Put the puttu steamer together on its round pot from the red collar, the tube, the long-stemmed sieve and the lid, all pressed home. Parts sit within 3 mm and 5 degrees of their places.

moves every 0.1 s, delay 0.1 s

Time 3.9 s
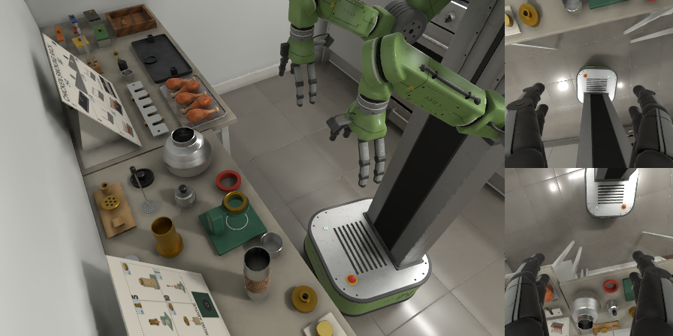C550 R526647451499600500528500404126t518426647i518574647m482574647r482426647e595611469 L553646382500600500472500596126t518574647i518426647m482426647r482574647e624611370

hold
R495499496
R485497489500501500500
R473497485500503500500
R461496484500505501500
R457497495500506501500 L500500500
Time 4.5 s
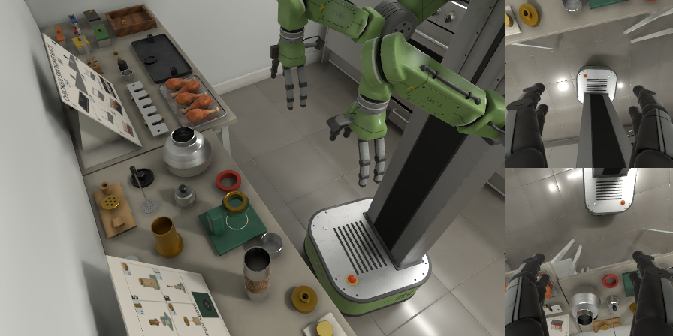C550 R514646445500600501523501403126t518426647i518574647m482574647r482426647e583611466 L553646382500600500472500596126t518574647i518426647m482426647r482574647e624611370

R459499513500506500500
R465502529499506501500
R471503537499504502500
R478504540500503501500
R483504540
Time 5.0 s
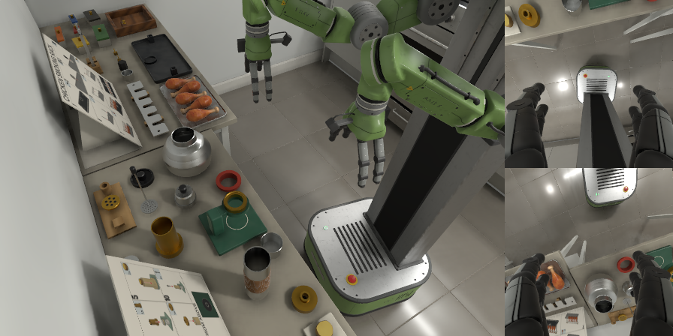C550 R496647460500600500514500401126t518426647i518574647m482574647r482426647e568611466 L553646382500600500472500596126t518574647i518426647m482426647r482574647e624611370

R487503532500501501500
R492502523
R496501514
hold
hold
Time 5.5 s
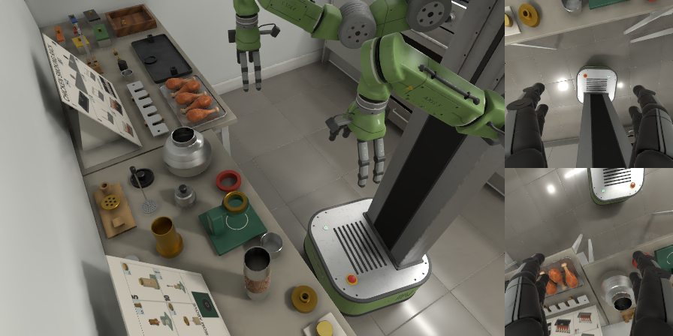C550 R491648471500600500514500401126t518426647i518574647m482574647r482426647e564611468 L553646382500600500472500596126t518574647i518426647m482426647r482574647e624611370

hold
hold
hold
R502499500
hold
hold
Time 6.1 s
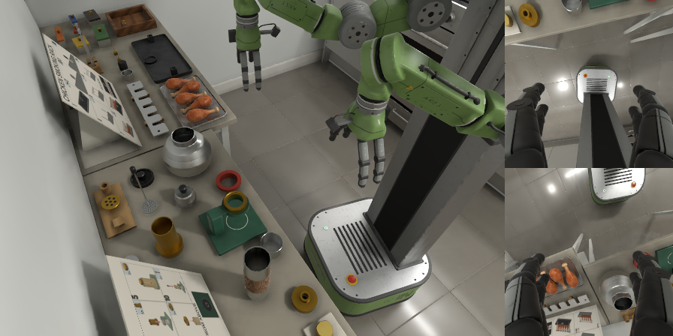C550 R492648471500600500514500401126t518426647i518574647m482574647r482426647e564611468 L553646382500600500472500596126t518574647i518426647m482426647r482574647e624611370

hold
B502497500
B508488500
B515477500
B522466500
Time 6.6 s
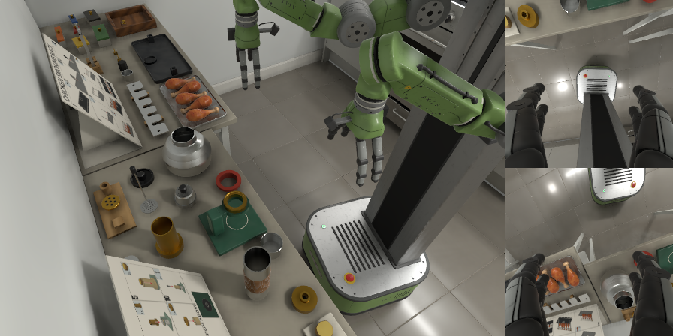C550 R489647473499600501514501401126t518426647i518574647m482574647r482426647e560611472 L550646384499600500472500596126t518574647i518426647m482426647r482574647e620611374

B527458499
B531452499
B533450499
B532450500
B530454500
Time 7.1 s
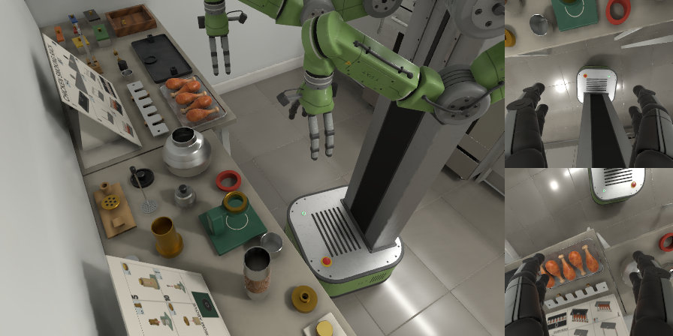C550 R463649496500600500513500401126t518426647i518574647m482574647r482426647e537611492 L525646407500600499473501596126t518574647i518426647m482426647r482574647e596611395

B526460500
B520469499
B513479499
B506490500
hold
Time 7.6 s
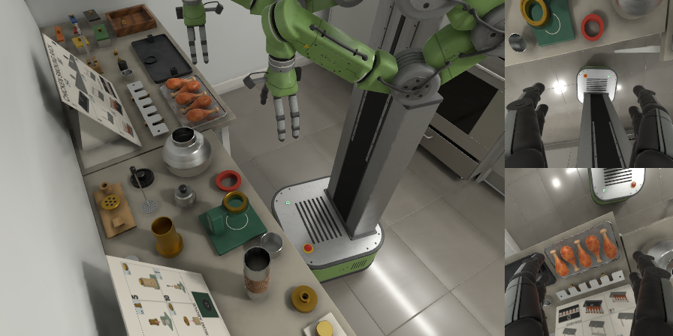C550 R450649508500600500513500401126t518426647i518574647m482574647r482426647e524611504 L511646419500600499473501596126t518574647i518426647m482426647r482574647e583611406

hold
hold
hold
hold
hold
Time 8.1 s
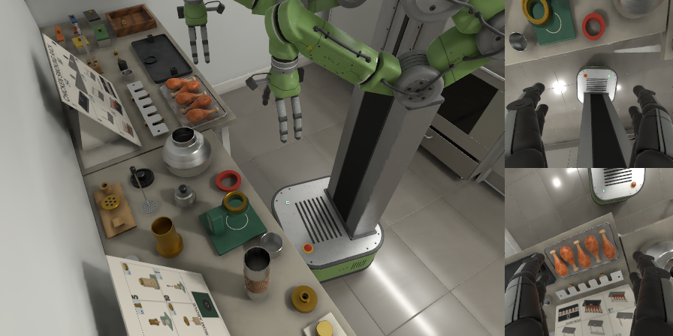C550 R451648507500600500513500401126t518426647i518574647m482574647r482426647e524611504 L513646417500600500473500596126t518574647i518426647m482426647r482574647e583611406

hold
hold
hold
L494508497t500498500i500502500m500502500r500498500
L483518496t500493500i500507500m500507500r500493500
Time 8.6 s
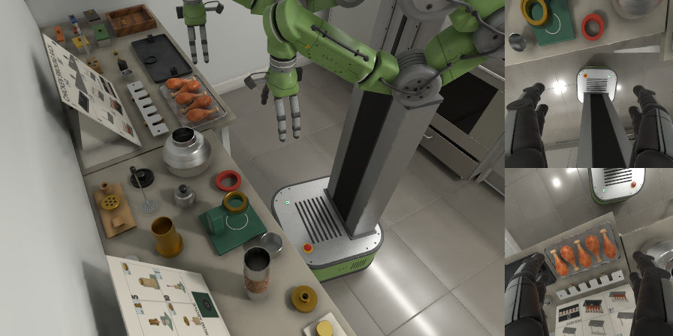C550 R451648507499600500513500401126t518426647i518574647m482574647r482426647e524611504 L511648417500600500473500596126t518573647i518427647m482427647r482573647e582612406

L474526494500501500500t500488500i500512500m500512500r500488500
L469531492500502500500t500489500i500511500m500511500r500489500
L468533492500505501500t500492500i500504500m500504500r500496500e475517502
L469534493500508502500t500496500i500504500m500504500r500496500
L470536493500507502500t500503501i500506501m500506501r500494501
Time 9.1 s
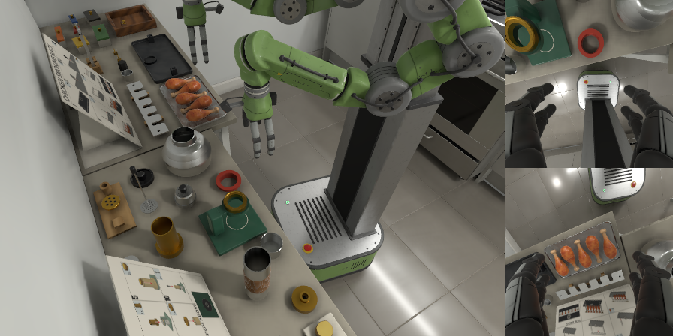C550 R451648507500600500513500401126t518426647i518574647m482574647r482426647e524612504 L495665414501600500480501598103t518559647i518439647m482439647r482561647e568621408

L471537493500505502500t500491502i500525501m500525501r500475501
L472538494500504502500t500500499i500501499m500501499r500499499
L473537494t500492500i500509500m500509500r500491500
L477535495t500503499i500489499m500489499r500511499
L481531496t500502499i500492499m500492499r500508499
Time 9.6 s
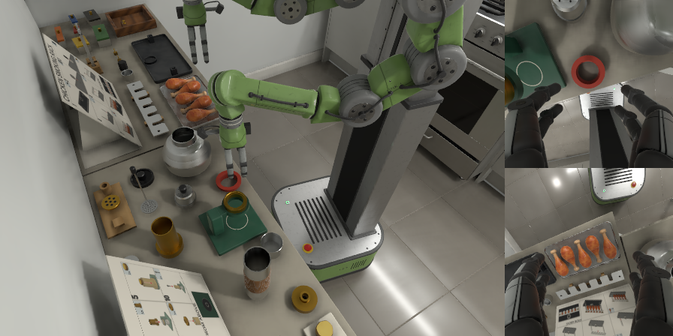C550 R451648507500600500513500401126t518426647i518574647m482574647r482426647e524612504 L479685411501600499486501599087t518554648i518451648m482451648r482549648e555629408

L487523497
L494515498
L499508499
hold
hold
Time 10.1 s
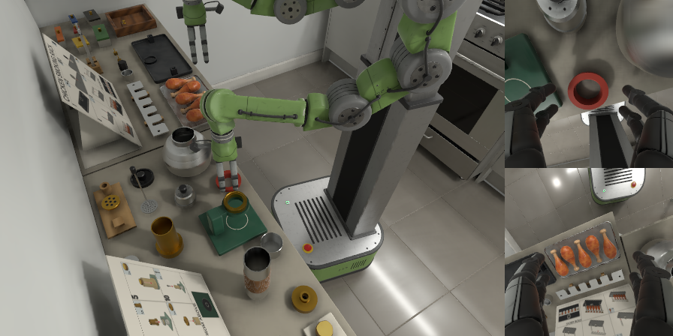C550 R451648507500600500513500401126t518426647i518574647m482574647r482426647e524611504 L475693410500600499486501599099t518557646i518442647m482442647r482558647e552631408

hold
hold
hold
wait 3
L501504500t500493500i500505500m500505500r500495500
L502509501
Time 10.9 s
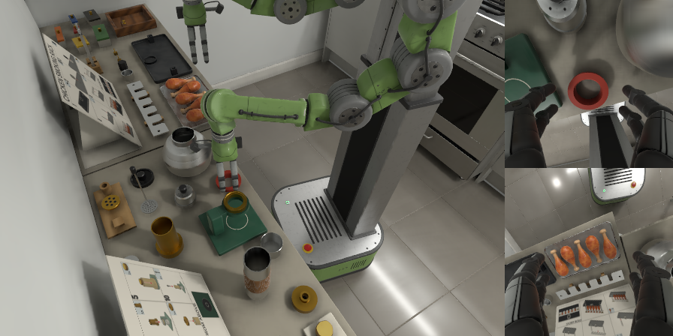C550 R451648507500600500513500401126t518426647i518574647m482574647r482426647e524611504 L475694410499600499486500599096t518556646i518443647m482443647r482557647e552631408

L502513501i500505500m500505500r500495500
L501516501t500499500i500505500m500505500r500495500
L501514500i500505500m500505500r500495500
L502510500t500499500i500505500m500505500r500495500
L502505500t500497500i500505500m500505500r500495500
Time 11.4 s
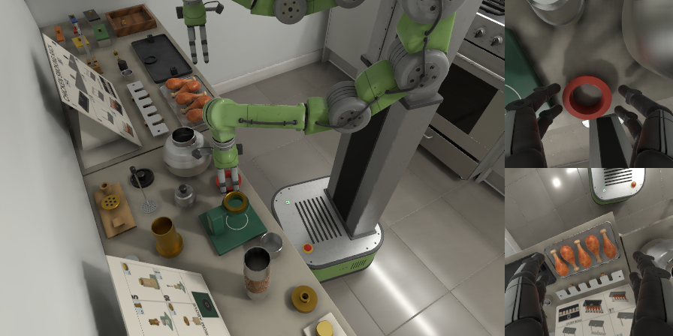C550 R451648507500600500513500401126t518426647i518574647m482574647r482426647e524611504 L475701410500600499486500599083t518551646i518451646m482451646r482549646e552633408

Lt500496500i500505500m500505500r500495500
Lt500496500i500505500m500505500r500495500
Lt500497500i500505500m500505500r500495500
Lt500497500i500505500m500505500r500495500
Lt500496500i500505500m500505500r500495500
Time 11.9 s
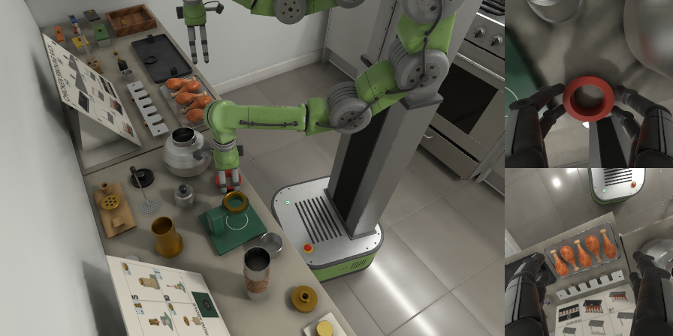C550 R451648507500600500513500401126t518426647i518574647m482574647r482426647e524611504 L475702410499600499486500599071t518546646i518458646m482458646r482542646e552633408

Lt500496500i500501500m500501500r500499500
Lt500495500
Lt500495500
Lt500494499i500510499m500510499r500490499
Lt500488498i500521497m500521497r500480497
Lt500482497i500530494m500530494r500473495
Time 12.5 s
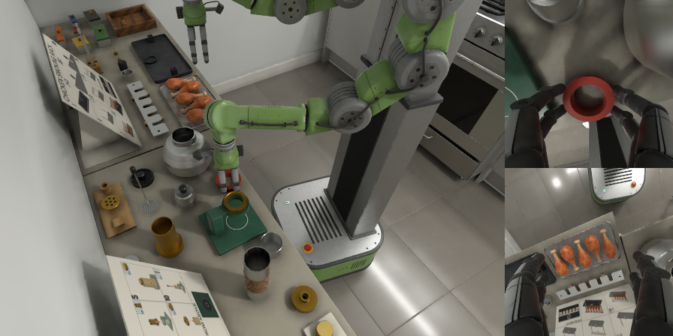C550 R451648507500600500513500401126t518426647i518574647m482574647r482426647e524611504 L475702410499600499486500599064t519541646i518460646m482460646r482540646e552633408

Li500528494m500528494
Li500526494m500526494
L501497500
L501485500
L500470501
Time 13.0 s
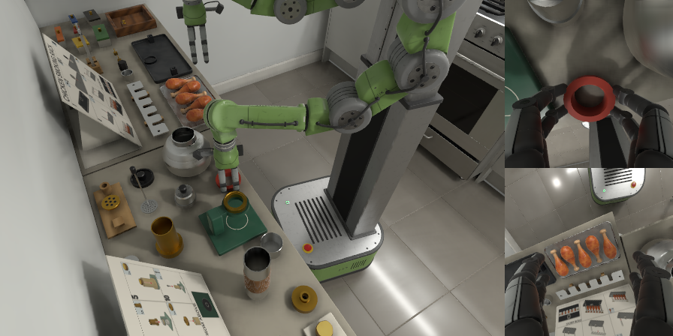C550 R451648507500600500513500401126t518426647i518574647m482574647r482426647e524611504 L475699410499600499486501599063t519541646i518461646m482461646r482540646e553633408

L496458505
L490452510
L482453515500494499500
L476458518501486499500
L476464518501476499500
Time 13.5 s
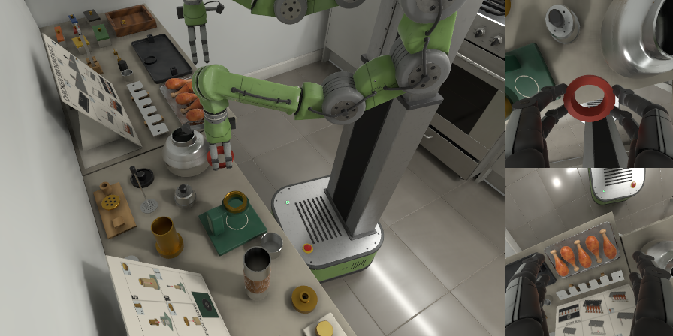C550 R451648507500600500513500401126t518426647i518574647m482574647r482426647e524611504 L468676417499600500476500597063t519541646i518461646m482461646r482540646e544625410

L477469516500468500500
L472475520500466500500
L465482524500470500500
L462493525500479500500
L463503523501488501500
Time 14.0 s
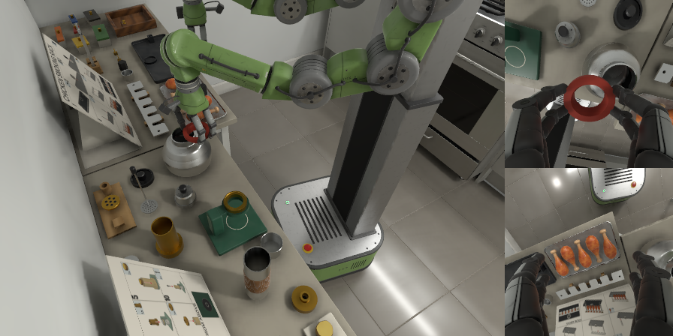C550 R451648507499600500513500401126t518426647i518574647m482574647r482426647e524611504 L450665429501600499429501570063t519541646i518461646m482461646r482540646e525617416

L473507516
L485506509
L495504504
L501501500
L502499499500500501500
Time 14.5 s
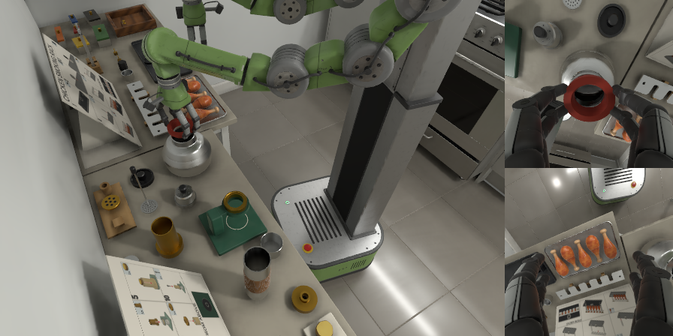C550 R451648507500600500513500401126t518426647i518574647m482574647r482426647e524611504 L442667434500600500426500567063t519541646i518461646m482461646r482540646e517614419

hold
L501500499
L502503499
L503505498
L503506498
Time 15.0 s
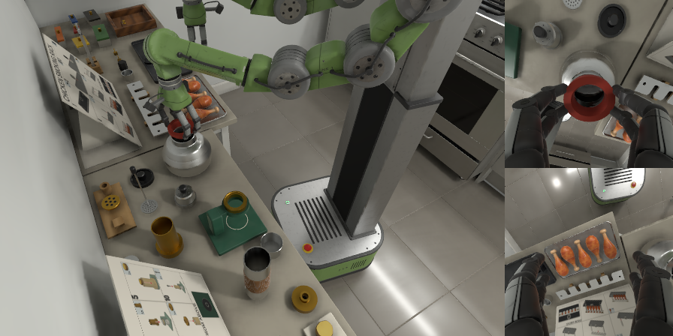C550 R451648507500600500513500401126t518426647i518574647m482574647r482426647e524611504 L442669434500600500426500567063t519541646i518461646m482461646r482540646e518615419

L503507499500500501500
L503508500
L502507500
L501507500
L501507500
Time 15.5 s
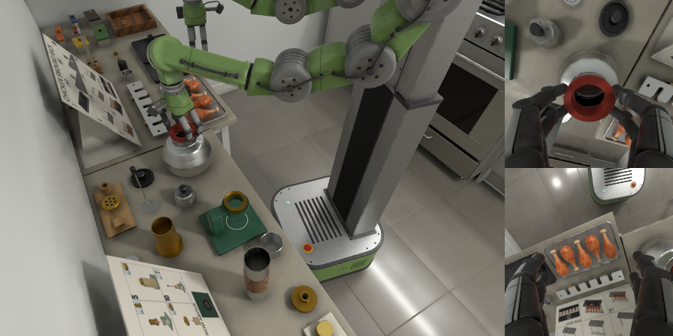C550 R451648507500600500513500401126t518426647i518574647m482574647r482426647e524611504 L442673434499600500426500567063t519541646i518462646m482461646r482540646e518617419

hold
hold
L502500500
L502498500
hold
hold
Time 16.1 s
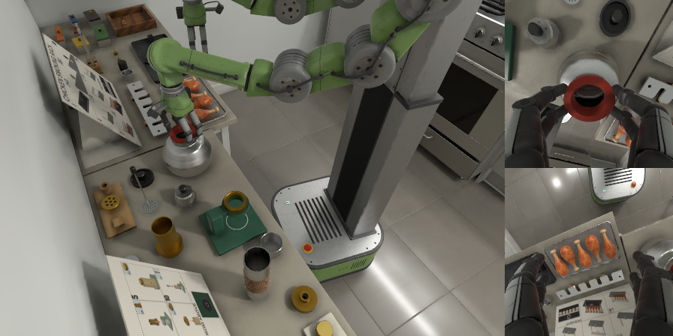C550 R451648507500600500513500401126t518426647i518574647m482574647r482426647e524611504 L442673434499600499426500567063t519541646i518461646m482461646r482540646e519617419

hold
Lt500491499i500513498m500513498r500486498
L501499500t500499500i500500501m500500501r500499500
Lt500501500i500499500m500499500r500501500
L502497499t500502500i500499500m500499500r500502500
L504488493t500502500i500499500m500499500r500502500
L507479485t500502500i500498500m500498500r500502500
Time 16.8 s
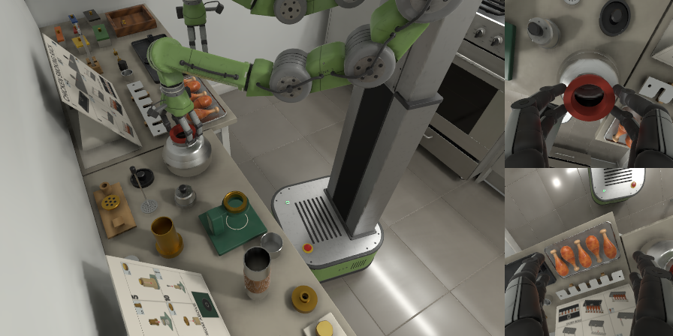C550 R451648507500600500513500401126t518426647i518574647m482574647r482426647e524611504 L443673434499600500426500567068t519544646i518459647m482459646r482543646e519617418

L515479472t500505500i500493500m500493500r500505500
L522484461t499504500i500494500m500494500r500504500
L524486455
L524487454
L523487454499499499500
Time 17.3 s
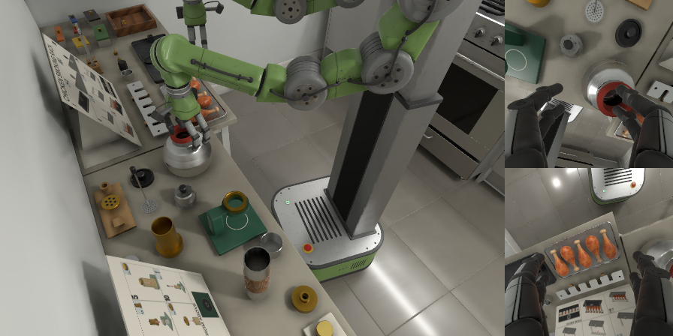C550 R451648507500600500513500401126t518426647i518574647m482574647r482426647e524611504 L452663415498600500426498567078t518548646i518453647m482453647r482547646e529618409

L523486454
L525486454499498498500
L527487454500497498500
L527486455500495499500
L526486456500494499500
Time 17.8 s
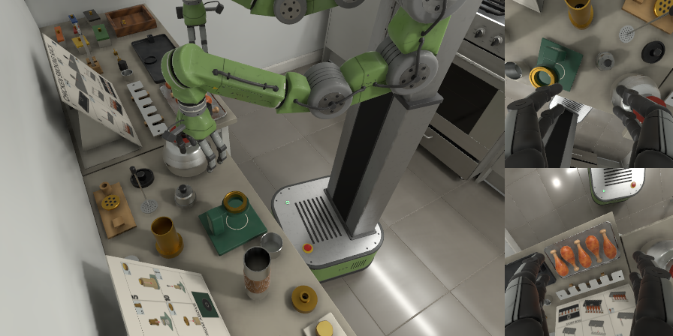C550 R451648507500600500513500401126t518426647i518574647m482574647r482426647e524611504 L464655390499600500423499564079t518548646i518453647m482453647r482547646e539616401

L524490455500495499500
L524495453499496499500
L526497452499497499500
L526497451499498499500
L524498451500498499500
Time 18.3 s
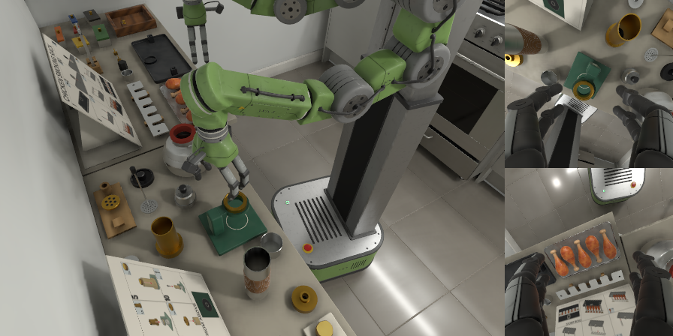C550 R451648507500600500513500401126t518426647i518574647m482574647r482426647e524611504 L477651365499600500418499558079t518548646i518453647m482453647r482547646e545613394

L521499451
L522500452
L523502454
L522503457
L519504461
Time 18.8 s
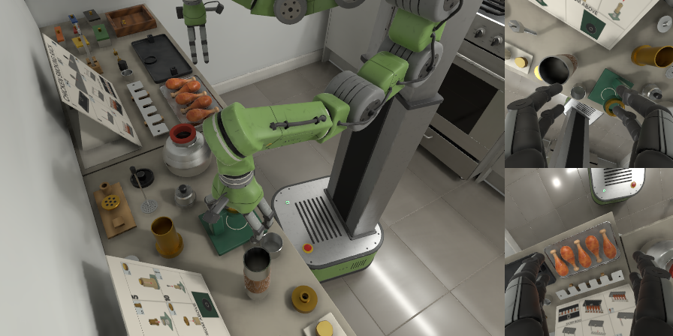C550 R451648507500600500513500401126t518426647i518574647m482574647r482426647e524611504 L489652338500600501417499556079t518548646i518453647m482453647r482547646e546610384

L515507471499499500500
L511508482
L506505493
hold
hold
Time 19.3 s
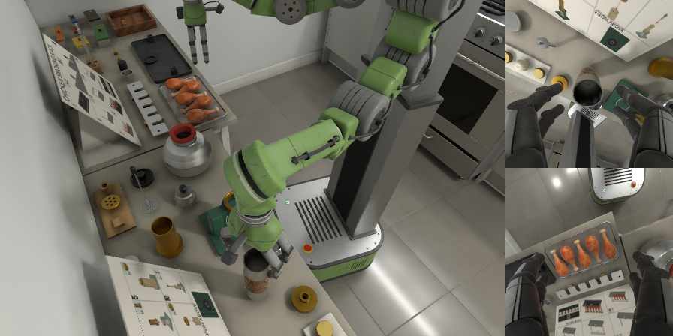C550 R451648507500600500513500401126t518426647i518574647m482574647r482426647e524611504 L495655326500600500417500556079t518548646i518453647m482453647r482547646e547611380

hold
hold
hold
L502507500t500494500i500505500m500505500r500495500
L502516501
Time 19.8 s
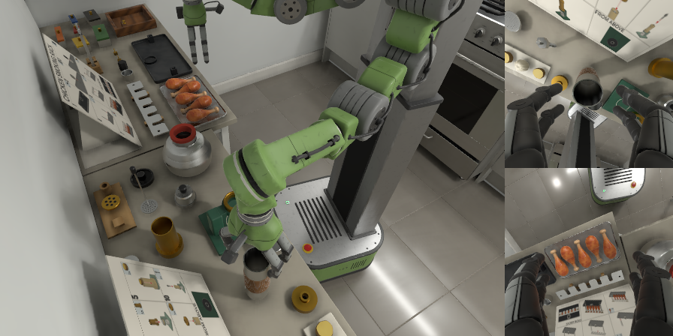C550 R451648507500600500513500401126t518426647i518574647m482574647r482426647e524611504 L495656327500600500417500556079t518548646i518453647m482453647r482547646e547612380

L501524502t500495500i500505500m500505500r500495500
L501528501t500495500i500505500m500505500r500495500
L502529500t500495500i500505500m500505500r500495500
L503527499t500495500i500505500m500505500r500495500
L502520500t500495500i500505500m500505500r500495500
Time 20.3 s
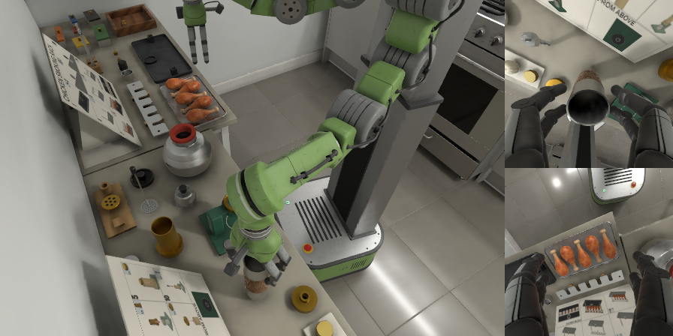C550 R451648507500600500513500401126t518426647i518574647m482574647r482426647e524611504 L495670327500600500417500556061t518538646i518461647m482461647r482540646e548619381

L501513501t500495500i500505500m500505500r500495500
L501506501t500495500i500505500m500505500r500495500
Lt500495500i500505500m500505500r500495500
Lt500495500i500505500m500505500r500495500
Lt500495500i500505500m500505500r500495500
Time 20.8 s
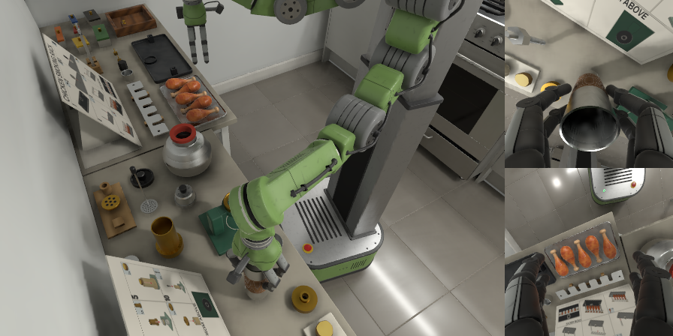C550 R451648507500600500513500401126t518426647i518574647m482574647r482426647e524611504 L496675327500600500417500556047t518531647i518468647m482468647r482533647e548621382

Lt501500500i500505500m500505500r500495500
Lt500501500i500505500m500500499r500501500
Lt500493498i500509498m500509498r500491498
Lt500485496i500517495m500518495r500481495
Lt500480494i500524491m500525492r500472491
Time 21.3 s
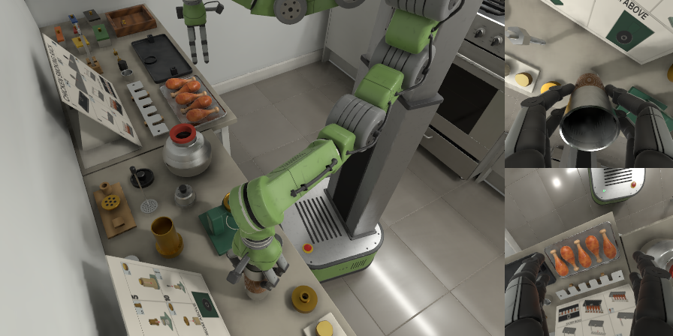C550 R451648507500600500513500401126t518426647i518574647m482574647r482426647e524611504 L496675327500600500417500556040t519529646i518472647m482470646r482530646e548621382

Lm500525492
Lr500475492
Li500524492
hold
hold
hold
L501498501
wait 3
L497486506
L494472512
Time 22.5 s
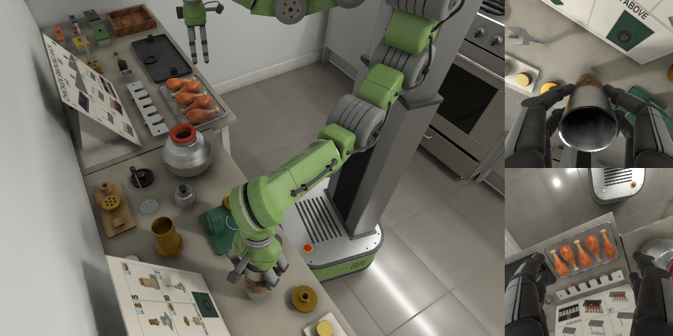C550 R451648507500600500513500401126t518426647i518574647m482574647r482426647e524611504 L495673327500600500417500556038t519527646i518473646m482471646r482529646e548620382

L491462519
L488458527
L486457532
L485460535
L484464537
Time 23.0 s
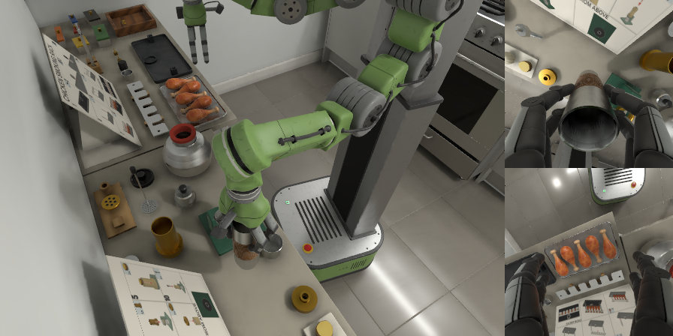C550 R451648507500600500513500401126t518426647i518574647m482574647r482426647e524611504 L488652342499600499417500556038t519527646i518473646m482471646r482529646e547612387

L483467538
L482473541
L482478544
L481482545
L478484545
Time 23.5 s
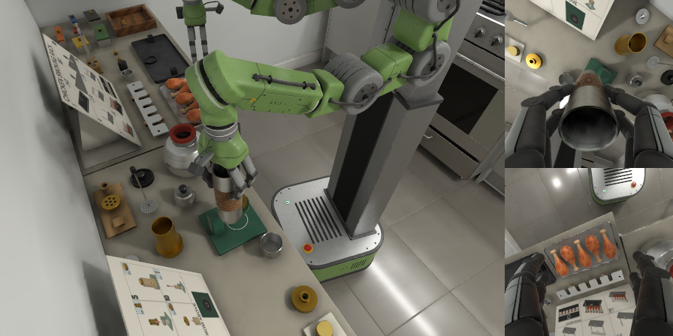C550 R451648507500600500513500401126t518426647i518574647m482574647r482426647e524611504 L478639364500600499417500556038t519527646i518473646m482471646r482529646e544603395

L477487546
L478491546
L478493546
L478495546
L477496546
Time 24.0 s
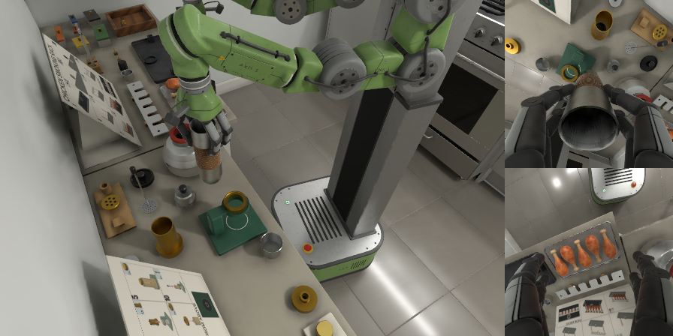C550 R451648507500600500513500401126t518426647i518574647m482574647r482426647e524611504 L465634390500600499417501556038t519527646i518473646m482471646r482529646e536600402

L476498546i501524492m501524493r501475492e480493515
L476499546i501524492m501524493r501475492e481490516
L476500546i501524492m501524493r501475492e480491517
Re499501500 L477503546i501524492m501524493r501475492e480491518
L477504546i501524492m501524493r501475492e479492518
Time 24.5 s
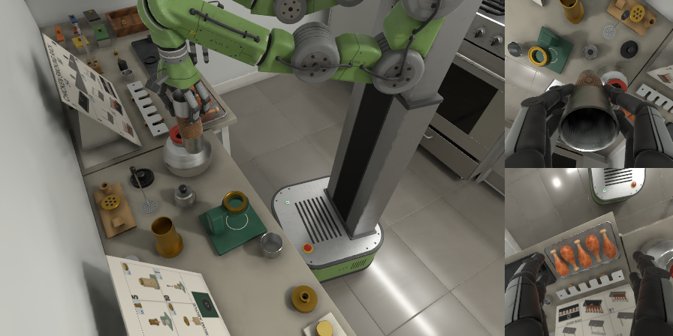C550 R451648507500600500513500401126t518426647i518574647m482574647r482426647e524611504 L452635416501600499417501556038t519527646i518473646m482471646r482529646e525595411

L480504542i501524492m501524493r501475492
L483503536i502524492m502524493r502475492
L487503527i502524492m502524493r502475492
L492502518i502524492m502524493r502475492
L497500508i502524492m502524493r502475492
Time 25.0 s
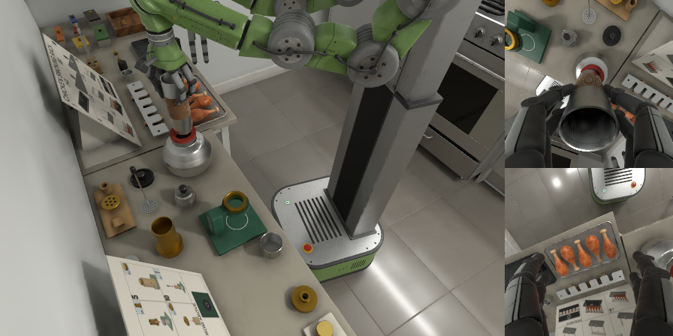C550 R451648507500600500513500401126t518426647i518574647m482574647r482426647e524611504 L443638434501600499417501556038t519527646i518473646m482471646r482529646e516594419

L500499502i502524492m502524493r502475492
Li502524492m502524493r502475492
Lt499484495i502524492m502524493r502475492
Li502524492m502524493r502475492
Li502524492m502524493r502475492
L502499498i502524492m502524493r502475492
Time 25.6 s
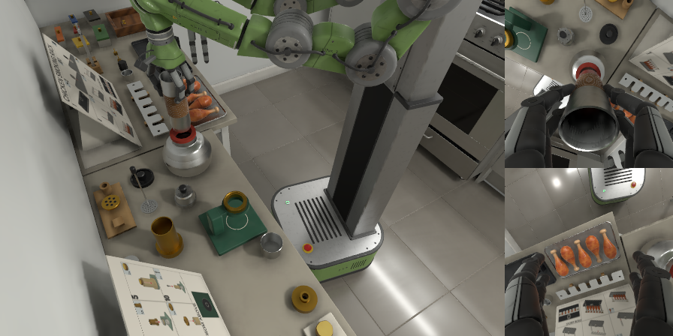C550 R451648507500600500513500401126t518426647i518574647m482574647r482426647e524611504 L442638435500600500417500556038t519527646i518473646m482471646r482529646e516594419

L502499497i502524492m502524493r502475492
L502499498i502524492m502524493r502475492
Li502524492m502524493r502475492
Li502524492m502524493r502475492
Li502524492m502524493r502475492
L501501499i502524492m502524493r502475492
L501506498i502524492m502524493r502475492
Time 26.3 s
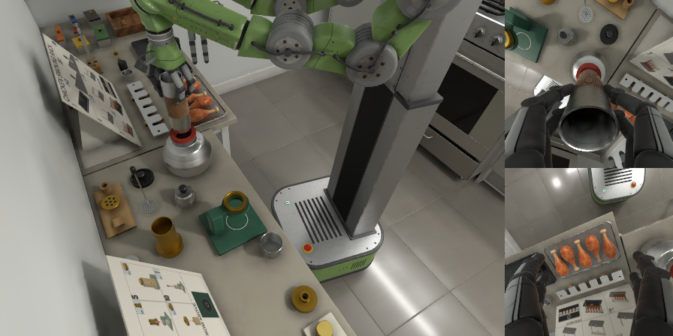C550 R451648507500600500513500401126t518426647i518574647m482574647r482426647e524611504 L442638434500600500417500556038t519527646i518473646m482471646r482529646e516594419

L501509498i502524492m502524493r502475492
L502511498500500499500i502524492m502524493r502475492
L502511499i502524492m502524493r502475492
L501510499i502524492m503524493r502475492
L501508500i503524492m503524492r503475492
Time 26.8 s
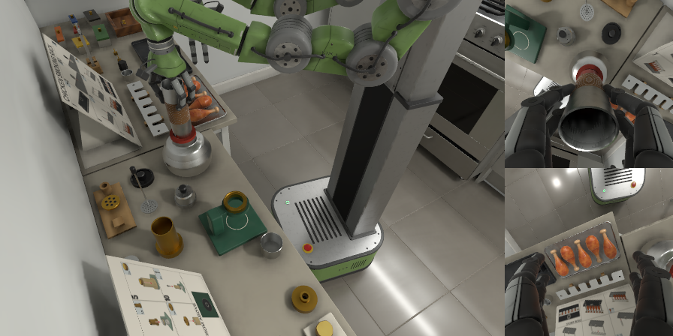C550 R451648507500600500513500401126t518426647i518574647m482574647r482426647e524611504 L442644434501600500417501556038t519527646i518473646m482471646r482529646e516598419

L502506499i503524492m503524492r503475492
L502503499i503524492m503524492r503475492
Li503524492m503524493r503475492
L502501499i503524492m503524493r503475492
L502498499i503524492m503524493r503475492
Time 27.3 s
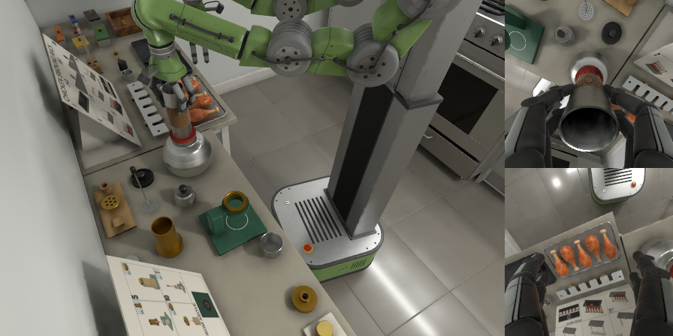C550 R451648507500600500513500401126t518426647i518574647m482574647r482426647e524611504 L442646434501600500417501556038t519527646i518473646m482472646r482529646e516599419

L502497499500500500500i503524492m503524493r503475492
Li503524492m503524493r503475492
L502497499i503524491m503524492r503475491
Lt498483495i503524492m503524492r503475492
Li503524492m503524492r503475492
L501498500t499492498i502512497m502512497r502487497
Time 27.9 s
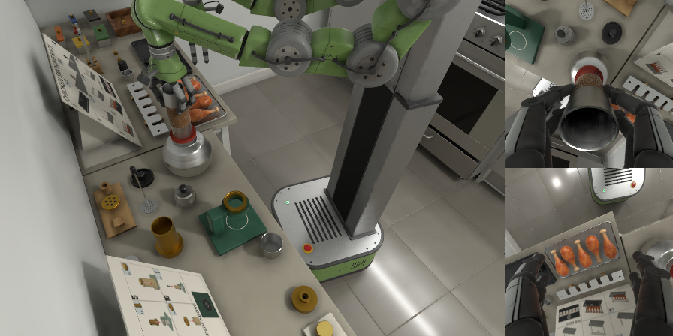C550 R451648507500600500513500401126t518426647i518574647m482574647r482426647e524611504 L442646433501600500417501556038t519527646i518473646m482471646r482529646e516599419

L501499500t501500500i500501500m500501500r500499500
L502498500t501501500i500499500m500499500r500501500
Lt500501500i500499500m500499500r500502500
L502490500t500502500i500499500m500499500r500502500
L502476500t500502500i500498500m500498500r500502500
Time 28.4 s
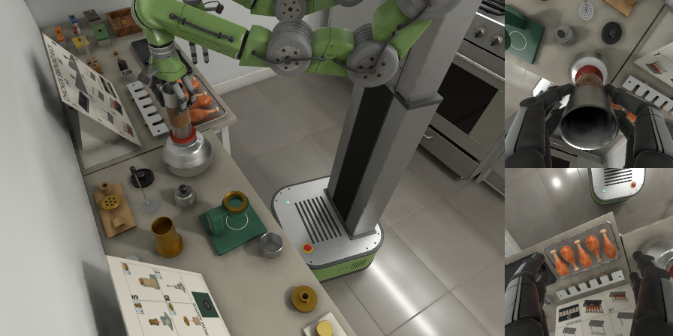C550 R451648507500600500513500401126t518426647i518574647m482574647r482426647e524611504 L442644434501600500417501556044t519530647i518470647m482469647r482532647e516598419

L502465499t500509500i500491500m500492500r500508500
L502460498t499513500i500484499m500487500r500513500
L502464498t499515500i500484500m500485500r500514500
L502473498i500490500m500490500
L501484499
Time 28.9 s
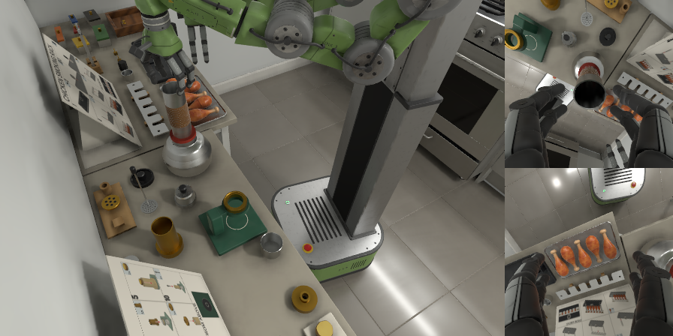C550 R451648507500600500513500401126t518426647i518574647m482574647r482426647e524611504 L442626433500600500417500556077t518546647i518453647m482454647r482546647e515586419

L501493499
hold
hold
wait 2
L494496489498500502500t500497500i500502500m500502500r500497500
L486493477494500504500t500491500i500508500m500508500r500492500
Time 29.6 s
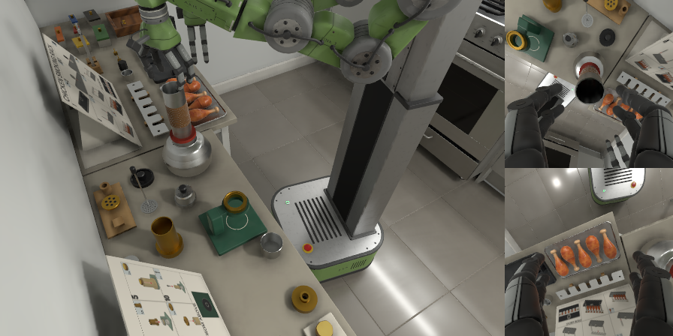C550 R451648507500600500513500401126t518426647i518574647m482574647r482426647e524611504 L442624433500600499417501556078t518547647i518453647m482453647r482547647e514584419

L483494471490500507500t500488500i500512500m500511500r500488500
L482499469487500509500t500489500i500512500m500512500r500488500
L483506466485500511500t500488500i500512500m500512500r500488500
L484513464484500511500t500493500i500507500m500508500r500493500
L483522463486500510500t500495499i500508499m500508499r500492499
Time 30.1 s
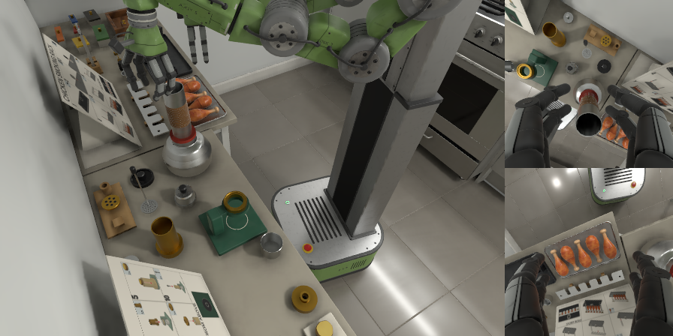C550 R451648507500600500513500401126t518426647i518574647m482574647r482426647e524611504 L431625416486596478417501556046t518531647i518468647m482468647r482532647e513590417

L481529462487500509500t500498500i500502500m500502500r500498500
L481532462489500508500t500497499i500504499m500504499r500496499
L481531463492500506500t500491498i500513497m500513497r500488497
L483530466495501505500t500498499i500504499m500504499r500496499
L486529470497501504500t500493498i500511497m500511497r500489497
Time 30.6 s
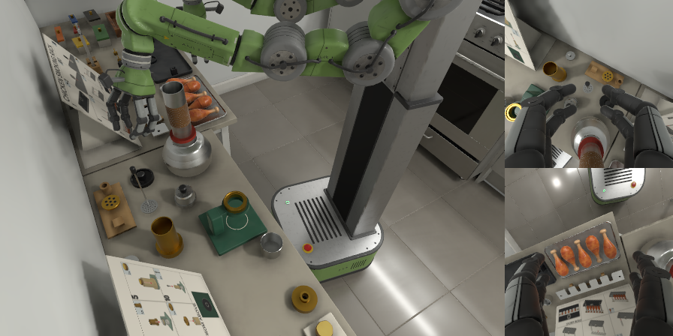C550 R451648507500600500513500401126t518426647i518574647m482574647r482426647e524611504 L420641395475588460417501555028t518523645i518478645m482478645r482522645e511601412

L491523480t500504502i500494502m500494502r500505502
L495517489t500504502i500494502m500494502r500506502
L498509495
hold
hold
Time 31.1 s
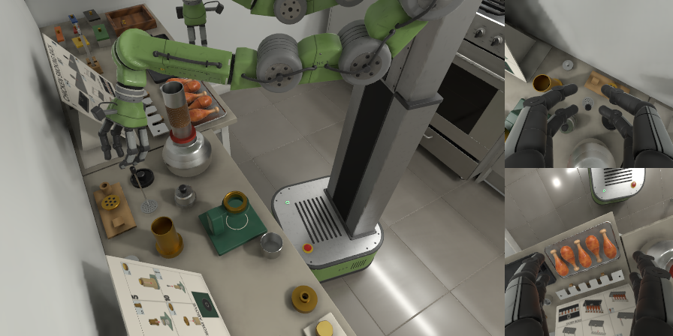C550 R451648507500600500513500401126t518426647i518574647m482574647r482426647e524611504 L415651388472587458417500556035t518526647i518475647m482475647r482525646e510603410

hold
hold
L502506500t500497500i500503500m500503500r500498500
L502513500t500495500i500505500m500505500r500495500
L502517500t500495500i500505500m500505500
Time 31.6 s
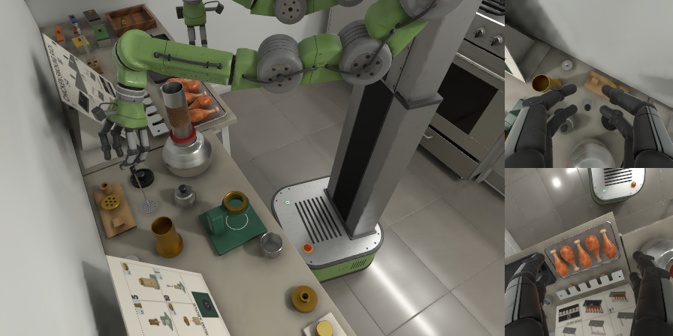C550 R451648507500600500513500401126t518426647i518574647m482574647r482426647e524611504 L415653388472587459417500556033t518524647i518475647m482475647r482525646e510604410

L502518500t500495500i500505500m500505500r500495500
L502516500t500495500i500505500m500505500r500495500
L501512500500500500500t500495500i500505500m500505500r500495500
L501506500t500495500i500505500m500505500r500495500
Lt500495500i500505500m500505500r500495500
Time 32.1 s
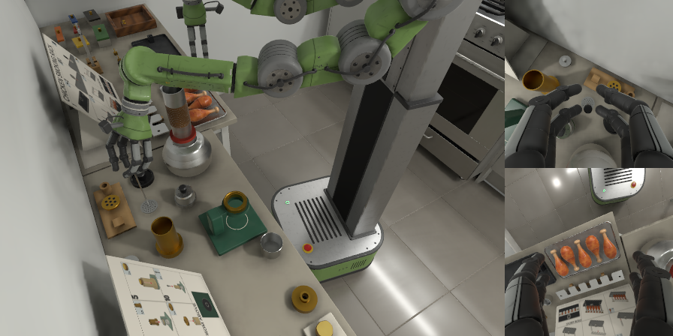C550 R451648507500600500513500401126t518426647i518574647m482574647r482426647e524611504 L415661388472587458417500556017t518516647i518483647m482483647r482517646e510606410

Lt500495500i500505500m500505500r500495500
Lt500495500i500505500m500505500r500495500
Lt500495500i500505500m500501500r500499500
Lt500495500i500505500r500500499
L501500499t500495500i500505500r500500499
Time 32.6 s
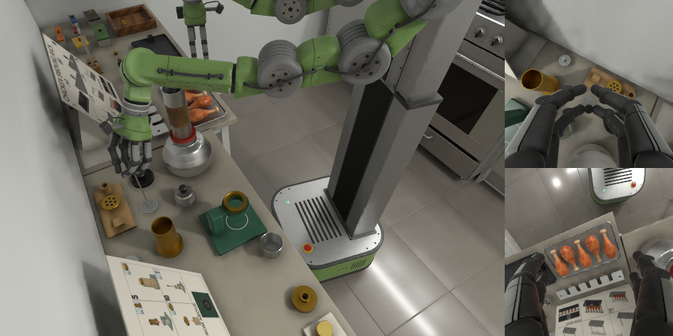C550 R451648507500600500513500401126t518426647i518574647m482574647r482426647e524611504 L415661388472587458417500556002t518508647i518490647m482486647r482514647e510607410

Lt500498500i500503500m500503499r500498500
Lt500496498i500506497m500509497r500492498
Lt500491494i500514492m500517492r500483493
Lt500485491i500522487m500525487r500476488
Li500522487m500525487r500475487
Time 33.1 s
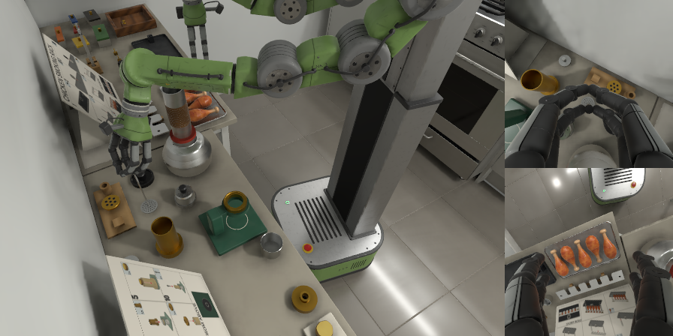C550 R451648507500600500513500401126t518426647i518574647m482574647r482426647e524611504 L415661388472587458417500556000t518505645i518494646m482489646r482513646e510607410

hold
Lt500486492
Li500521488r500476488
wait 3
L502484500
L502467501
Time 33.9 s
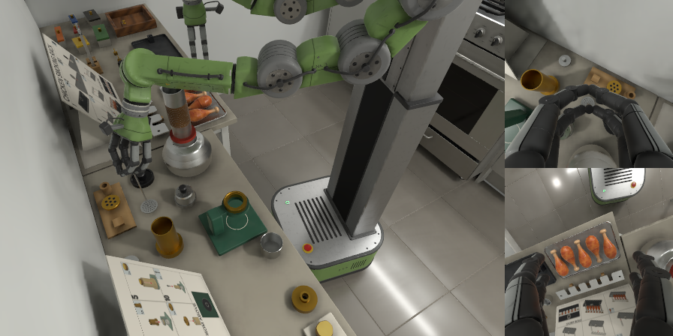C550 R451648507500600500513500401126t518426647i518574647m482574647r482426647e524611504 L415661388472587458417500556000t518504645i518494645m482489646r482512646e510606410

L503455504
L505450508
L507448512
L508449516
L510450519
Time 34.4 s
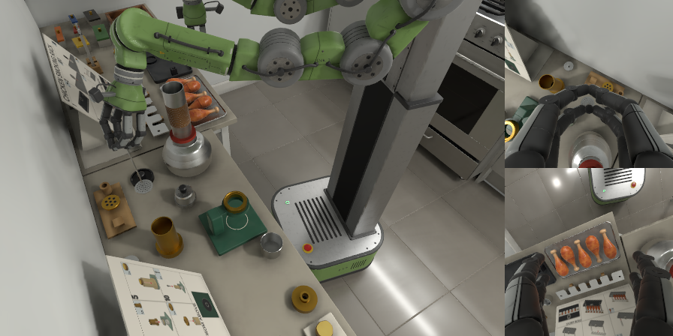C550 R451648507500600500513500401126t518426647i518574647m482574647r482426647e524611504 L417636392471586459417500556000t518504645i518494645m482489646r482512646e510597413

L512451519
L514451518500501499500
L515451517500502499500
L514451519500503500500
L514451521500503500500
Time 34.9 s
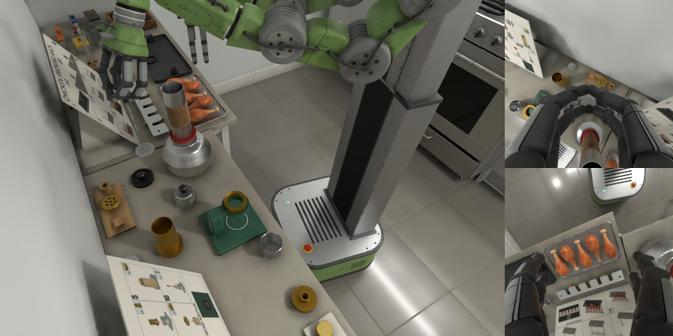C550 R451648507500600500513500401126t518426647i518574647m482574647r482426647e524611504 L424609403470586459419500558000t518504645i518494645m482489646r482512646e512585417

L515450522500503500500
L517451523500504499500
L520457528500505499500
L522466533500505500500
L523480537500503500500
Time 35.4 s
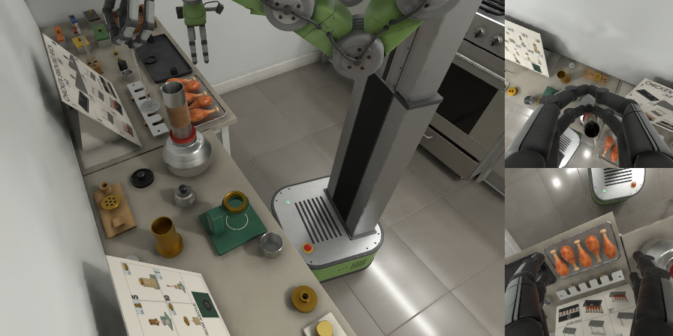C550 R451648507500600500513500401126t518426647i518574647m482574647r482426647e524611504 L432584416466586462424499565000t518504645i518494645m482489646r482512646e517571424

L522493537500502500500
L517503528
L511508516
L505506506501500499500
hold
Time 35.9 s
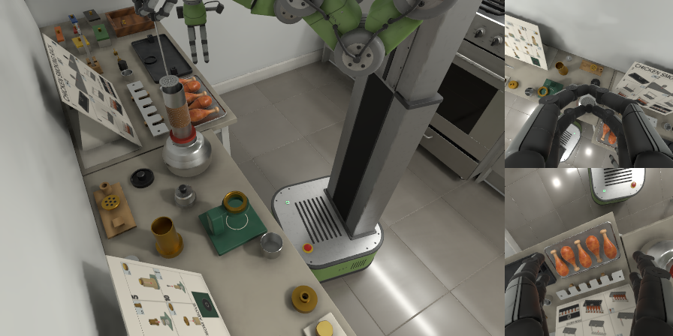C550 R451648507500600500513500401126t518426647i518574647m482574647r482426647e524611504 L441583431465586462426499567000t518504645i518494645m482489646r482512646e523571429

hold
hold
hold
hold
L503499500
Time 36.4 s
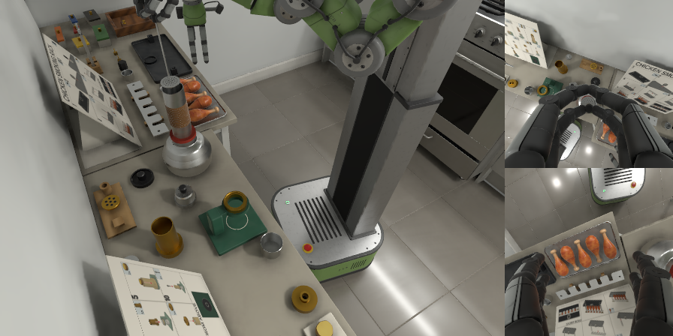C550 R451648507500600500513500401126t518426647i518574647m482574647r482426647e524611504 L441583431466586463426499567000t518504645i518494645m482489646r482512646e523570429

L503499500
L502499500
hold
hold
hold
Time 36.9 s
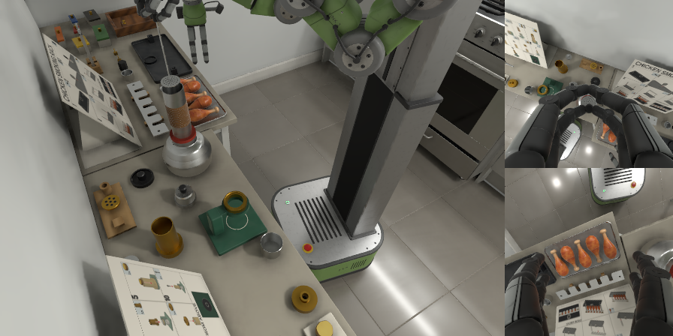C550 R451648507500600500513500401126t518426647i518574647m482574647r482426647e524611504 L441583432466586463426499567000t518504645i518494645m482489646r482512646e523570429

hold
L502503499
L502509499
L502513500
L502518501
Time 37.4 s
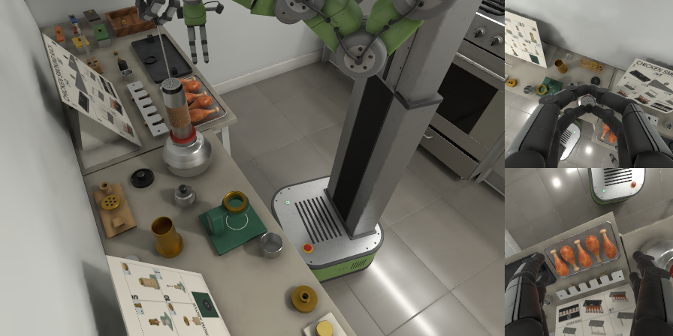C550 R451648507500600500513500401126t518426647i518574647m482574647r482426647e524611504 L441587432466586463426499567000t518504645i518494645m482489646r482512646e523573429

L503530500
L504542499
L503549498
L503550498
L502549500
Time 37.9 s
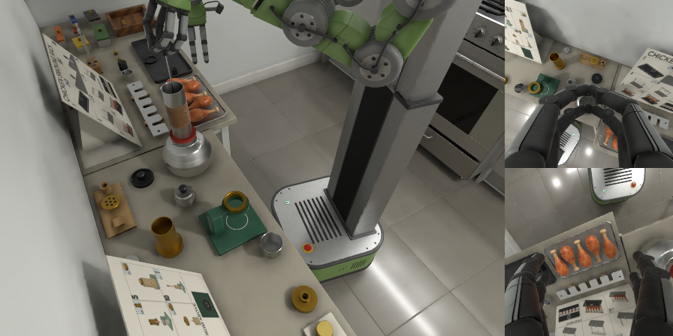C550 R451648507500600500513500401126t518426647i518574647m482574647r482426647e524611504 L442610432466586463426499567000t518504645i518494645m482489646r482512646e527590427

L501544501
L501533501
L500521500
L501513500
L502507499
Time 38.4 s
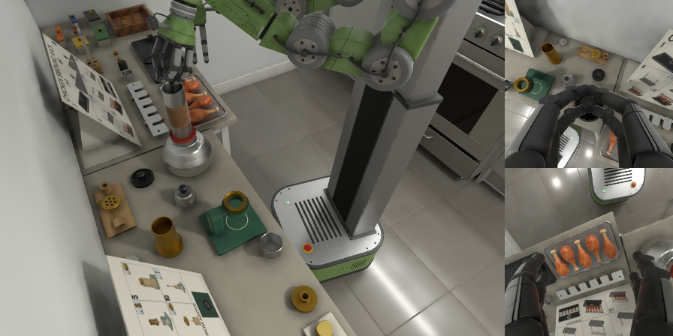C550 R451648507500600500513500401126t518426647i518574647m482574647r482426647e524611504 L441627432466586463426499567000t518504645i518494645m482489646r482512646e529601427

L502503499
hold
hold
L501499499t500491495i500516491m500519491r500481491
L501498499t500511501i500494500m500498499r500502499
L501498499t500531502i500468502m500473501r500526501
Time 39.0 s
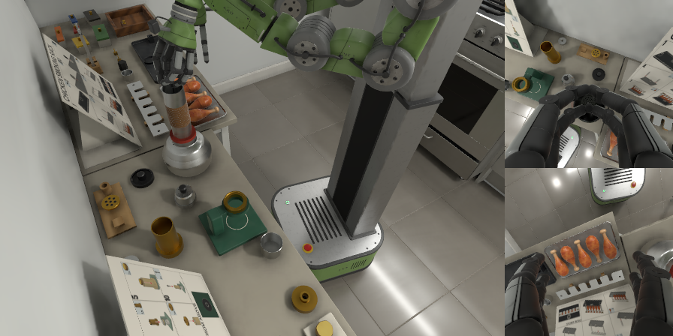C550 R451648507500600500513500401126t518426647i518574647m482574647r482426647e524611504 L441627432466586463426499567000t518507645i518494645m482489646r482513646e529601426

L501495498t500537502i500459502m500464501r500534501
L499484496t500530500m500468500r500531500
L497475491501500499500m500484499r500516499
L490484480505498495500
L483501471510496491500
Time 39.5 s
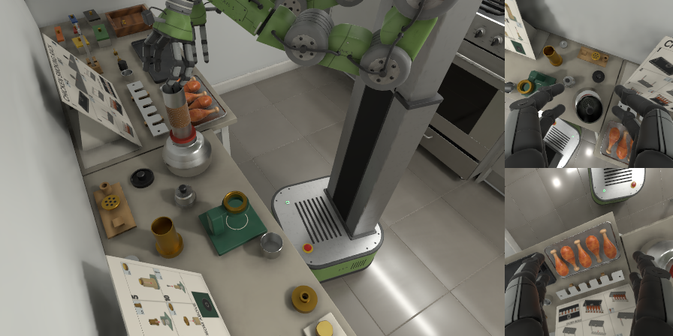C550 R451648507500600500513500401126t518426647i518574647m482574647r482426647e524611504 L439620428469588465425500566076t518546647i518454647m482453647r482547647e525595425

L484516469513496490500
L490526471514496490500
L498535472513496490500i500499500
L505541473511496492500
L509546475510497494500
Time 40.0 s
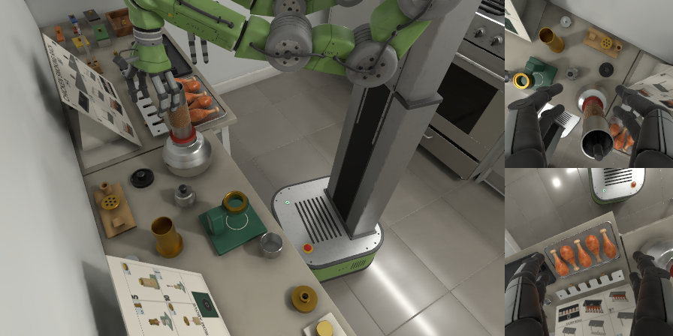C550 R451648507500600500513500401126t518426647i518574647m482574647r482426647e524611504 L434636413490598485420500560077t518547647i518453647m482453647r482547647e515596414

L511549478508498495500
L510549480507498496500
L509549481506498496500
L509549483504498497500
L511549484503499498500
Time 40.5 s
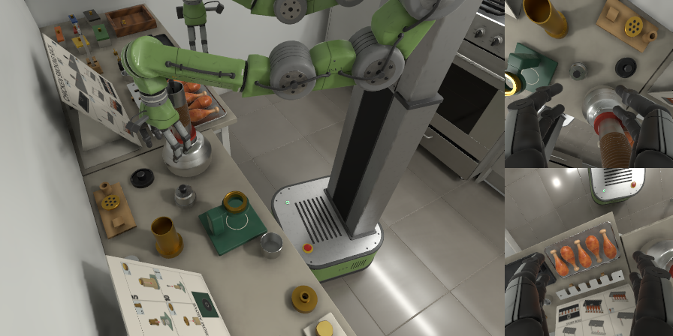C550 R451648507500600500513500401126t518426647i518574647m482574647r482426647e524611504 L439664402499600497417501556078t518547647i518453647m482453647r482547647e516608406

L512545486
L511539488501500501500
L509530491
L506520494
L504510498
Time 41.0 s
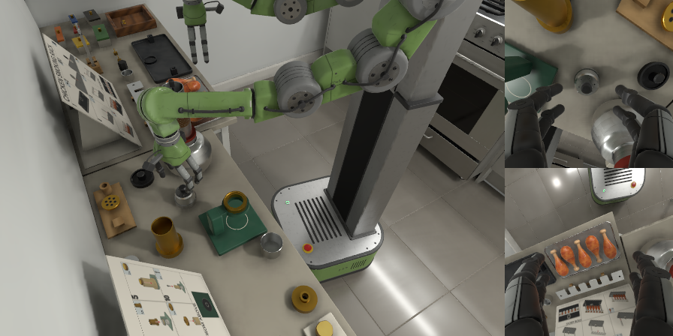C550 R451648507500600500513500401126t518426647i518574647m482574647r482426647e524611504 L443683396500600500417500556078t518547647i518453647m482453647r482547647e520616403

L502502500
L501499500
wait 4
L500499500
hold
hold
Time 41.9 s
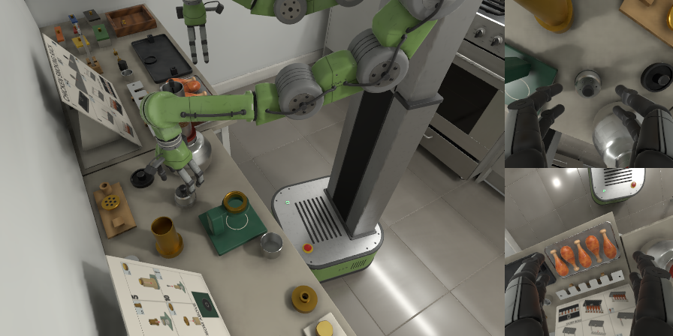C550 R451648507500600500513500401126t518426647i518574647m482574647r482426647e524611504 L443684396500600500417500556078t518547647i518453647m482453647r482547647e520616403

hold
L502505498t500495500i500505500m500505500r500495500
L502511497
L502517498m500505500r500495500
L501521499t500495500i500505500m500505500r500495500
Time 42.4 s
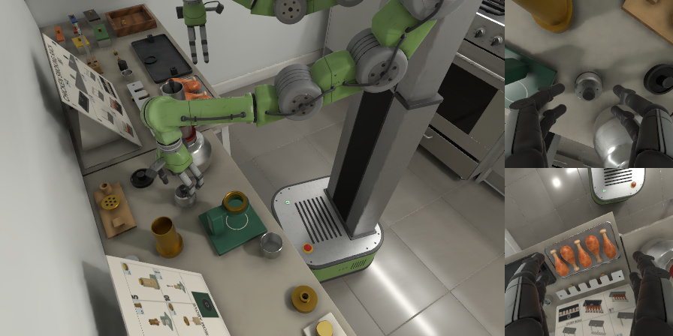C550 R451648507500600500513500401126t518426647i518574647m482574647r482426647e524611504 L444689396500600500417500556069t518542647i518457647m482457647r482543647e520617403

L501522499i500505500m500505500r500495500
L501521499t500495500i500505500m500505500r500495500
L500515500t500495500i500505500m500505500r500495500
L501509500t500495500i500505500m500505500r500495500
L501503500t500495500i500505500m500505500r500495500
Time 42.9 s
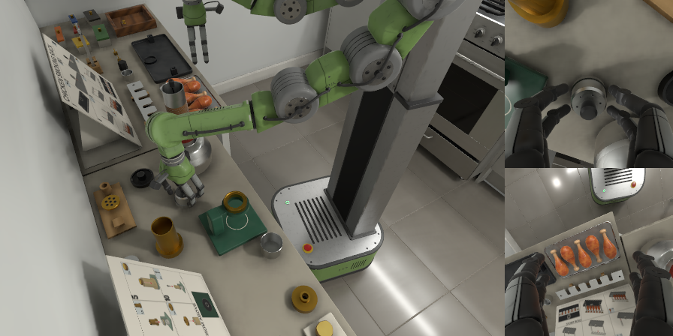C550 R451648507500600500513500401126t518426647i518574647m482574647r482426647e524611504 L443699396500600500417500556054t518535647i518464647m482465647r482536647e518619402

Lt500495500i500505500m500505500r500495500
L501499500t500495500i500505500m500505500r500495500
Lt500495500i500505500m500505500r500495500
Lt500495500i500506500m500505500r500495500
Lt500499500i500506500m500500499r500500499
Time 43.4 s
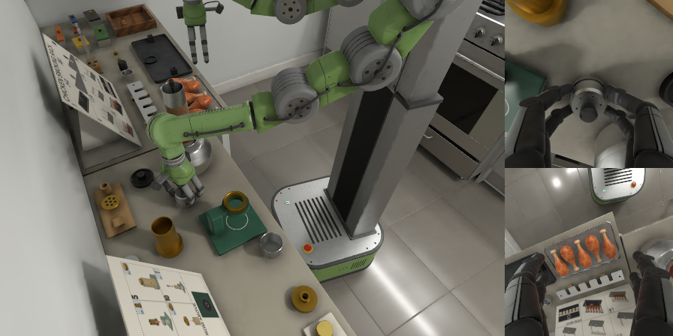C550 R451648507500600500513500401126t518426647i518574647m482574647r482426647e524611504 L443699396500600500417500556040t518528647i518471647m482469647r482530647e518619403

Lt500497499i500505499m500505499r500496499
Lt500490497i500514496m500515496r500486496
Lt500483494i500522492m500524493r500476493
Lt500481494i500525491m500526492r500474492
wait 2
L502485500t500489497i500517495m500518495r500483496
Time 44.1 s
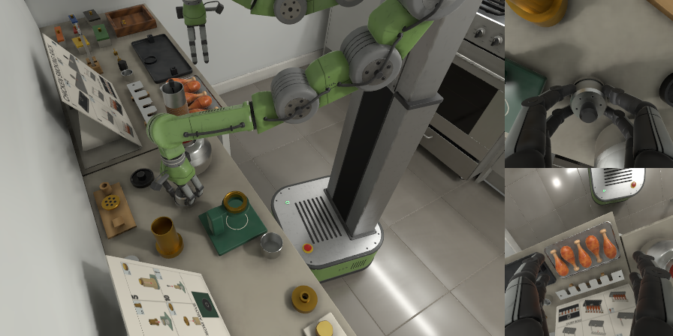C550 R451648507500600500513500401126t518426647i518574647m482574647r482426647e524611504 L443699396500600500417500556036t519526646i518473646m482471646r482528646e518619403

L502469501
L501457502t499487497i500518495m500519495r500481495
L501451504t499485496i500520494m500521494r500478494
L501447508t499483494i500523492m500524492r500476492
L501446511500499499500i500524492m500525492r500475492
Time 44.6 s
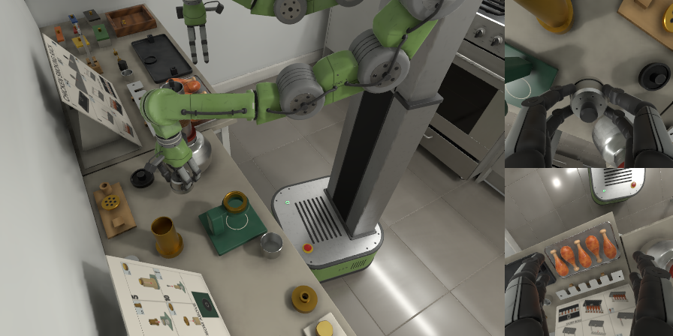C550 R451648507500600500513500401126t518426647i518574647m482574647r482426647e524611504 L444676398499600499417499556036t519526646i518473646m482471646r482528646e521615404

L500447511
L500447510500498499500
L500448509500497499500
L499449509501496499500
L498448511500496499500
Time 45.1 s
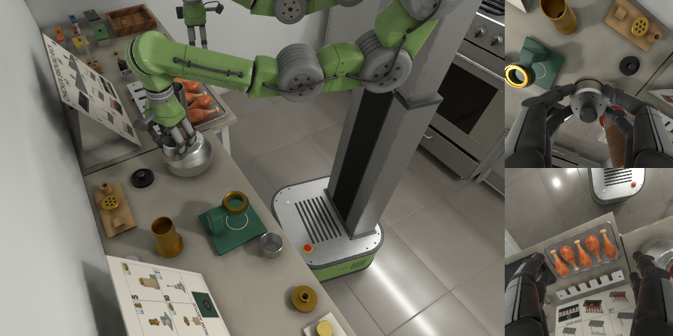C550 R451648507500600500513500401126t518426647i518574647m482574647r482426647e524611504 L443648403499600500415499552036t519526646i518473646m482471646r482528646e519603406

L498448513500497499500
L499449518500497499500
L500451523500496499500
L499458531500496500500
L498467537500497500500
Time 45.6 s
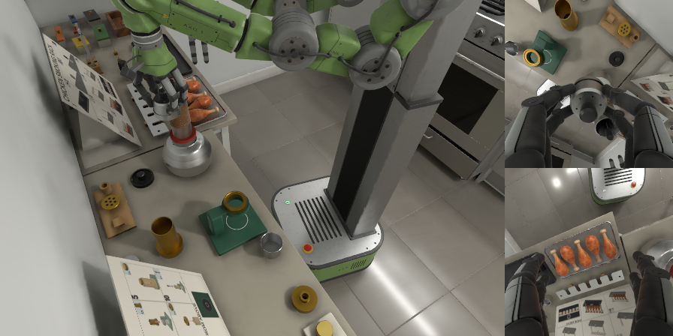C550 R451648507500600500513500401126t518426647i518574647m482574647r482426647e524611504 L442622415499600499411500546036t519526646i518473646m482471646r482528646e515586411

L498478540500498500500t500489497i500517495m500518495r500483495
L499489539
L501499530501499499500
L503503519
L503503508
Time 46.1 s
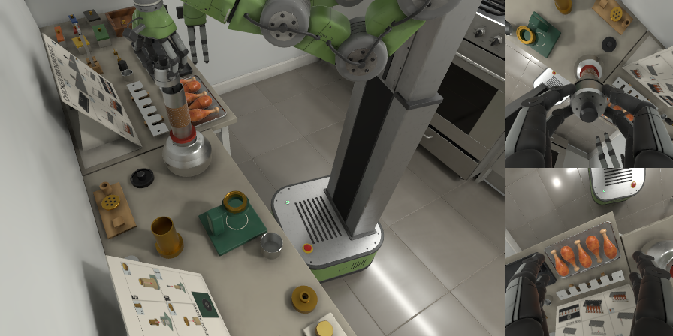C550 R451648507500600500513500401126t518426647i518574647m482574647r482426647e524611504 L441618433501600499410501544036t519526646i518473646m482471646r482528646e513581419

Li501517495m501518495r501483495
Li501517495m501518495r501483495
L502499499500500501500i501517495m501518495r501483495
hold
hold
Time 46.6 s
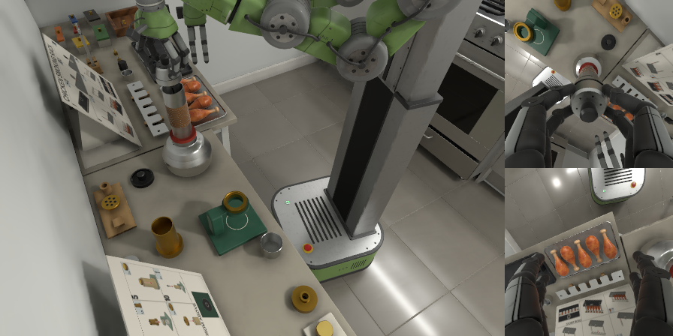C550 R451648507500600500513500401126t518426647i518574647m482574647r482426647e524611504 L441618433500600499410500544036t519526646i518473646m482471646r482528646e513582419

L502502500
L502505500
L503507499501500500500
L503507499
L503506499
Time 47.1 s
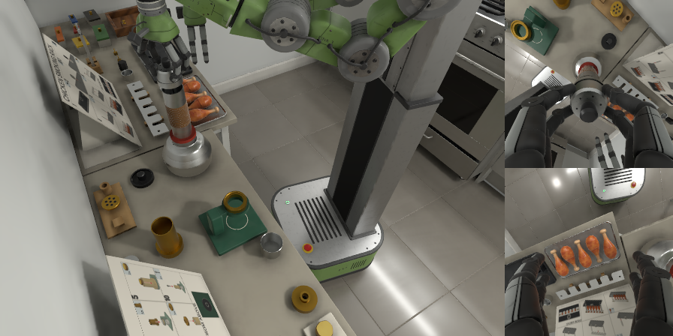C550 R451648507500600500513500401126t518426647i518574647m482574647r482426647e524611504 L442621434500600500410500544036t519526646i518473646m482471646r482528646e513585419

L502504500t499488496i501518494m501519495r501481495
L501502500t499486495i501521493m501521493r501479493
L501501500t499484495i501523492m501524493r501476492
Lt499483495i501524492m501525492r501475492
Li501524492m501525492r501476492
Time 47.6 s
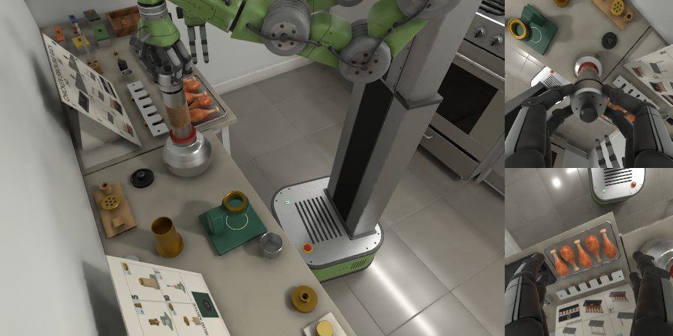C550 R451648507500600500513500401126t518426647i518574647m482574647r482426647e524611504 L442623434500600500410500544036t519526646i518473646m482472646r482528646e514587419

Li501524491m501525492r501476492
Li501524491m501525492r501476492
Li501524491m501525492r501476492
Lt499483494i501524492m501525492r501476492
Li501524492m501525492r501476492
L502501499i501524492m501525492r501476492
L502502499i501524492m501525492r501476492
L502502499i501524492m501525492r501476492
L502502499i501524492m501525492r501476492
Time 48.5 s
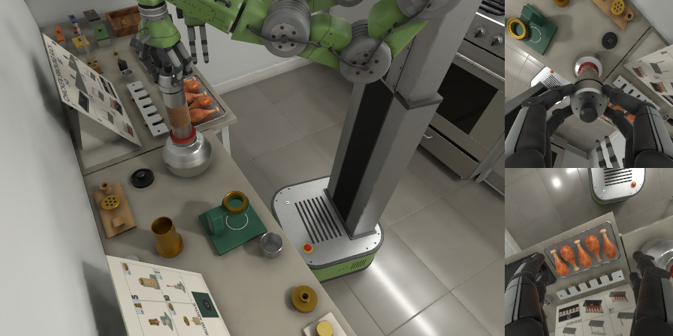C550 R451648507500600500513500401126t518426647i518574647m482574647r482426647e524611504 L442624434500600500410500544036t519526646i518473646m482472646r482528646e514587419

L502502499i501524492m501525492r501476492
L501502499i501524492m501525492r501476492
L501502499i501524492m501525492r501476492
L502502499i501524492m502525492r501476492
L502502499i502524492m502525492r502476492
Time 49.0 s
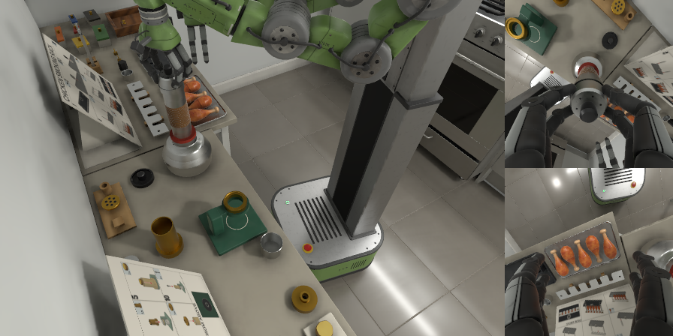C550 R451648507500600500513500401126t518426647i518574647m482574647r482426647e524611504 L442625434500600500410500544036t519526646i518473646m482472646r482528646e514589419

L502502499i502524492m502525492r502476492
L502502499i502524492m502525492r502476492
L502502499i502524492m502525492r502476492
L502502500i502524492m502525492r502476492
L501502500i502524491m502525492r502476491
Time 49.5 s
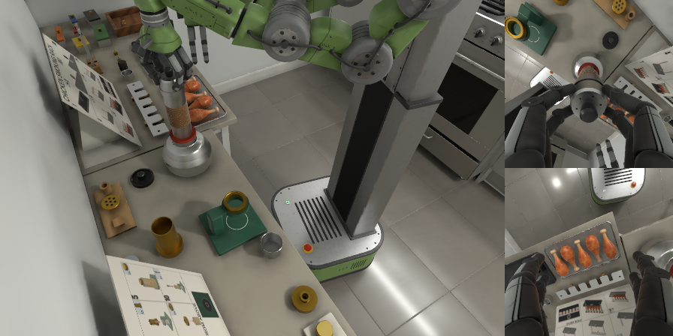C550 R451648507500600500513500401126t518426647i518574647m482574647r482426647e524611504 L442627434500600500410500544036t519526646i518473646m482472646r482528646e514590419

L501501499i502524491m502525492r502476491
L502500499i502524492m502525492r502476492
L502500499i502524491m502525492r502476492
Li502524491m502525492r502476492
Li502524491m502525492r502476492
Li502524491m502525492r502476492
L502501499i502524491m502525492r502476492
L502503499i502524491m502525492r502476492
L502505499i502524491m502525492r502476492
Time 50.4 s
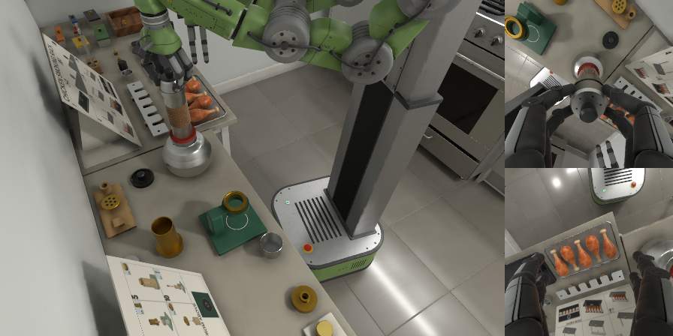C550 R451648507500600500513500401126t518426647i518574647m482574647r482426647e524611504 L442628434500600500410500544036t519525646i518473646m482472646r482528646e514591419

L502505499i502524492m502525492r502476492
L502506499i502524492m502525492r502476492
Li502524492m502525492r502476492
L502507499i502524492m502525492r502476492
Li502524492m502525492r502476492
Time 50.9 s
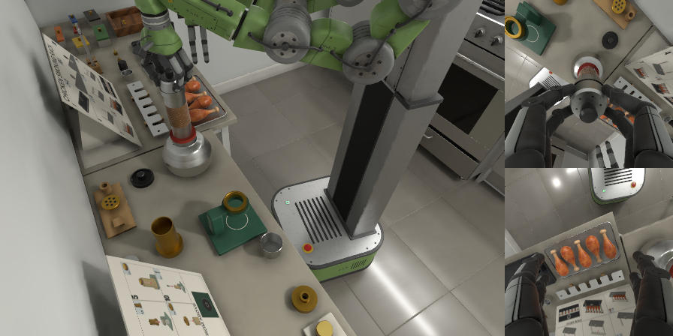C550 R451648507500600500513500401126t518426647i518574647m482574647r482426647e524611504 L442628434499600500410499544036t519525646i518473646m482472646r482528646e514591419

Li502524492m502525492r502476492
Li502524492m502525492r502476492
Li502524492m502525492r502476492
Li502524492m502525492r502476492
Li502524492m502525492r502476492
L502505499i502524492m502525492r502476492
L502503499i502524492m502525492r502476492
L502501499i502524492m502525492r502476492
Li502524492m502525492r502476492
L502500499i502524492m502525492r502476492
Li502524492m502525492r502476492
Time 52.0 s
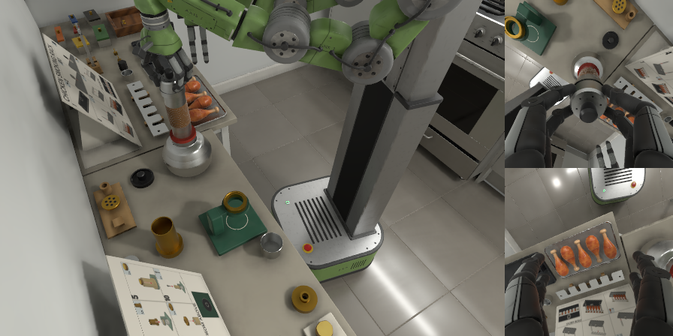C550 R451648507500600500513500401126t518426647i518574647m482574647r482426647e524611504 L442628434500600500410500544036t519525646i518473646m482472646r482528646e514591419

L502499499i502524492m502525492r502476492
Li502524492m502525492r502476492
Li502524492m502525492r502476492
Li502524492m502525492r502476492
Li502524492m502525493r502476492
Li502524492m502525493r502476492
Li502524492m502525492r502476492
Lt499492498i501513497m501513497r501487497
Lt500501500i500501500m500501500r500499500
Li500499500m500499500r500501500
Lt500501500i500499500m500498500r500501500
Lt500501500i500498500m500498500r500501500
Lt500502500i500498500m500498500r500502500
Lt500510500i500491500m500492500r500508500
Lt499517500i500486500m500487500r500516500
Lt499513500r500513500
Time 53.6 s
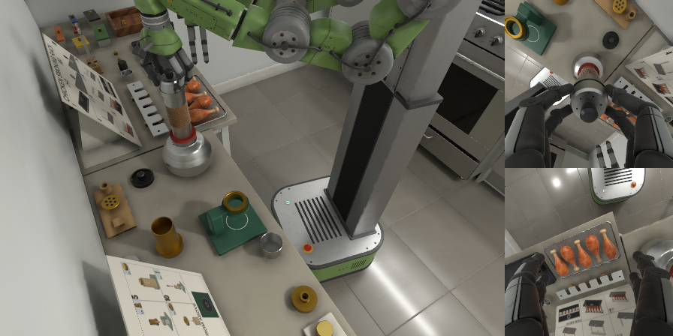C550 R451648507500600500513500401126t518426647i518574647m482574647r482426647e524611504 L442628433500600500410500544052t519534647i518466647m482465647r482535647e514591419

Lt500506500m500494500r500506500
hold
hold
Li500499500
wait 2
L502486499
L504471497
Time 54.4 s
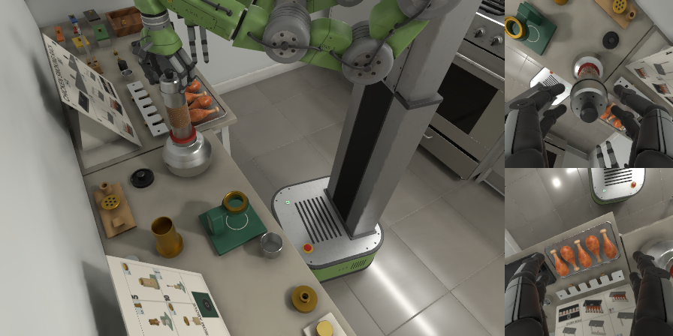C550 R451648507500600500513500401126t518426647i518574647m482574647r482426647e524611504 L442627433500600500410500544071t519544647i518456647m482457647r482544647e514589419

L509462489
L514461479500500502500
L521473472499500508500
L528489468499500513500
L530498467499500515500
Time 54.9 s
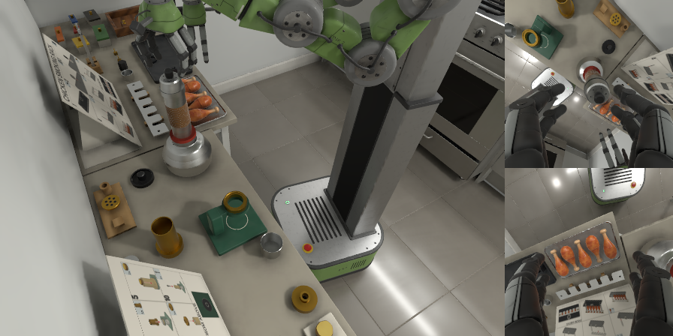C550 R451648507500600500513500401126t518426647i518574647m482574647r482426647e524611504 L448611424491600500410492544071t519544647i518456647m482457647r482544647e526584413

L529502467499500515500
L528505467499500512500
L527507468499500509500
L522508473499500506500
L516507481499500502500
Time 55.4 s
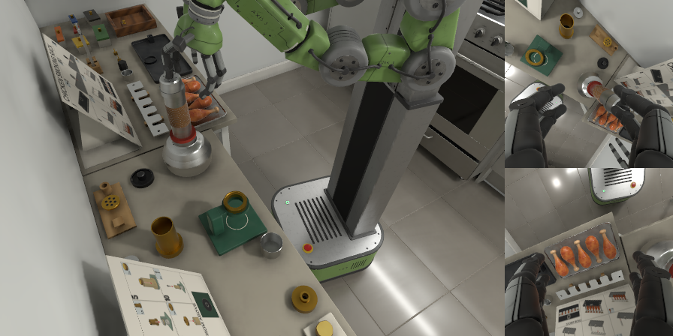C550 R451648507500600500513500401126t518426647i518574647m482574647r482426647e524611504 L463612407466594499415470544071t519544647i518456647m482457647r482544647e546602407

L510504490499500500500
Re500499500 Le494511499
L502500499
hold
hold
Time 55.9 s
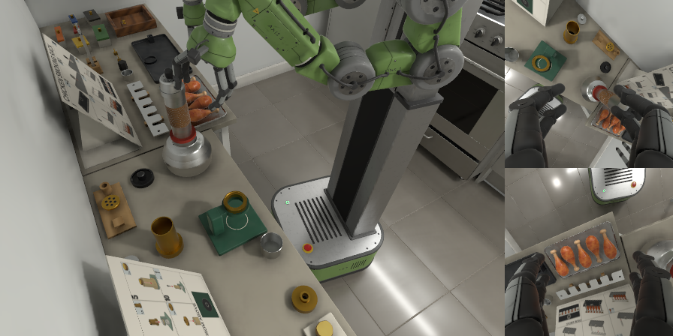C550 R451648507500600500513500401126t518426647i518574647m482574647r482426647e524611504 L466614403465594498416469544071t519544647i518456647m482457647r482544647e546606406

hold
hold
hold
hold
hold
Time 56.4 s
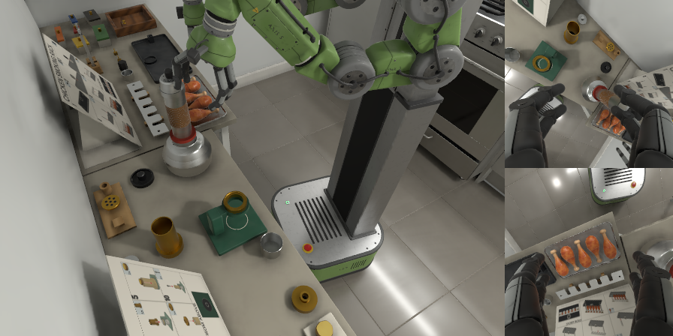C550 R451648507500600500513500401126t518426647i518574647m482574647r482426647e524611504 L466614403465594498416470544071t519544647i518456647m482457647r482544647e546605406

hold
hold
hold
hold
hold
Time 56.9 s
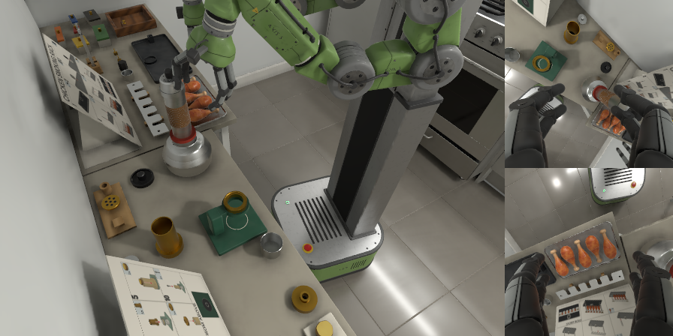C550 R451648507500600500513500401126t518426647i518574647m482574647r482426647e524611504 L466614403466594498416470544071t519544647i518456647m482457647r482544647e546605406

done
